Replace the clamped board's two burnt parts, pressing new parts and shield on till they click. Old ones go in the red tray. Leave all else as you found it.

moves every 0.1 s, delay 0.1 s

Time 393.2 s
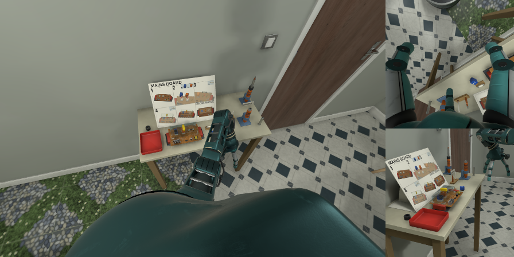C556 R545693341500600500444500583148t500416653i573542653m427542653e513630294

hold
R496501500500497500500t500506500i495497500m505497500
R489503499500492500500t500512500i490494500m510494500
R482505499500487500500t500511500i490494500m510494500
R476505499500483500500t500509500i491495500m509495500
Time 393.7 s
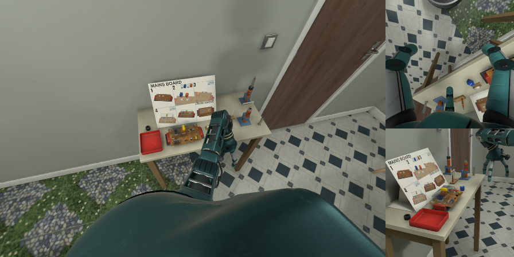C556 R542694341500600500438500579134t500425653i565538653m435538653e512631293

R473505499501481500500t500506500i491495500m509495500
R471504499501481500500t500505500i491495500m509495500
R470503498500481500500t500505500i491495500m509495500
R469502499500481500500t500507500i491495500m509495500
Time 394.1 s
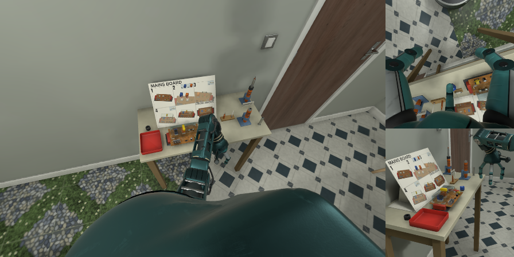C556 R531696341500600500420500560112t500433653i555532653m445532653e505636287

R468501498500481500500t500508500i491495500m509495500
R467500498500482500500t500508500i490494500m510494500
R466499497500482500500t500508500i490494500m510494500
R465498497500481500500t500508500i490494500m510494500
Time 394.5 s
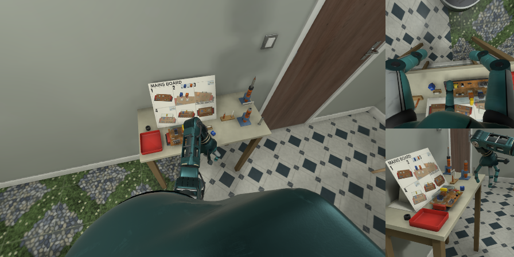C556 R517696340500600500407500536089t500442653i544525653m456525653e498640281

R465498497500481500500t500508500i490494500m510494500
R465498496500481500500t500509500i489494500m511494500
R466498495500481500500t500512500i489494500m511494500
R466498495500481500500t500512500i490494500m510494500
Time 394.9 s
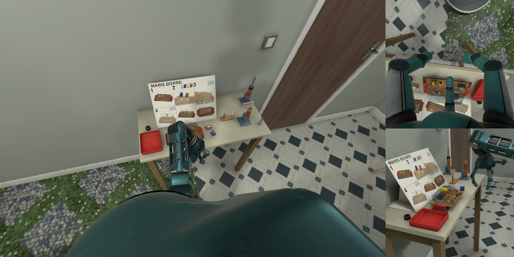C556 R503695339501600500400501509063t500453653i532518653m468518653e493643275

R467498495500482500500t500513500i495497500m505497500
R468497494500482501500t500513499i497498499m503498499
R469497493500481501500t500505499i493496498m507496498
R469498493500481501500t500511496i484491493m516491493
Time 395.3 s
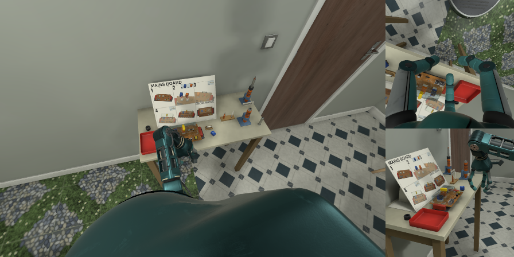C556 R489694336501600500401501483041t500469653i524514653m476514653e489645270

R468498492500481500500t500501500i499500500m501500500
R468498491499481500500t500507498i496498498m504498498
R468498490499482501500t500498502i509505503m491505503
R468499490500482501500
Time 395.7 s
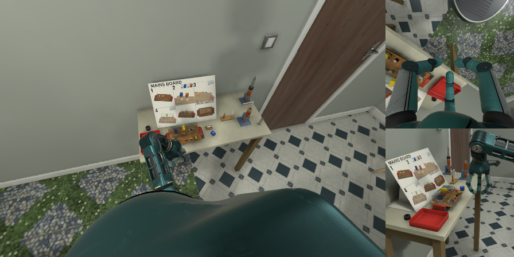C556 R476693333501600500410501457027t500475651i517510650m483510650e486646265

R467499489500481501500
R466499489500481500500
R466498490500481500500
R466498491500481501500
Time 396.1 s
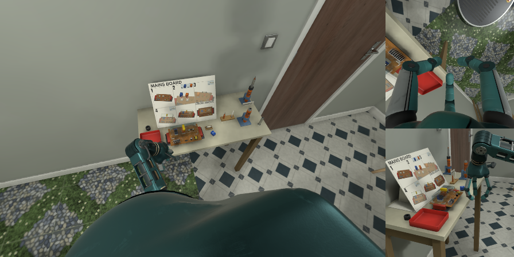C556 R462693328501600500424501434038t500472652i523513652m477513652e484647262

R466498491500481501500
R466499491500482501500
R467499491500481501500
R467498492500481500500
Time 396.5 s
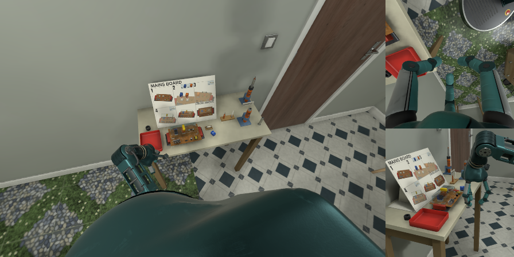C556 R448692324500600500445500417038t500472652i523514652m477514652e481646260

R468498492500482500500
R469499493500483501500
R476500494500486501500
R485499497500491500500
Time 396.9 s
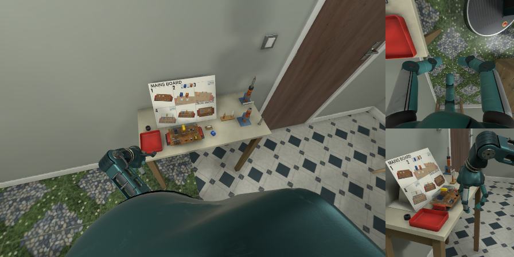C556 R435692321500600500468501405038t500472652i523514652m477514652e477646260

R493499499500495500500
hold
hold
hold
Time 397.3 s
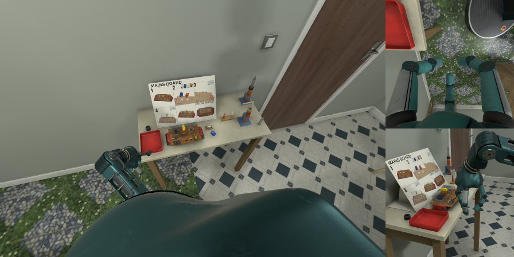C556 R432692321500600500474501403038t500472652i523514652m477514652e476646260

B500500496
B500500485
B500500469
B500500454
R502500501 B500500442
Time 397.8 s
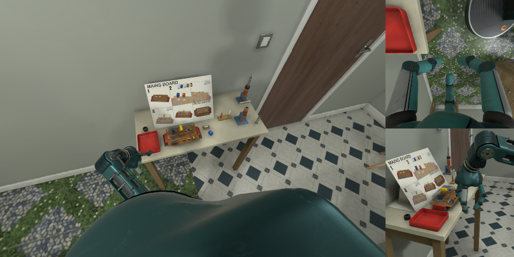C556 R432692321500600501474501403038t500472652i523514652m477514652e476646260

B500500433
B500500426
R500500500500501500500 B500500422
B500500423
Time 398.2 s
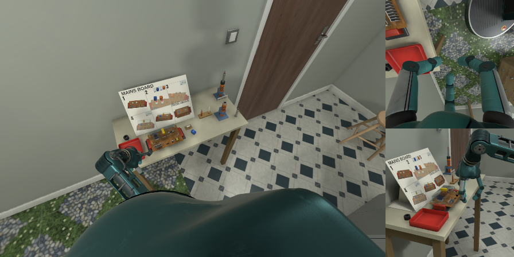C556 R432692321500600500474501404038t500472652i523514652m477514652e476646259

B500500427
B500500435
B500500445
B500500457
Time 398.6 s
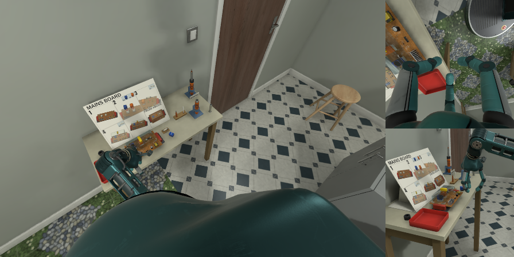C556 R432692321500600500473500404038t500472652i523514652m477514652e476646260

B500500471
R499500499 B501500487
R499500499500499500500 B507500498
R499500499 B520500501
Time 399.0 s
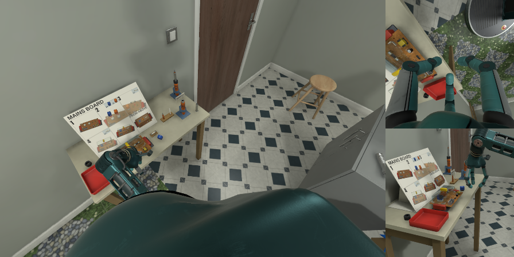C556 R432692321500600500473500404038t500472652i523514652m477514652e476646260

B535500501
B548500500
B557500500
B562500500
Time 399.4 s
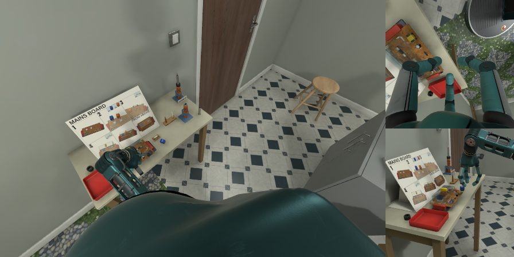C556 R432691321500600501474501403038t500472652i523514652m477514652e475646261

B560500500
B554500500
B544500500
B531500500
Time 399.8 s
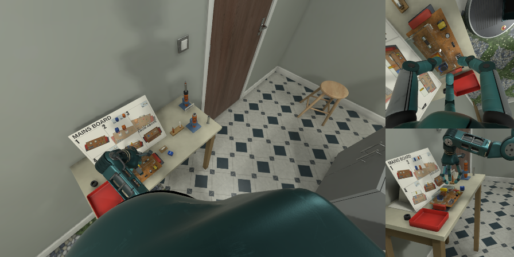C556 R433692320500600500474500404038t500472652i523514652m477514652e477646258

B516500500
hold
hold
hold
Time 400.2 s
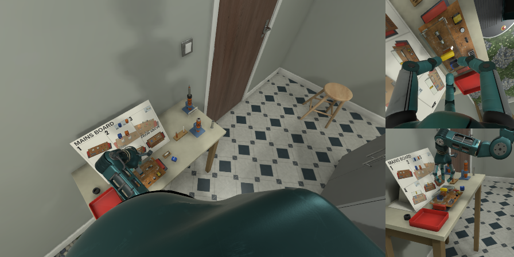C556 R433692320501600500474500404038t500472652i523514652m477514652e477645258

hold
hold
R499508504500501500500
R501512505499502500500
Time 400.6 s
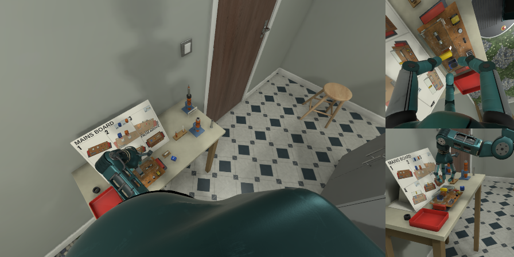C556 R432692321500600500474500404038t500472652i523514652m477514652e476646260

R502509503
R501503501500501500500
hold
hold
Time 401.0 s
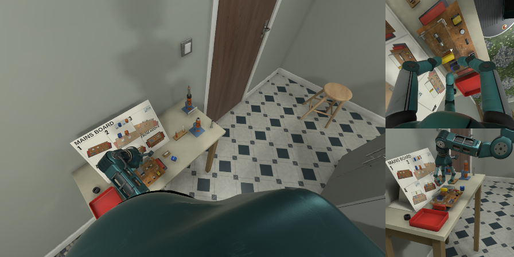C556 R432695322500600500472500404038t500472652i523514652m477514652e476645260

hold
R499509501
R499517501
R500521501
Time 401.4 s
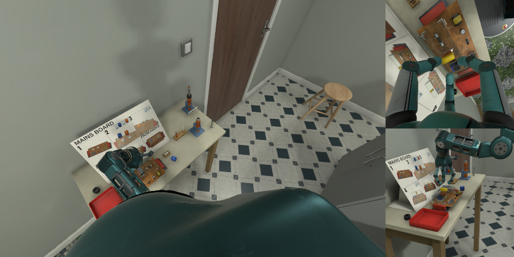C556 R432696322500600500472500404038t500472652i523514652m477514652e476645260

R500519501
R500515500
R500510500t500503500i499499501m501499501
R500505500t500505500i497498501m503498501
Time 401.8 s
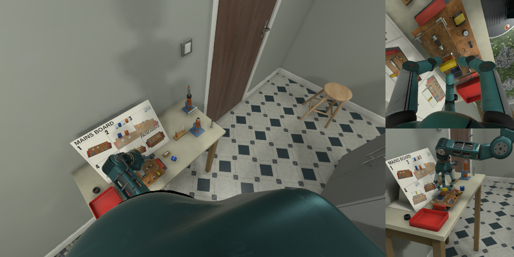C556 R432704322501600500472500404038t500472652i523514652m477514652e476645260

R500502500t500505500i496498500m504498500
R500501500t500505500i495497500m505497500
R500501500t500505500i495497500m505497500
R500502500t500505500i495497500m505497500
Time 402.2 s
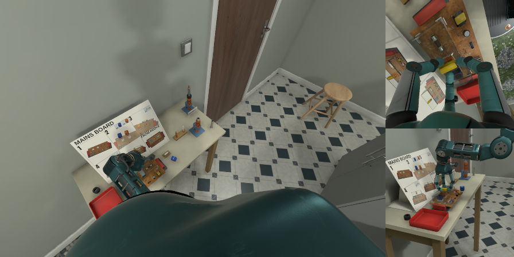C556 R432705322500600500472500404029t500478652i520512653m480512653e476645260

Rt500505500i499500500m505497500
Rt500505500m505497500
Rt500505500m505497500
Rt500501500i498499499m502499499
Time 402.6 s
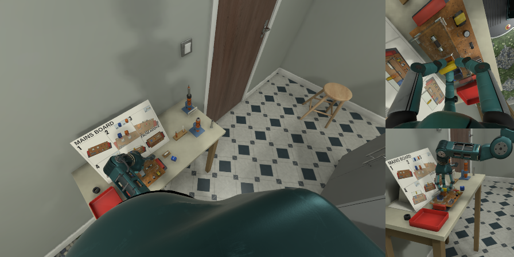C556 R432706322500600500472500404020t500484653i518511653m485509653e476645261

Rt500504497i492495496m506496496
Rt500508495i487492493m511494493
R500497501t500511494i484491492m515492491
R500492501t500508496i487493494m512493493
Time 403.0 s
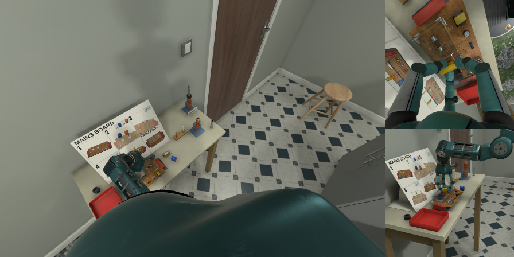C556 R432706322500600500472500404017t500486652i517510652m486508652e476645260

R500482501t500507497i490494496m511494495
R501474500t500506497i491495496m510495495
R503468501
R508466504t500508497i489494495m511494494
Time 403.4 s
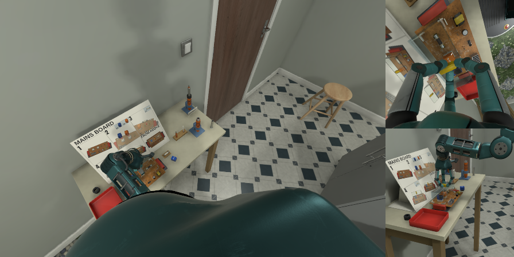C556 R432698322500600500472500404016t500485652i517510652m486508652e476645260

R521467512t500509496i488493494m513493493
R535470519t500510495i487492493m514492492
R546480525
R551490528
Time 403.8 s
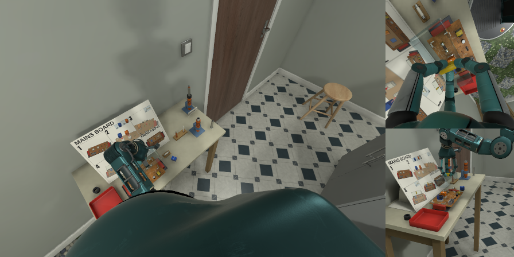C556 R443685328500600500472500404016t500486652i516509652m487508652e478645262

R552498528
R552502528
R552505527
R552507527
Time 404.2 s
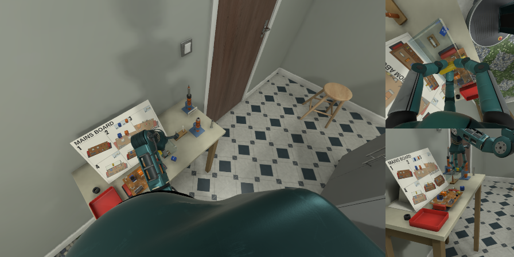C556 R464685340500600499472499404016t500486652i516509652m487508652e484646265

R551510527
R551513528
R551516528
R549519527
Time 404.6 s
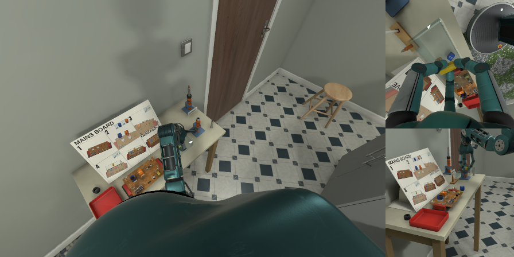C556 R485690351500600499472499404015t500486652i516509652m487508652e490645270

R546526525
R541533523
R530538517
R518539510
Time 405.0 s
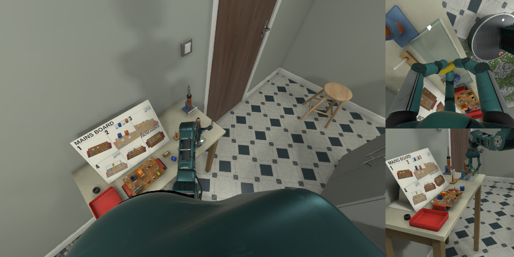C556 R503701361500600499472499404015t500486652i516509652m487508652e496642278

R507530504
R501519501t500507497i491495496m510493495
R499509500t500502499i497498499m504498498
R499504500t500499500i501500500m499500500
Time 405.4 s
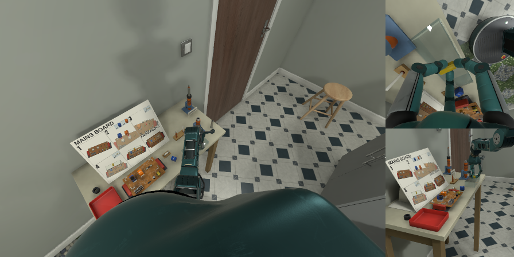C556 R507712363500600499472499404016t500486652i516509652m486508652e498640282

Rt500499500i501501500m499501500
Rt500499500i502501500m499501500
Rt500498500i502501500m498501500
Rt500493500i505503500m495503500
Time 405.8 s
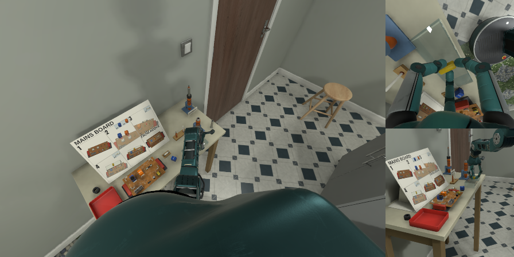C556 R506713363500600500472500404020t500484652i518510652m484509653e498640282

Rt500491500i506503500m493504500
Ri504502500
Rt500496500
R500499500
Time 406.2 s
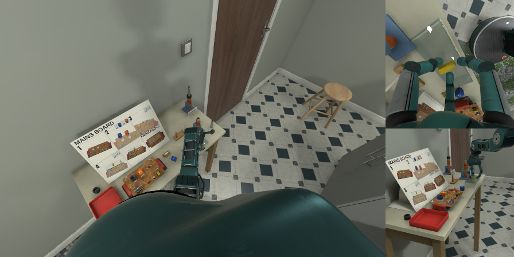C556 R506713363500600500472500404035t500475652i523513652m478513653e498640282

R500493500
R499485499t500501500i499499500m501499499
R495477497500501500500t500503499i496498499m505497498
R489473494500503500500t500501500i499499500m501499500
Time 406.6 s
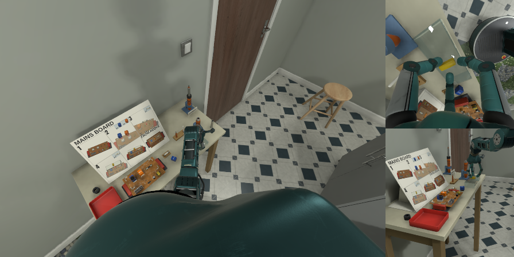C556 R506709363500600500472500404035t500475652i522513652m478513652e498640281

R476474488500506500500t500502499i497498499m503498499
R462477482500509500500t500499501i501500501m498501501
R452486478499511500500
R449494477499512500500
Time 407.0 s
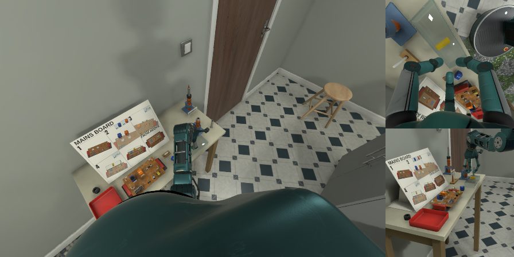C556 R495698358500600501462501407031t500476652i521512652m480512652e494643276

R448501477499512500500
R448503477500512500500
R449506478500512500500
R449508477499512500500
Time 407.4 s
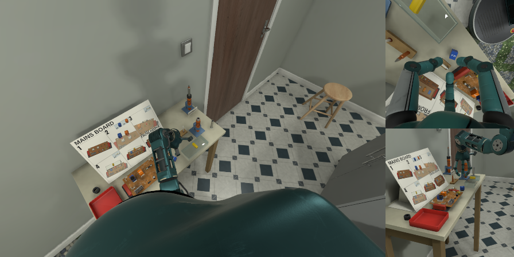C556 R474698348501600501447501415033t500475653i521512653m479512653e487644271

R449510476499511501500
R450511477500511501500
R453512478500510501500
R457511481499509500500
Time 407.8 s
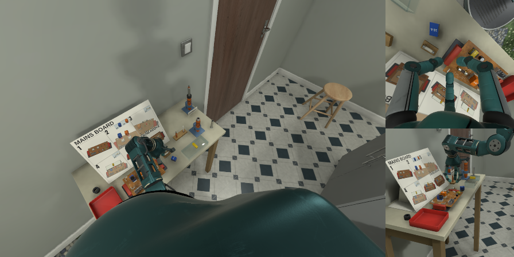C556 R453703338501600501434501425033t500475653i521512653m479512653e479644269

R468508486499507500500
R480504492500505501500
R491502496
hold
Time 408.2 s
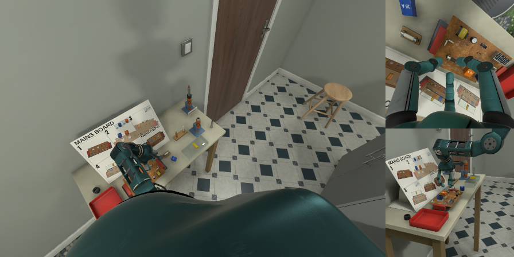C556 R442706333500600501427501431033t500475653i521512653m479512653e472641270

R500500499499500500500
hold
R500500500
hold
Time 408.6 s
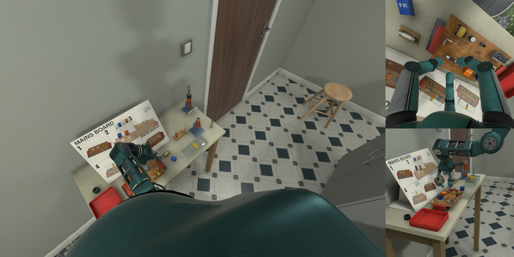C556 R441706333500600500427500431033t500475653i521512653m479512653e471641271

hold
R500508500
R500517500
R500521500
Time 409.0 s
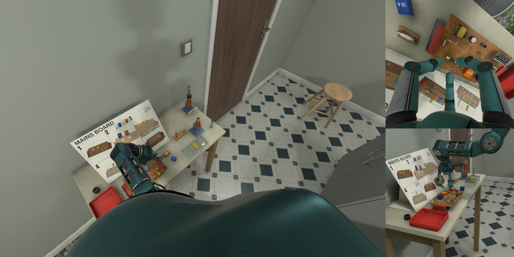C556 R441708333500600500427500431033t500475653i521512653m479512653e471641271

R499519501
R499514501
R500509500t500503500i497498500m503498500
R501505500t500506500i495497500m505497500
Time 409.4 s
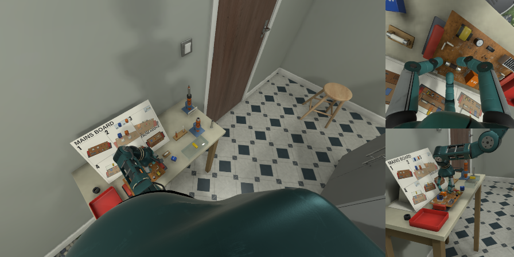C556 R441715333500600500427500431033t500475653i521512653m479512653e470640272

hold
R500501500t500506500i495497500m505497500
Rt500501500i495497500m505497500
R499502500i495497500m505497500
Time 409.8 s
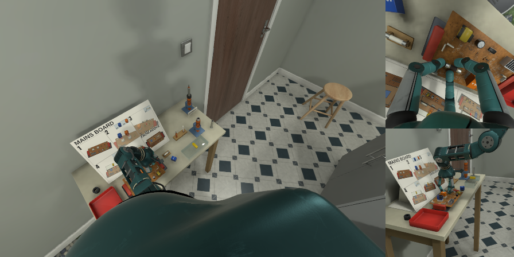C556 R441716333500600500427500431021t500480653i516509653m484509653e469640272

Ri495497499m505497499
Ri495497500m505497500
Ri499499500m505497500
Rt500506498i494497497m505497497
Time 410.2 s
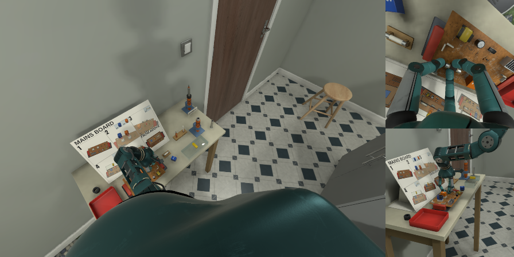C556 R441716333500600500427500431015t500479653i512507653m488507653e469640273

Rt500513494i486492491m512493491
Rt500519491i479487485m519489486
R499499499t500518491i478487485m520488486
R499494499
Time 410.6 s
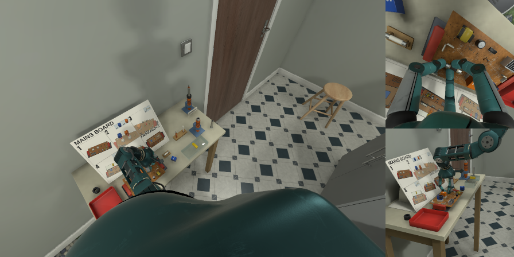C556 R441716333501600500427500431011t500482652i511506652m490506652e469640273

R498483498
R497472496
R491462488500499500500t500507496i481489487
R486459478500498500500
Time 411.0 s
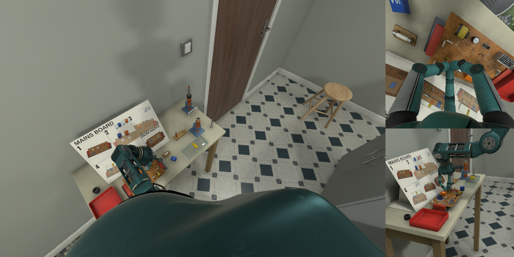C556 R441709332500600500427500431002t500491648i509505651m492505651e471641271

R477469467500498500500
R470484459499498500500
R466497454499498500500
R464504453499498500500
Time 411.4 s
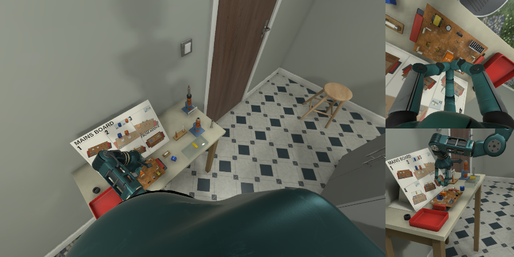C556 R430698318500600500429500429002t500491648i509505651m492505651e470643264

R464510453
R463512454500499500500
R464514454
R465514455
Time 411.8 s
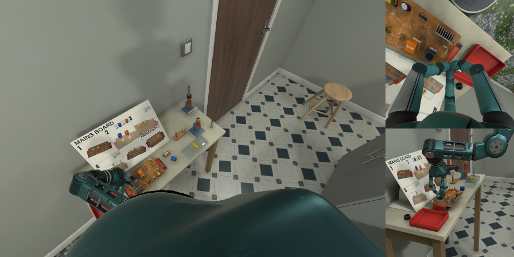C556 R416702299500600501431501428002t500492648i509505651m492505651e464642258

R466514458499499500500
R468514461499498500500
R476511471
R485508482499498501500
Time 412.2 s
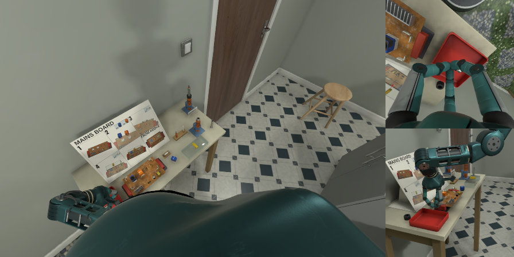C556 R402708282501600501432501427002t500492648i509505651m492505651e454638253

R493504492
R498501498
hold
hold
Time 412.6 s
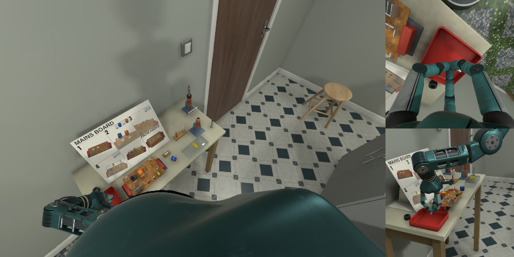C556 R400709279500600500433500426002t500492648i509505651m492505651e451636251

R499511503
R498522504
R499527504
R499524502
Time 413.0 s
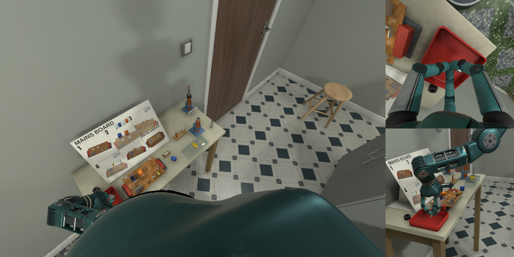C556 R399715280500600500433500426002t500492648i509505651m492505651e449635253

R500518501
R500512500i482490487m518490487
R500506500t500502499i488493492m512493492
R501503500t500494503i499500498m500500498
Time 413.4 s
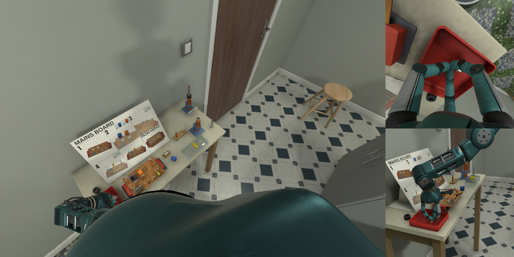C556 R399722280500600500433500426002t500492647i509505651m492505651e443631254

Rt500489505i508505501m492505501
Rt500487505i510505501m490506501
Rt500485506i510506502m490506502
Rt500488504i505503501m496503501
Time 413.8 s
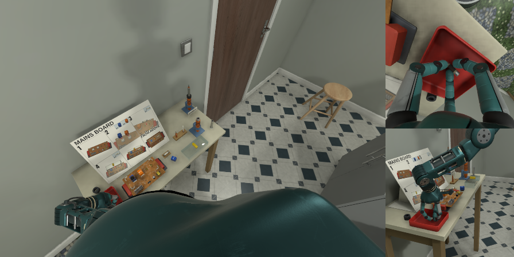C556 R399722280500600500433500426019t500482651i516509652m484509652e443630254

R499500500t500498501i501501501
hold
R500499500t500501500
R500491500t500501500
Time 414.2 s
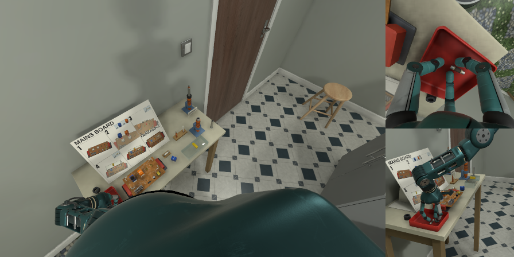C556 R399722280500600500433500426027t500478653i518511653m482511652e442630254

R501481501t500498499i502501499m498501500
R506470507500496500500t500497499i503502499m497502500
R512464516500492500500i503502500
R520467527500488500500
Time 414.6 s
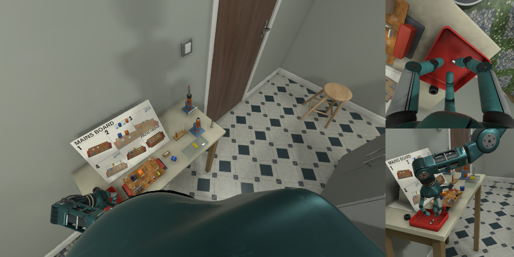C556 R401713282500600500436500423030t500476652i520512652m480512652e449635253

R526475537500486500500
R530483544500484499500
R531489547500483499500
R530495545501484500500
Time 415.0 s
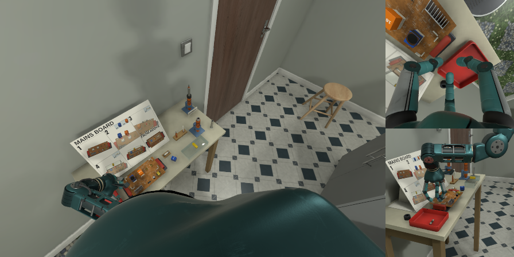C556 R411704297500600499453500412033t500475652i521512653m479512652e462642255

R527499540501486500500
R521501531501489500500
R515502522501493500500
R508501511501496500500
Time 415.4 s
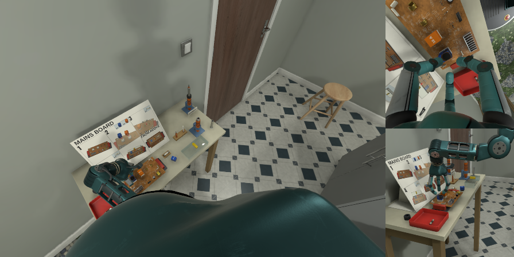C556 R421703312500600499470500405033t500475652i521512653m479512652e470644258

hold
R500500500
hold
hold
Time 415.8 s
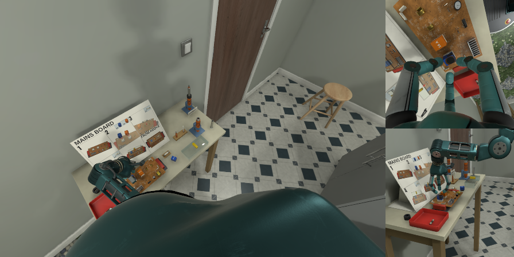C556 R422703314500600500472500404033t500475652i521512653m479512652e471644259

R499510499
R499520498
R499521499
R499515500t500502500i497498500m502499500
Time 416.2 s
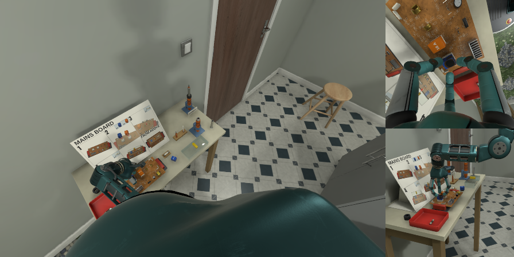C556 R422709313500600500472500404033t500475652i521512653m479512652e471644259

R500509500t500504500i495497500m504498500
R501505500
R500502500t500504500i495497500m504498500
R500502500t500499500i495497500m504498500
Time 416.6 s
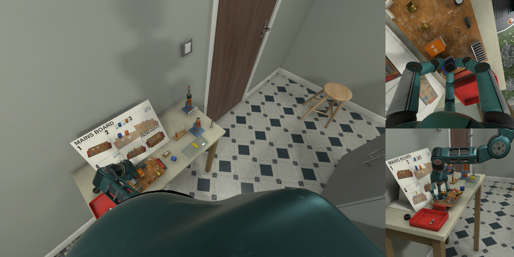C556 R422712314500600500472500404025t500478652i517510653m482510652e471644259

Ri500500499m504498500
Rt500503499i496497498m503498499
Rt500509497i488493494m510494495
Rt500512495i484491492m513492492
hold
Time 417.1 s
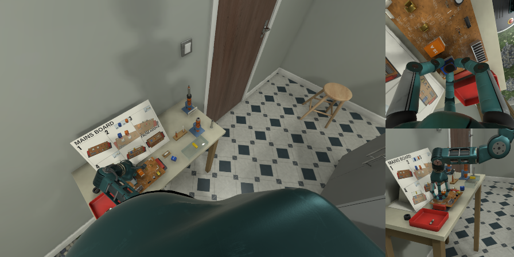C556 R422712314500600500472500404021t500479652i516509653m485509652e471644259

R499497500t500512495i484491491m514492492
R499493500t500510496i486492492m512493493
R499488501t500511496i485492492m513493493
R498483500t500513494i485492491m515491491
R494477496t500514494i486492492m517490490
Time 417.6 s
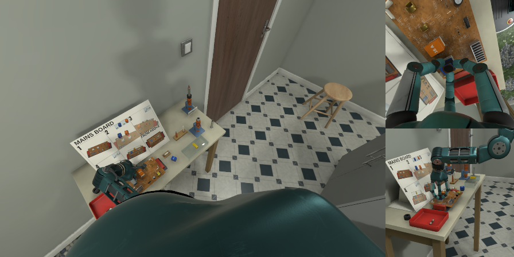C556 R422711313501600500472500404018t500480652i513507651m485509652e471644259

R487474490t500515492m518489489
R476479481t500511495i493496496m512492493
R464485474m512492493
R458494469m512492493
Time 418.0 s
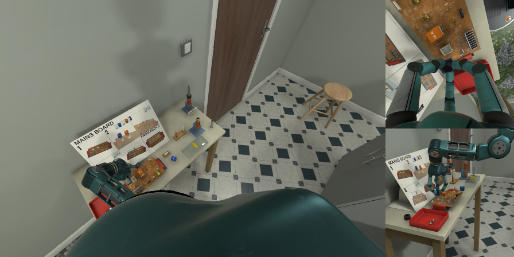C556 R416701310500600501472500404017t500480652i511506650m485509652e468644258

R458502469m512492493
R461510470i492497496m512492493
R466515474i491496496m513491493
R475514481t500513494i490495495m515490491
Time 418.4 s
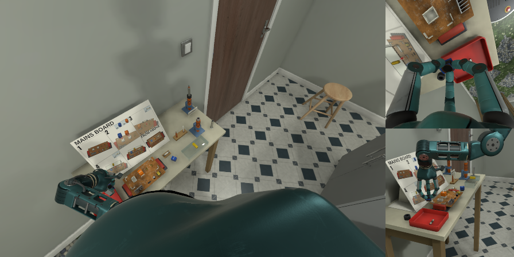C556 R400702297501600501472501404017t500480652i511507651m485509652e456639257

R483510487t500515493i488494494m516488490
R491505494i487494493m517488489
R497502498t499511495i493497497m511491493
Rt499511495i493498497m511491493
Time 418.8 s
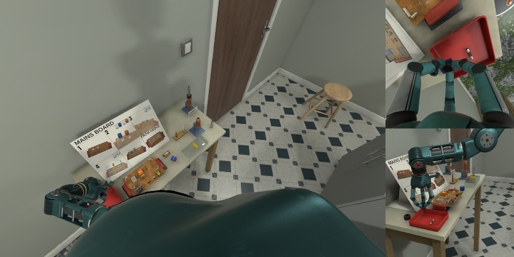C556 R392706291501600500472501404017t500480652i511506651m485509652e449634255

Rt499511495i493498497m511490493
R500501500t499511495i493498497m511490493
R500511499t499511495i493498497m511490493
R500521499t499511495i493498497m511490493
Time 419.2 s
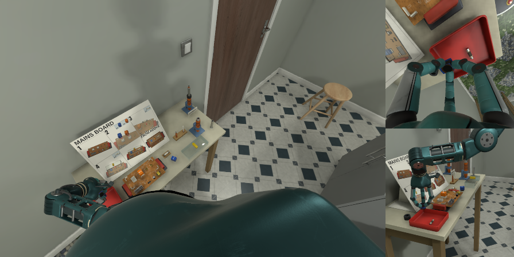C556 R392706291500600500472500404017t500480652i511507651m485509652e449634256

R500526500t499511495i493498497m512490493
R500523500t499513494i491497496m513488492
R501518500t499514493i489496494m515487490
R500512500t499511495i491496496m512490493
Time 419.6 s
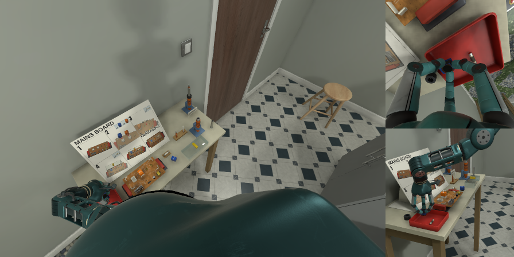C556 R392716291501600500472500404017t500480652i511507651m485509652e445631257

R500506500t500504499i497499499m504496498
Rt500499500i501500500m499500500
Rt500498500i501501500m499501500
R500503500t500498500i502501500m498501500
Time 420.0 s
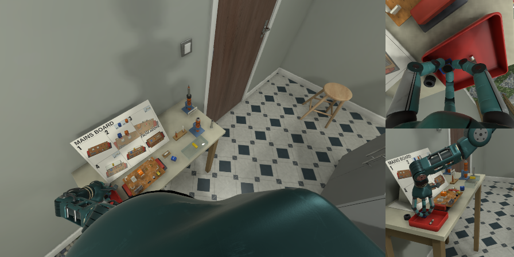C556 R391718291500600500472500404018t500479652i512507651m484509652e442629258

Rt500498500i502501500
hold
hold
Ri504502500m499501500
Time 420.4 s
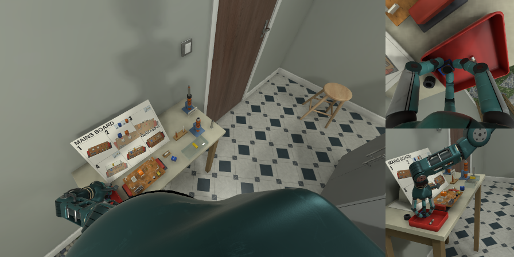C556 R392719290500600500472500404023t500477652i514508651m483510652e443629257

Rt500501500i505503501m498501500
hold
Ri503502501m499501501
hold
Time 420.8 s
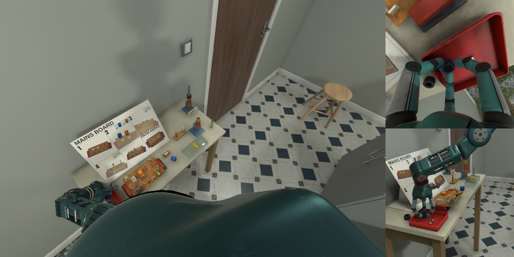C556 R392719290500600500472500404027t500477652i518510652m481511652e442629257

R500498500
R500491500
R500483500
R502479501
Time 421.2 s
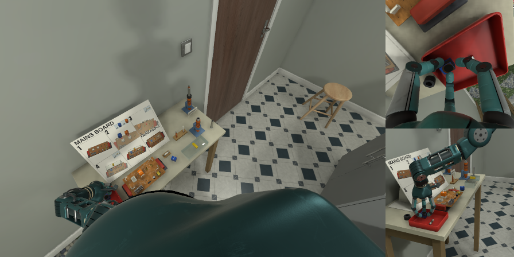C556 R392718291500600500472500404028t500477652i519511652m480511653e443630257

R506477504t500497500i503502500m497501499
R516474510500498500500t500493500i506504500m494503499
R527471517500496500500m494503500
R538477523500495500500
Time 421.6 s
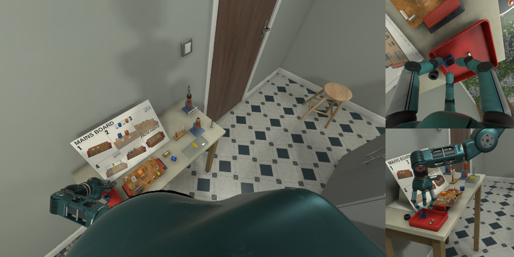C556 R394708292500600500473500404034t500475652i522512652m479512652e452636256

R545486527500494500500
R548495529500494499500
R548499530500494499500
R547501531500494500500
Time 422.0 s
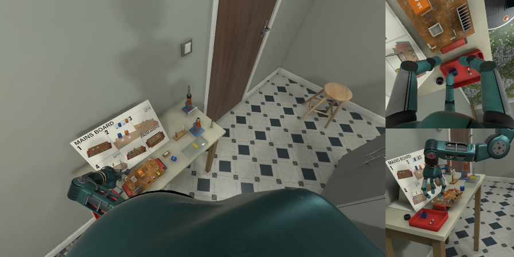C556 R411701303500600500480500402042t500471652i525515652m475515652e467644256

R547503530500494500500
R547504530500494500500
R547504530500494500500
R548504530501494500500
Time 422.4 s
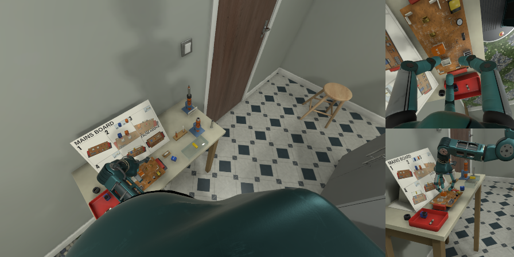C556 R430702315500600499489499401042t500471652i525515652m475515652e480647255

R547504530501494500500
R546504530501494499500
R546504530501494499500
R546506530501494500500
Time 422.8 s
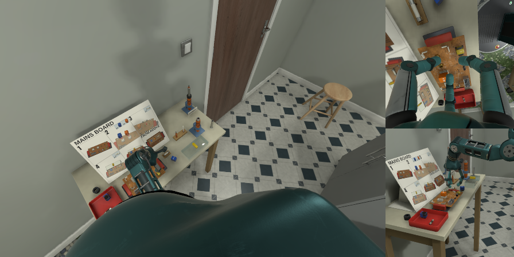C556 R450704328500600500498500400042t500471652i525515652m475515652e486648256

R545507531500495500500
R540508529500496499500
R534508525501496499500
R524506517501497500500
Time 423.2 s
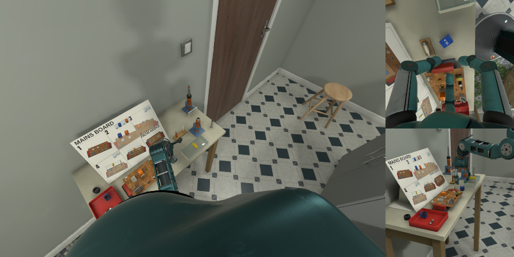C556 R468707341500600499505499400042t500471652i525515652m475515652e490648260

R514503510
R506501504
hold
hold
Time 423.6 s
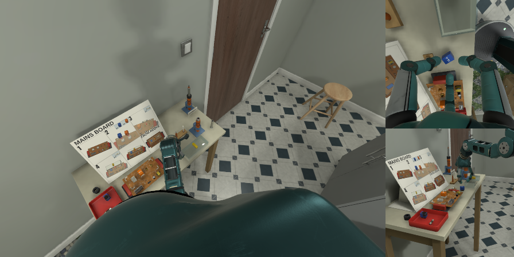C556 R475708346500600500508500400042t500471652i525515652m475515652e491647263

hold
hold
R499501500500507500500
R498502500500515500500
R498502501500519500500
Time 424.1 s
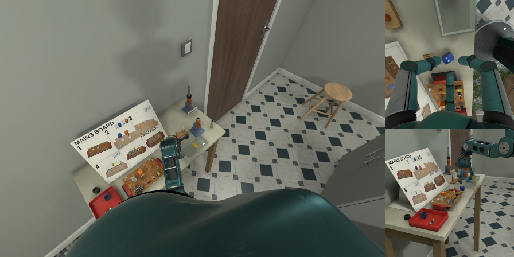C556 R475709346500600500504500400042t500471652i525515652m475515652e491647263

R498502501500519499500
R498502501500519499500
R498502500500519500500
R498503500500519500500
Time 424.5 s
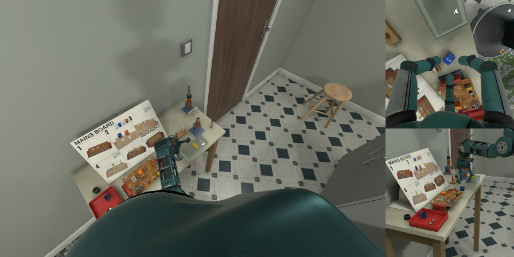C556 R474709346500600500478500403042t500471652i525515652m475515652e489646265

R498502501500519500500
R498502501500518500500
R498502501500518500500
R498503500500519500500
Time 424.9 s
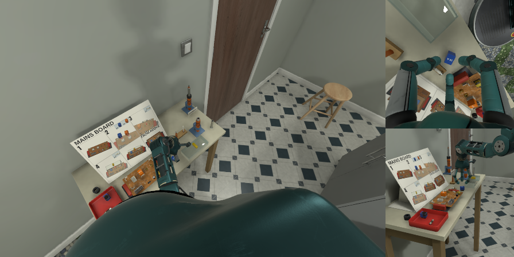C556 R474710346500600500452500412042t500471652i525515652m475515652e487645268

R498502501500519499500
R498503500500519499500
R498504501500518500500
R498511500499514500500
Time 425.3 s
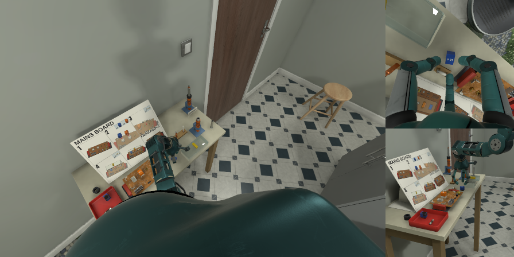C556 R473711347501600500430501428042t500471652i525515652m475515652e484643272

R499516500500509500500
R499518499500504500500
R500514500t500502500i498499500m502499500
R500509500t500504500i496498500m504497500
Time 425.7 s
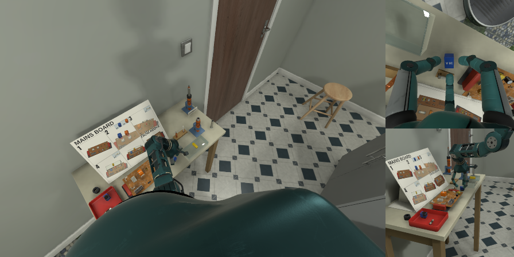C556 R472717346500600500421500439042t500471652i525515652m475515652e482641276

R500505500t500504500
R500503500t500504500i496498500m504497500
Rt500504500i496498500m504497500
R500501500t500504500i496498500m504497500
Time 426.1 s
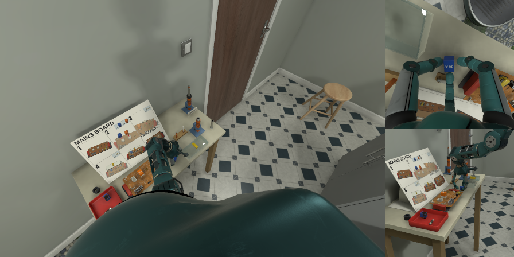C556 R472720347500600500421500439033t500475652i522513652m479512653e481641277

Rt500504500i496498500m505497500
Rt500504500i496498500m505497500
Rt500504500i496498500m505497500
Rt500499500i500500499m505497500
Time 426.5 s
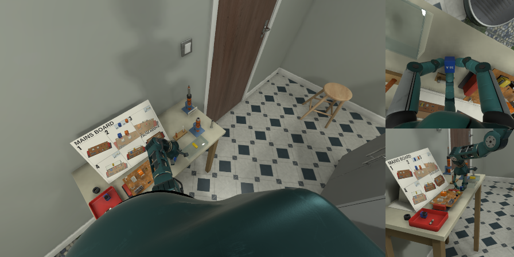C556 R472720347500600500421500439023t500479652i518510653m484509653e481641277

Rt500503499i496497498m504498498
Rt500509496i488493494m511494494
Rt500515493i483490491m514492490
Rt500511495i487492493m511494493
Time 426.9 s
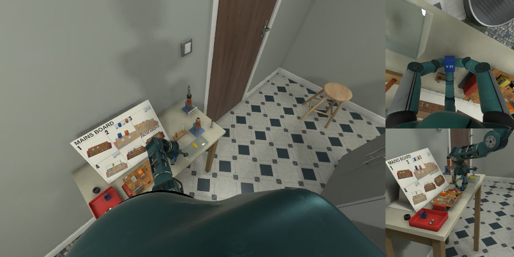C556 R472720347500600500421500439019t500480652i517510652m487507652e481641277

Ri487492493m510494494
hold
R500498500i487492493
R499489500
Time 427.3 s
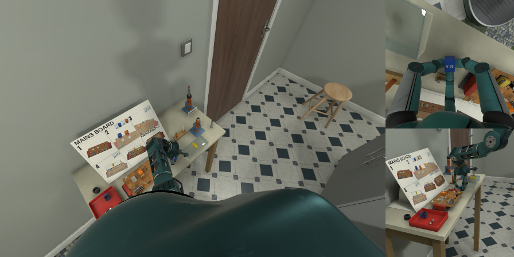C556 R472720347500600500421500439018t500481652i516509652m488507651e481641277

R497477499500501500500
R488465495500503500500i488491493m509495495
R477458489500505500500t500511495i487491493m510494495
R465461484499507500500t500513494i485489491m512493493
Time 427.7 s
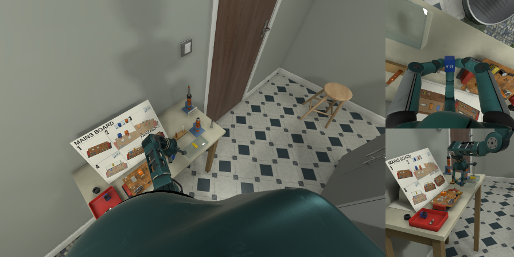C556 R469710345500600501419501441018t500481652i516509652m488507651e481642275

R456470479499509500500t500514493i483488490m513492492
R450480475499510500500t500515493i483488490m514491492
R448487472499509500500i483488490
R448493470499509500500i483488490
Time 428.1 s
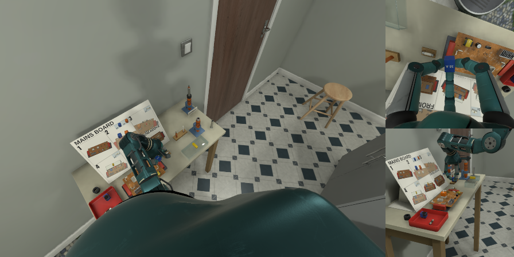C556 R452698336500600500412501452017t500481652i516509652m488507651e475641273

R447498469500509500500i483487490
R448503468500510500500i483487490
R451508469499510500500i483487490
R461518473499511501500i483487490m513492492
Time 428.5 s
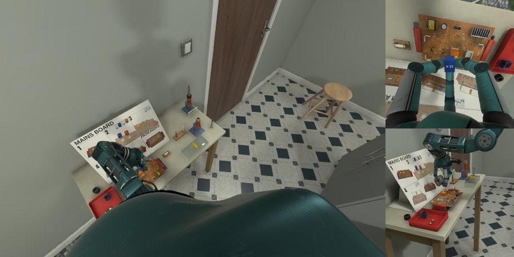C556 R430698323501600501407501464017t500481652i516509652m489507651e464638272

R472525478499512501500i483487490m513492492
R486524487499508501500i484487490m513492492
R495517495i484486490m513492492
R500509499i484486489m513492492
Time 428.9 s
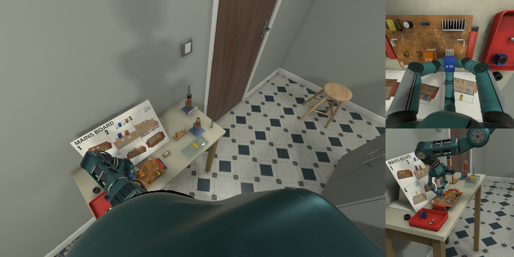C556 R421707315501600500403501476017t500481652i516509652m488507651e455633273

R500503500500500500500i484486489m513492492
Ri484486489m513492492
Ri484486490m513492492
Rt501515493i484486490m513492492
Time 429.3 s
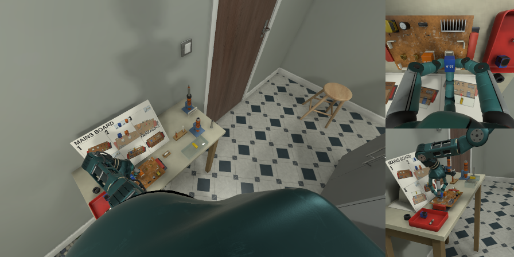C556 R420708315501600500403500476017t500481652i516509652m488507651e454632273

R501501500500501500500i484486489m513492492
R502503500i484485489m513492492
R502504500500502500500i484485489m513492492
R501504500i484485489m513492492
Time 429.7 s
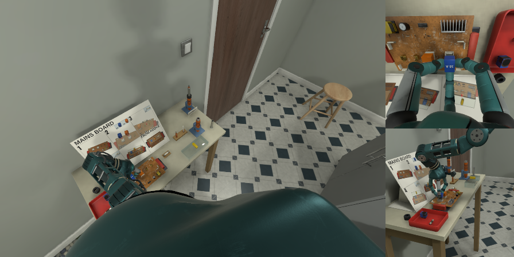C556 R421709315501600500403501477017t500481652i516509652m488507651e454632273

R501505500t501515492i484485489m512492492
R500505500t501515492i484485489m512492492
R500505500t501515492i484485489m512492492
R500505500t501515493i484485489m512492493
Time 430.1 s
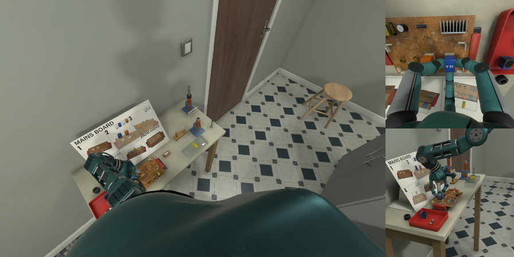C556 R421711315501600500402501479017t500482652i516509652m488507651e453631274

R501506500t501515493i484485489m512492493
R500505500t501515492i484485489m512492493
R500504500t501515492i484485489m511492493
Rt501515493i485485489m511492493
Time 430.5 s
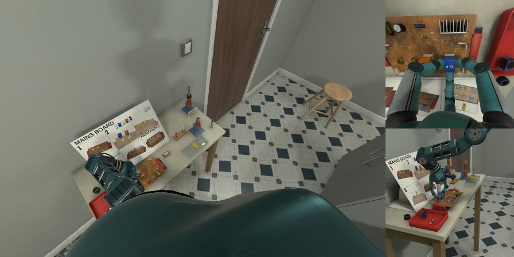C556 R421713316500600500402500479017t500482651i516509651m488507651e452630275

Rt501515493i485485489m511492493
Rt501515493i485485490m511492493
Rt501511495i488489493m509494495
Rt500504498i496496498m503498498
R501502499t500499500i501500500m499500500
Rt500499500m499501500
R502501499t500499500i501500500
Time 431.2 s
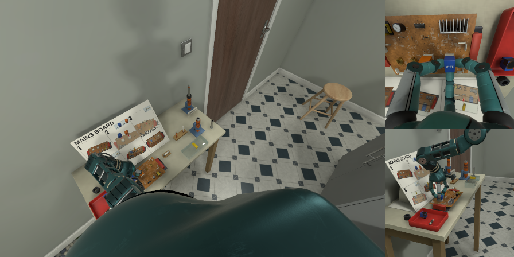C556 R421713316500600500402500479020t500480651i517510652m487507651e452630275

R501500499
R501497500
R501490500
R501483501t500498500i501501500m498501500
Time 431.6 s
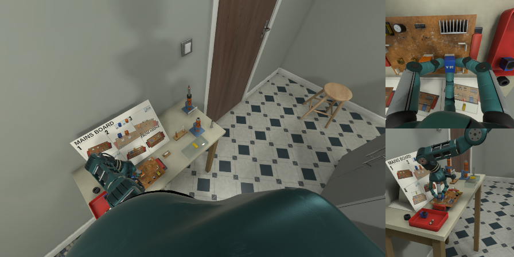C556 R421712315501600500402501478022t500479652i518510652m486508652e453631274

R503478503500499500500m498501499
R507476507500497500500m497502500
R517477518500493500500i502501500m495503500
R528482529500489500500m495503501
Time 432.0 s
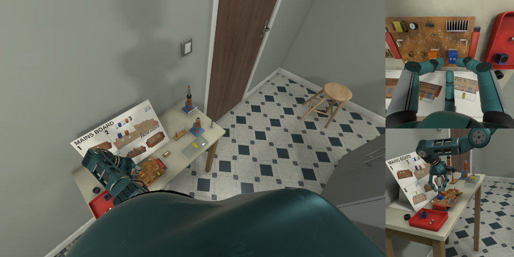C556 R423703318500600500403500476026t500477652i519511652m484509651e456634273

R536490537500487500500t500499501i502501501
R539498540500485500500
R540504541500485500500
R540509539500485500500
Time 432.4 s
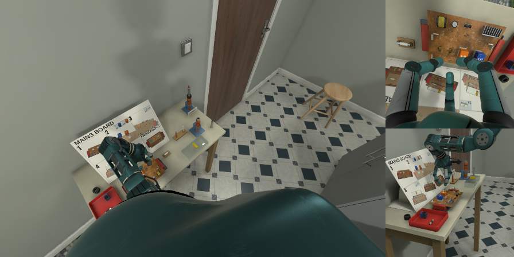C556 R437700333500600499410500457031t500476652i521512653m480512652e464636275

R540513538501485500500
R540517536501486500500
R537519533501487500500
R533519530501489500500
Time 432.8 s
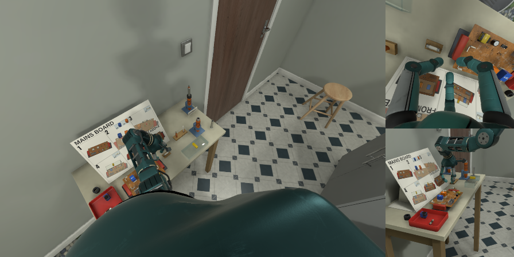C556 R454705348500600499420499440031t500476653i521512653m480512652e472637281

R524516522501491500500
R516511514501494500500
R507505506
hold
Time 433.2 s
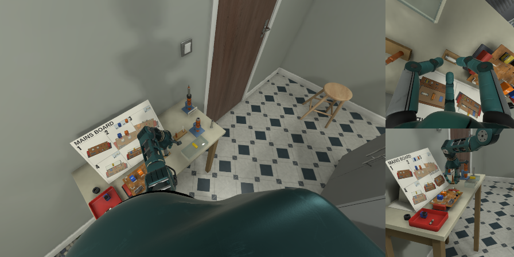C556 R463711356500600499428500431031t500476653i521512653m480512652e476635286

R499500500501500500500
hold
hold
hold
R498508500
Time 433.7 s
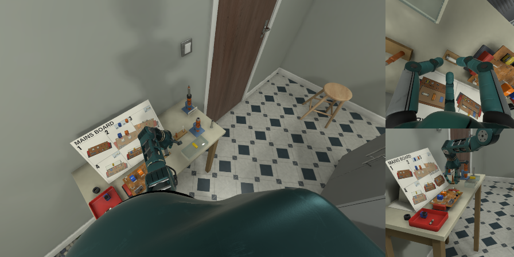C556 R463711357500600500428500431031t500476653i521512653m480512652e476635286

R497515500
R497519500500499500500
R498518501
R499515500
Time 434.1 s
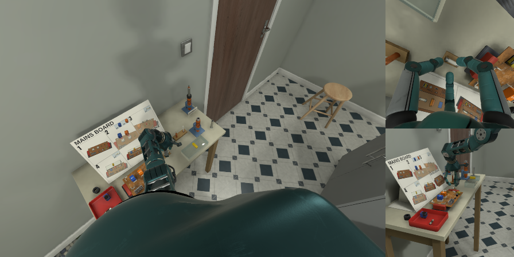C556 R462716357500600500428500431031t500476653i521512653m480512652e475633289

R499510500t500503500i497498500m501499501
R500506500t500505500i495497500m503498501
Rt500505500m504498500
R500501500t500501500i495497500m505497500
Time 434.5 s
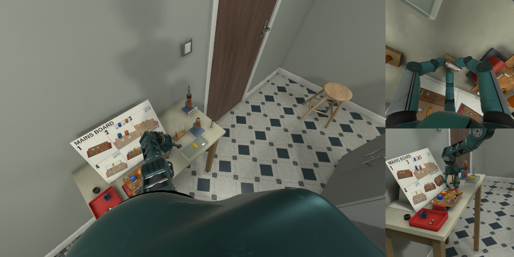C556 R462721357500600500428500430028t500478653i519511653m480511653e473629292

R499502499t500499500i495497500m505497500
Ri495497500m505497500
R500502500i495497500m505497500
Ri497498499m505497499
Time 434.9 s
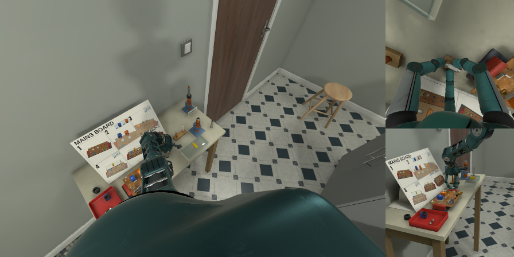C556 R462721357500600500428500430019t500478653i513508653m486508653e472629293

Ri499500499m505497499
Rt500504499i496498498m503498499
Rt500509497i490494495m508495495
Rt500512495i485491492m512493492
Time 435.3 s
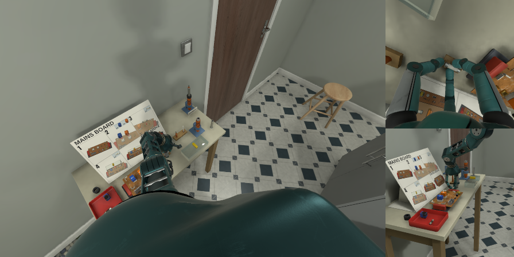C556 R462722357500600500428500430016t500478653i513507653m489506653e472628294

R499500500t500513494i483490490m515492491
R499497500t500510495i485491492m512493493
R499492499t500509496i487492493
R498483498t500510496i485491491m513493492
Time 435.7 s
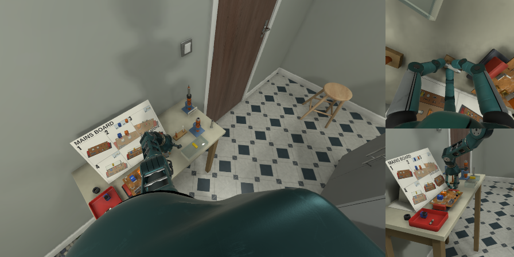C556 R462721357500600500428500430013t500481652i511507652m490506652e472629293

R496475496501500498500t500506498i486492492m512493493
R490466489503500496500
R482462480505500495500t500507497i484491490m514493491
R474467471506500494500t500508496i482490489m516492490
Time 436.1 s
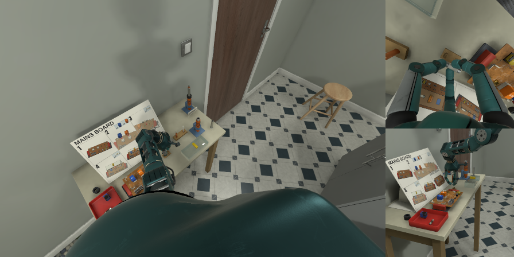C556 R460712355503600502428503431011t500483651i511507653m490506652e474635284

R468476466506501493500t500509496i481490489m517492490
R465490463506501493500i482490489m517492490
R465502463506500493500i482491489m517492490
R473517470504500494500t500508496i481491488m517492489
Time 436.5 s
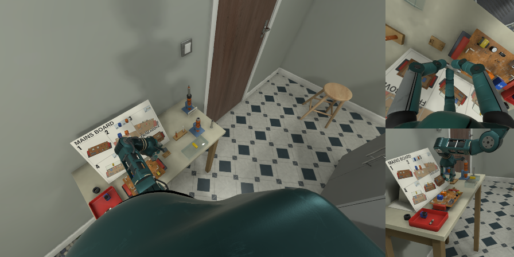C556 R448701342511599511428516432011t500483651i511506653m490506652e471640272

R482525479503500496500t500504498i486494492m513495493
R491524490502500498500i486494492m513495493
R497517496i486494492m513496493
R500508500i486494492m513496493
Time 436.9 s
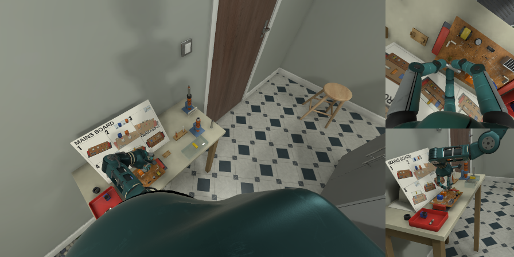C556 R441709333518597517430525433011t500483651i511506653m490506652e466640269

Ri485494492m513496493
Ri485494492m513496493
Ri485494492m513496493
R500501500i485494492m514496493
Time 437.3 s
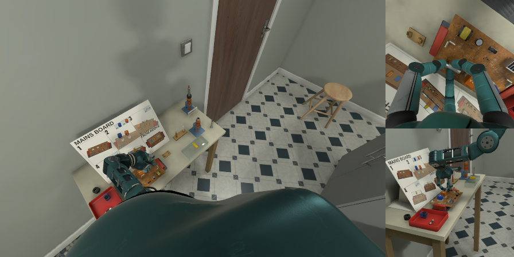C556 R440712333518597517430525433011t500483651i511506653m490506652e465639269

R502505501i485494492m514496493
R504508502i485494492m514496493
R503507501t500504499i485494492m514496493
R501504500i484494492m514496493
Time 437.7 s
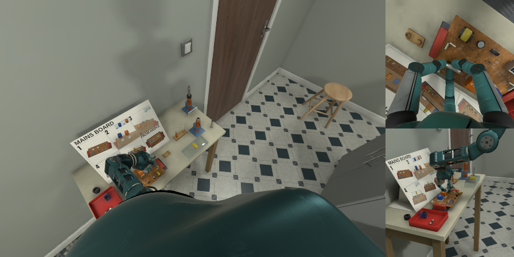C556 R441714333518597517430524433011t500483651i511506653m490506652e465639270

R498503498i484494492m514496493
R497503497i484494491m514496492
R497503497t500504498i484494491m514496492
R499504499i484494491m514496492
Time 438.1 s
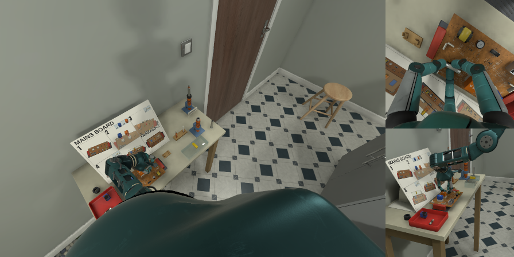C556 R441715332518597517430525433011t500483652i511506653m490506652e464639270

Ri484495491m514497493
Rt500506498i483494491m516496492
Rt500507497i482494490m517495491
Rt500508496i481493489m519495490
Rt500506497i485495492m514496493
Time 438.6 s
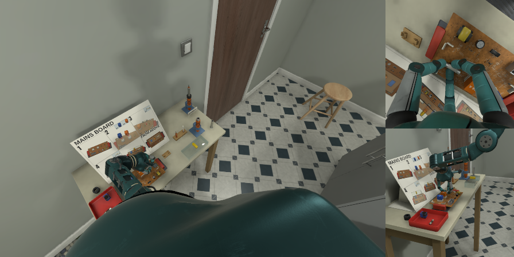C556 R440716332518597517430524433011t500482652i511506652m490506651e464638270

Rt500502499i495498498m505499498
R500501499t500499500i501500500m499500500
R500500499t500498500i501501500m499501500
Rt500498500i502501500m499501500
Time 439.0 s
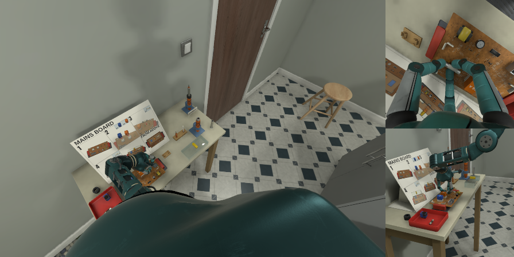C556 R440716332518597517430524433014t500481652i512507652m489507652e464638270

R500499499t500498500i502501500m498501500
R500498499t500495500i507504500m494504500
R500493500t500494501i510506500m490506500
R500489499499500501500t500498500i505503500m495503500
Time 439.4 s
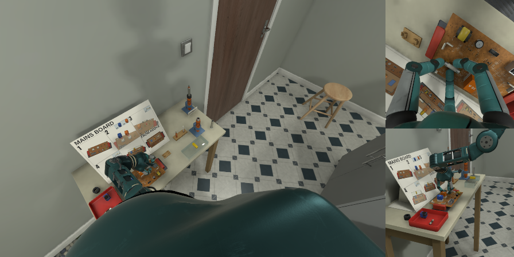C556 R441715332518597517430524433023t500477652i516509652m485509652e464639270

R497490496495501505500t500501500
R493494493491500509500t500503500
R492498493489500512500
R495502495489500512500
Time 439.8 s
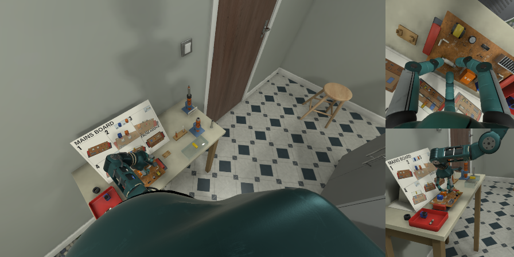C556 R438712330509599509428513431028t500477652i520511652m481511652e467640269

R497505498493500508500
R499505499497500503500
hold
R500503499
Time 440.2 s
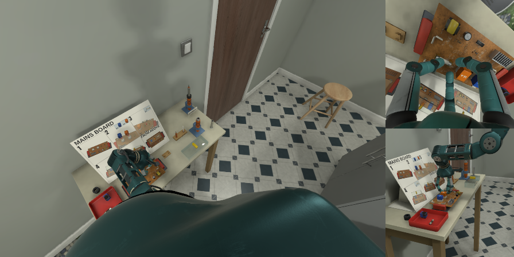C556 R437713329500600500428500431028t500478652i519511652m481511652e469641270

hold
hold
R500501499
R500498499
R500491500
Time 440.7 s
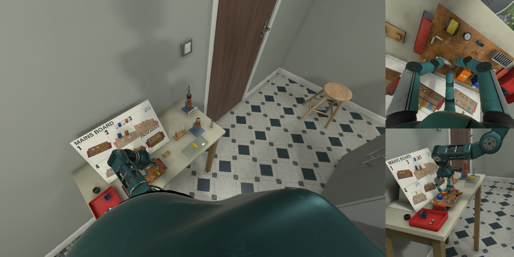C556 R437713329500600500428500431028t500478652i519511652m481511652e469641270

R501484501t500496500i503502500m497502500
R507476504500498500500t500495500i504502500m495503500
R516470508500496500500
R530472515500494500500
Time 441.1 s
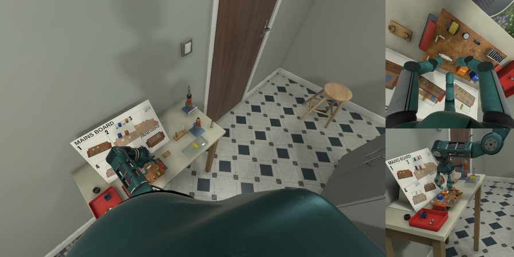C556 R439705330500600500429500430035t500474652i522513652m478513652e471642269

R543478521500491500500t500499500
R551487525500489500500
R552493526500488500500
R553499526500488499500
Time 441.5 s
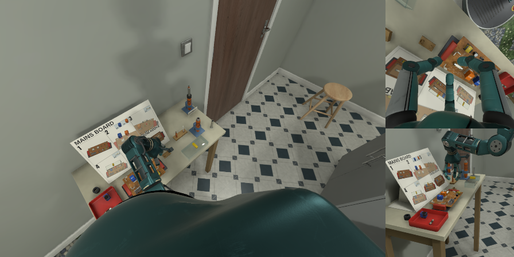C556 R456697338500600500439499421038t500473652i523513652m476514652e479644268

R553503525500489499500
R553505525501489500500
R552505526501489500500
R553506526501489499500
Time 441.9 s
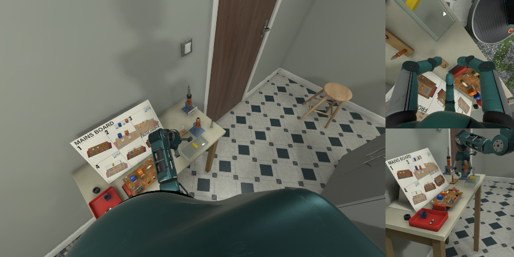C556 R478698349500600499452499412038t500473652i523513652m476514652e487645270

R552507526501489499500
R550508524501490500500
R545508522501491500500
R533506516500493500500
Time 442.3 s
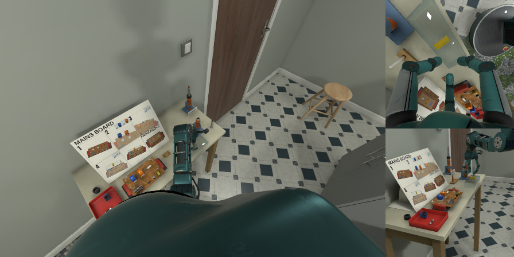C556 R499701359500600500466500406038t500473652i523513652m476514652e494643276

R521504510500495499500
R509502505
hold
hold
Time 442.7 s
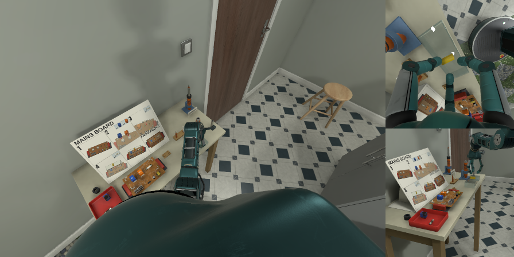C556 R506703363500600499472500404038t500473652i523513652m476514652e498640281

hold
hold
hold
R500508500
R499516500
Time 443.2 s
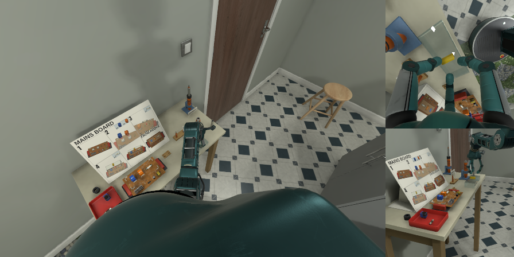C556 R506703363501600500472500404038t500473652i523513652m476514652e498641281

R499519500500501501500
R500518500
R501514500
R501509500t500503500i498499500m502499500
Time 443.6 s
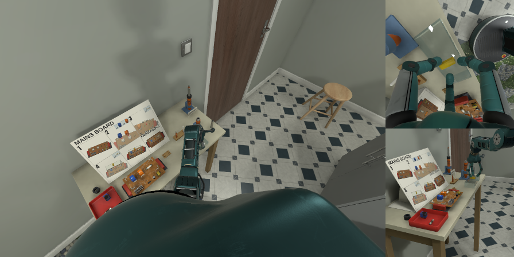C556 R506710363500600500471499404038t500473652i523513652m476514652e498640282

R500504500t500505500i496498500m503498500
R500502500
R500502500t500505500i496498500m503498500
Rt500505500i496498500m503498500
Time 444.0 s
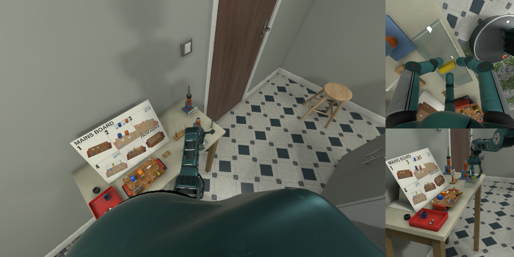C556 R506712363500600500471500404031t500477652i520512652m478512652e498640282

R500501500t500505500i496498500m503498500
Rt500505500i496498500m503498500
Rt500505500i496497500m503498500
Rt500505500i500500499m503498500
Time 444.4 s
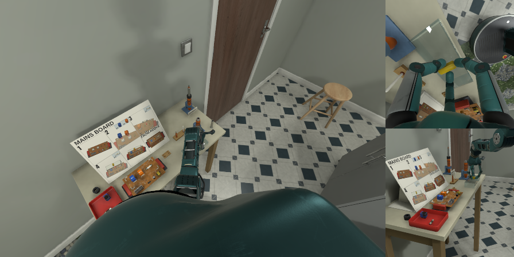C556 R506713363500600500471500404022t500483652i517510653m482511652e498640282

R499501500t500505500i501500500m504498501
Rt500499500
Rt500502499i497498499m502499499
Rt500507496i491495496m507496495
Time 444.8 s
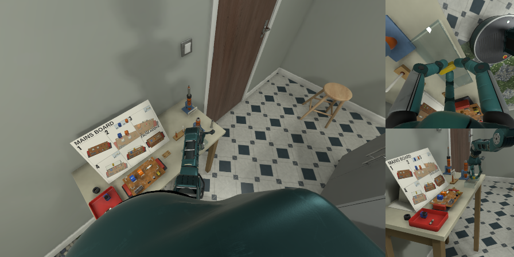C556 R506713363500600500471500404018t500485653i517510653m485509653e498639282

R500500500t500511495i487493494m511494493
R500498500t500509496i491495495m509495495
R499489500
R497479498501500500500
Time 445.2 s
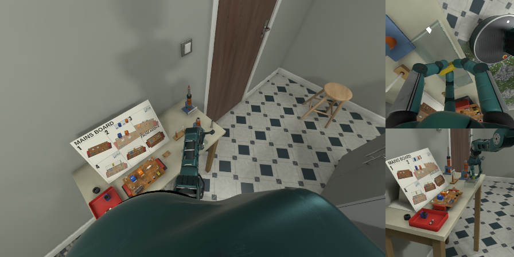C556 R506713363500600500471500404015t500487652i514508652m485509652e498640282

R489468493502500500500
R479462487502500500500t500509496i491494496m510494495
R468463481502500500500t500510495i489494495m511493494
R461469477502500501500t500511495i488493494m512492493
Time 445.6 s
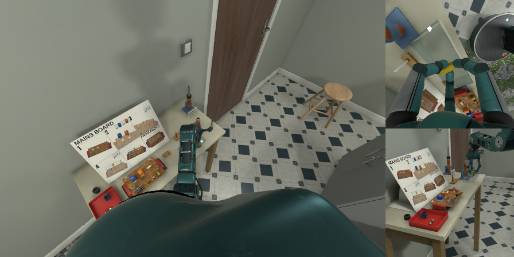C556 R500699360500600503471503404014t500487652i514508652m485508652e496642276

R456476474m512492493
R454480474501499501500i489493494m512492493
R452483473m512492493
R452485473
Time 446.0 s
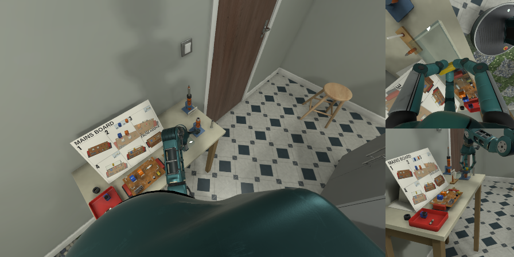C556 R483689349499600506471505404014t500487652i514508652m485508652e492646267

R451488473500500500500
R451490473501500501500
R451493472
R451494472m512492493
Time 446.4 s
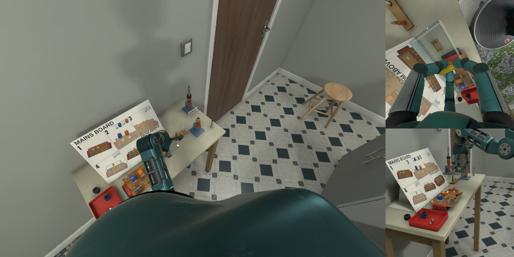C556 R463685338498600507471506404014t500487652i514508652m485508652e487647261

R451498472501500501500m512492493
R452503473m512492493
R455513474501500501500m512491493
R460522477502500501500m512491493
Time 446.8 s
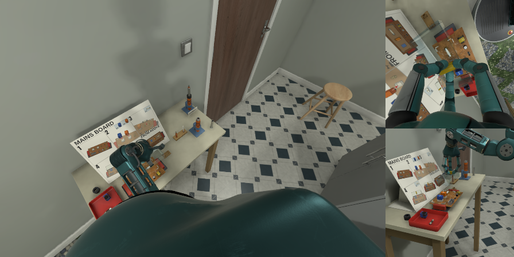C556 R443685327498600509471508405014t500487652i514508652m485508652e483647257

R473531484502499501500m511491493
R486534491m511491493
R496528497m511491493
R500519499m511491493
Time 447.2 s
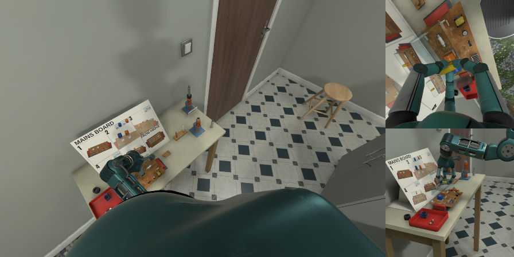C556 R433697321497599511472510405014t500487652i514508652m486508652e481647255

R501509500m511491493
Rm511491493
Rm511491493
R500499500501500500500i490494494m511491493
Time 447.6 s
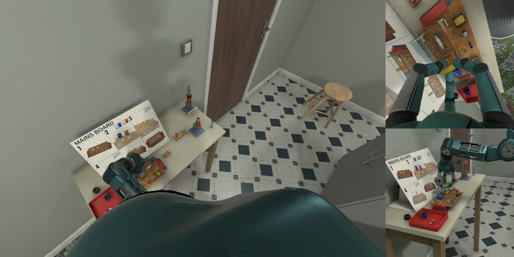C556 R433701321497599511472509404014t500487652i514508652m486508651e481647255

Rm511490493
Ri490494495m511490493
R500500500m511490493
R500503501500500502500m511490493
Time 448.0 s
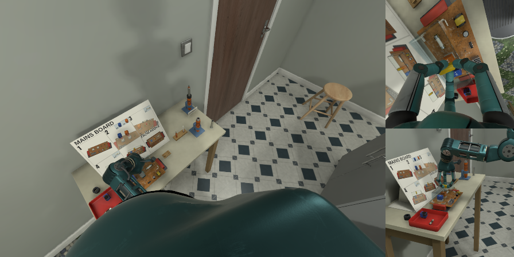C556 R433701321497599511472510405014t500487652i514508651m486508651e481648254

R500506501501500503500m511490493
R501507501m511490493
R501506500m511490493
R499504499t499511494m511490493
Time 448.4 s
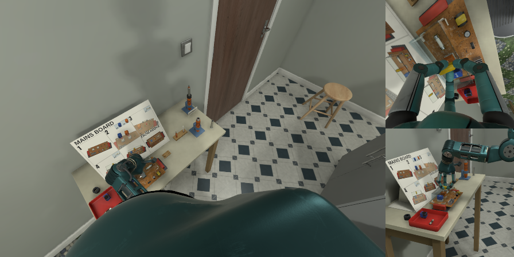C556 R433703321494599512472510405014t500487652i514508652m486508651e482648254

R498502498m511490493
R499502499498500502500t499511494m511490493
R502503500496500504500m511490493
R503503500i491494495m511489493
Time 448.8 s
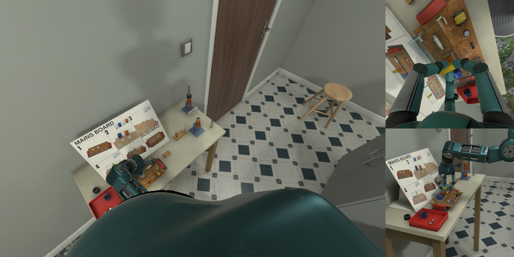C556 R433705321493599510471508405014t500487652i514508651m486508652e482648254

R502502500498500501500m511489493
R499502502495500496500m511489493
R497503504493500493500i491494496m511489493
R496504504494500495500i491494496m511489493
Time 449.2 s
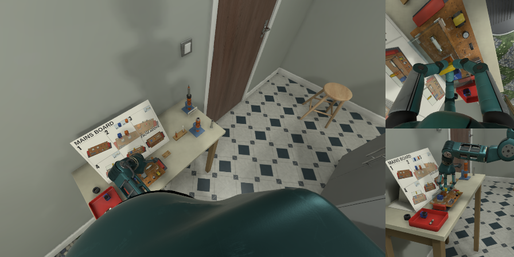C556 R433706321494600505471503404014t500487652i514508651m485508652e481647255

R498504502i491494496m511489493
Rt499510495m511489493
Rt499510495i491494495m511489493
Rt499510495i491494495m511489492
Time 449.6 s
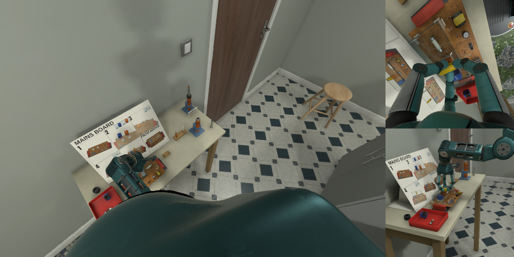C556 R433706322497600501471500404014t500488652i514508652m486508651e477646259

Rt499510495m511489492
Rt499508497i493495497m508492495
Rt500503499i498498499m503497499
R499502501500500500500t500499500i501500500m499500500
Rt500499500
R499501501t500498500i501501500m499501500
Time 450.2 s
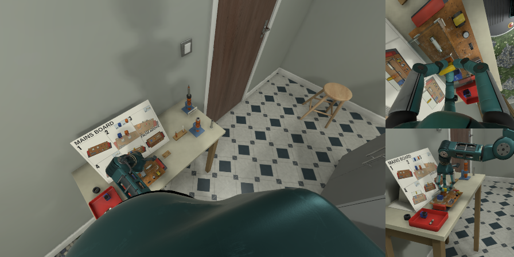C556 R433706322497600501471500404016t500487652i515509652m484509652e477646259

Rt500497500i502501500m498501500
R499499500t500492500i505503500m495503500
R499492500t500485500i510506500m490506500
R500484499t500494500i505503500m497502500
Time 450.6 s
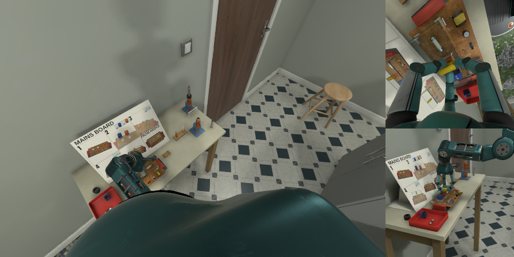C556 R433706322497600501471500404025t500481652i518511652m481511652e478646259

R502473499t500494501i506503501m495503501
R504467497500500499500t500493501i507504501m493504501
R507464493t500492500
R509467489499500498500i504502500m496502500
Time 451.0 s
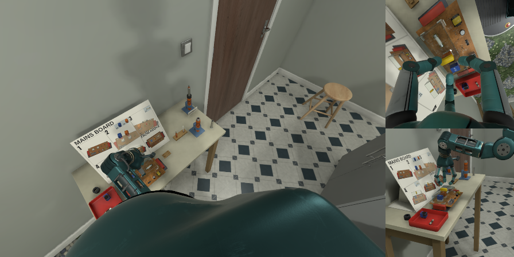C556 R434694321498600501471500404044t500470653i527515652m473515653e478646259

R509475490
R507483493499500498500
R504492496
R501497499
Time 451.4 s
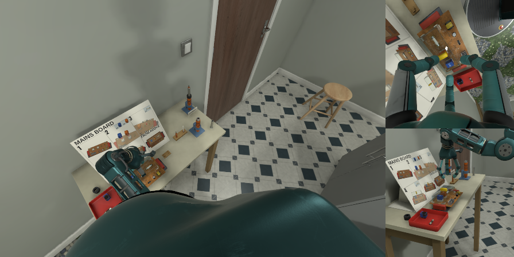C556 R437685317500600500471500404050t500467652i529517652m471517652e479647257

hold
hold
hold
hold
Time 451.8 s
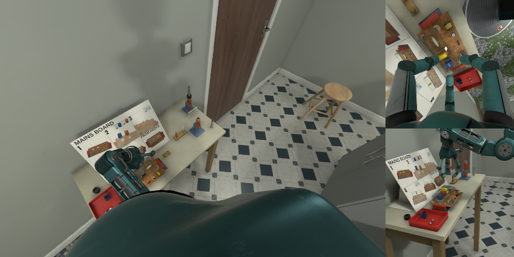C556 R437685317500600500471500404050t500467652i529517652m471517652e479647257

hold
hold
hold
hold
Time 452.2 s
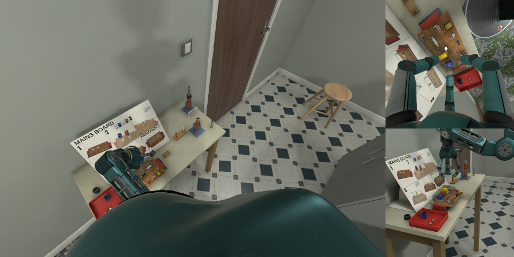C556 R437685317500600500471500404050t500467652i529517652m471517652e479647257

hold
hold
hold
hold
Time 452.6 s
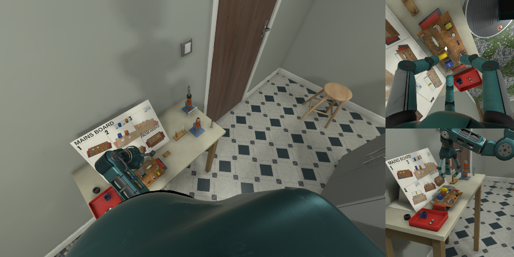C556 R437685317500600500471500404050t500467652i529517652m471517652e479647257

done
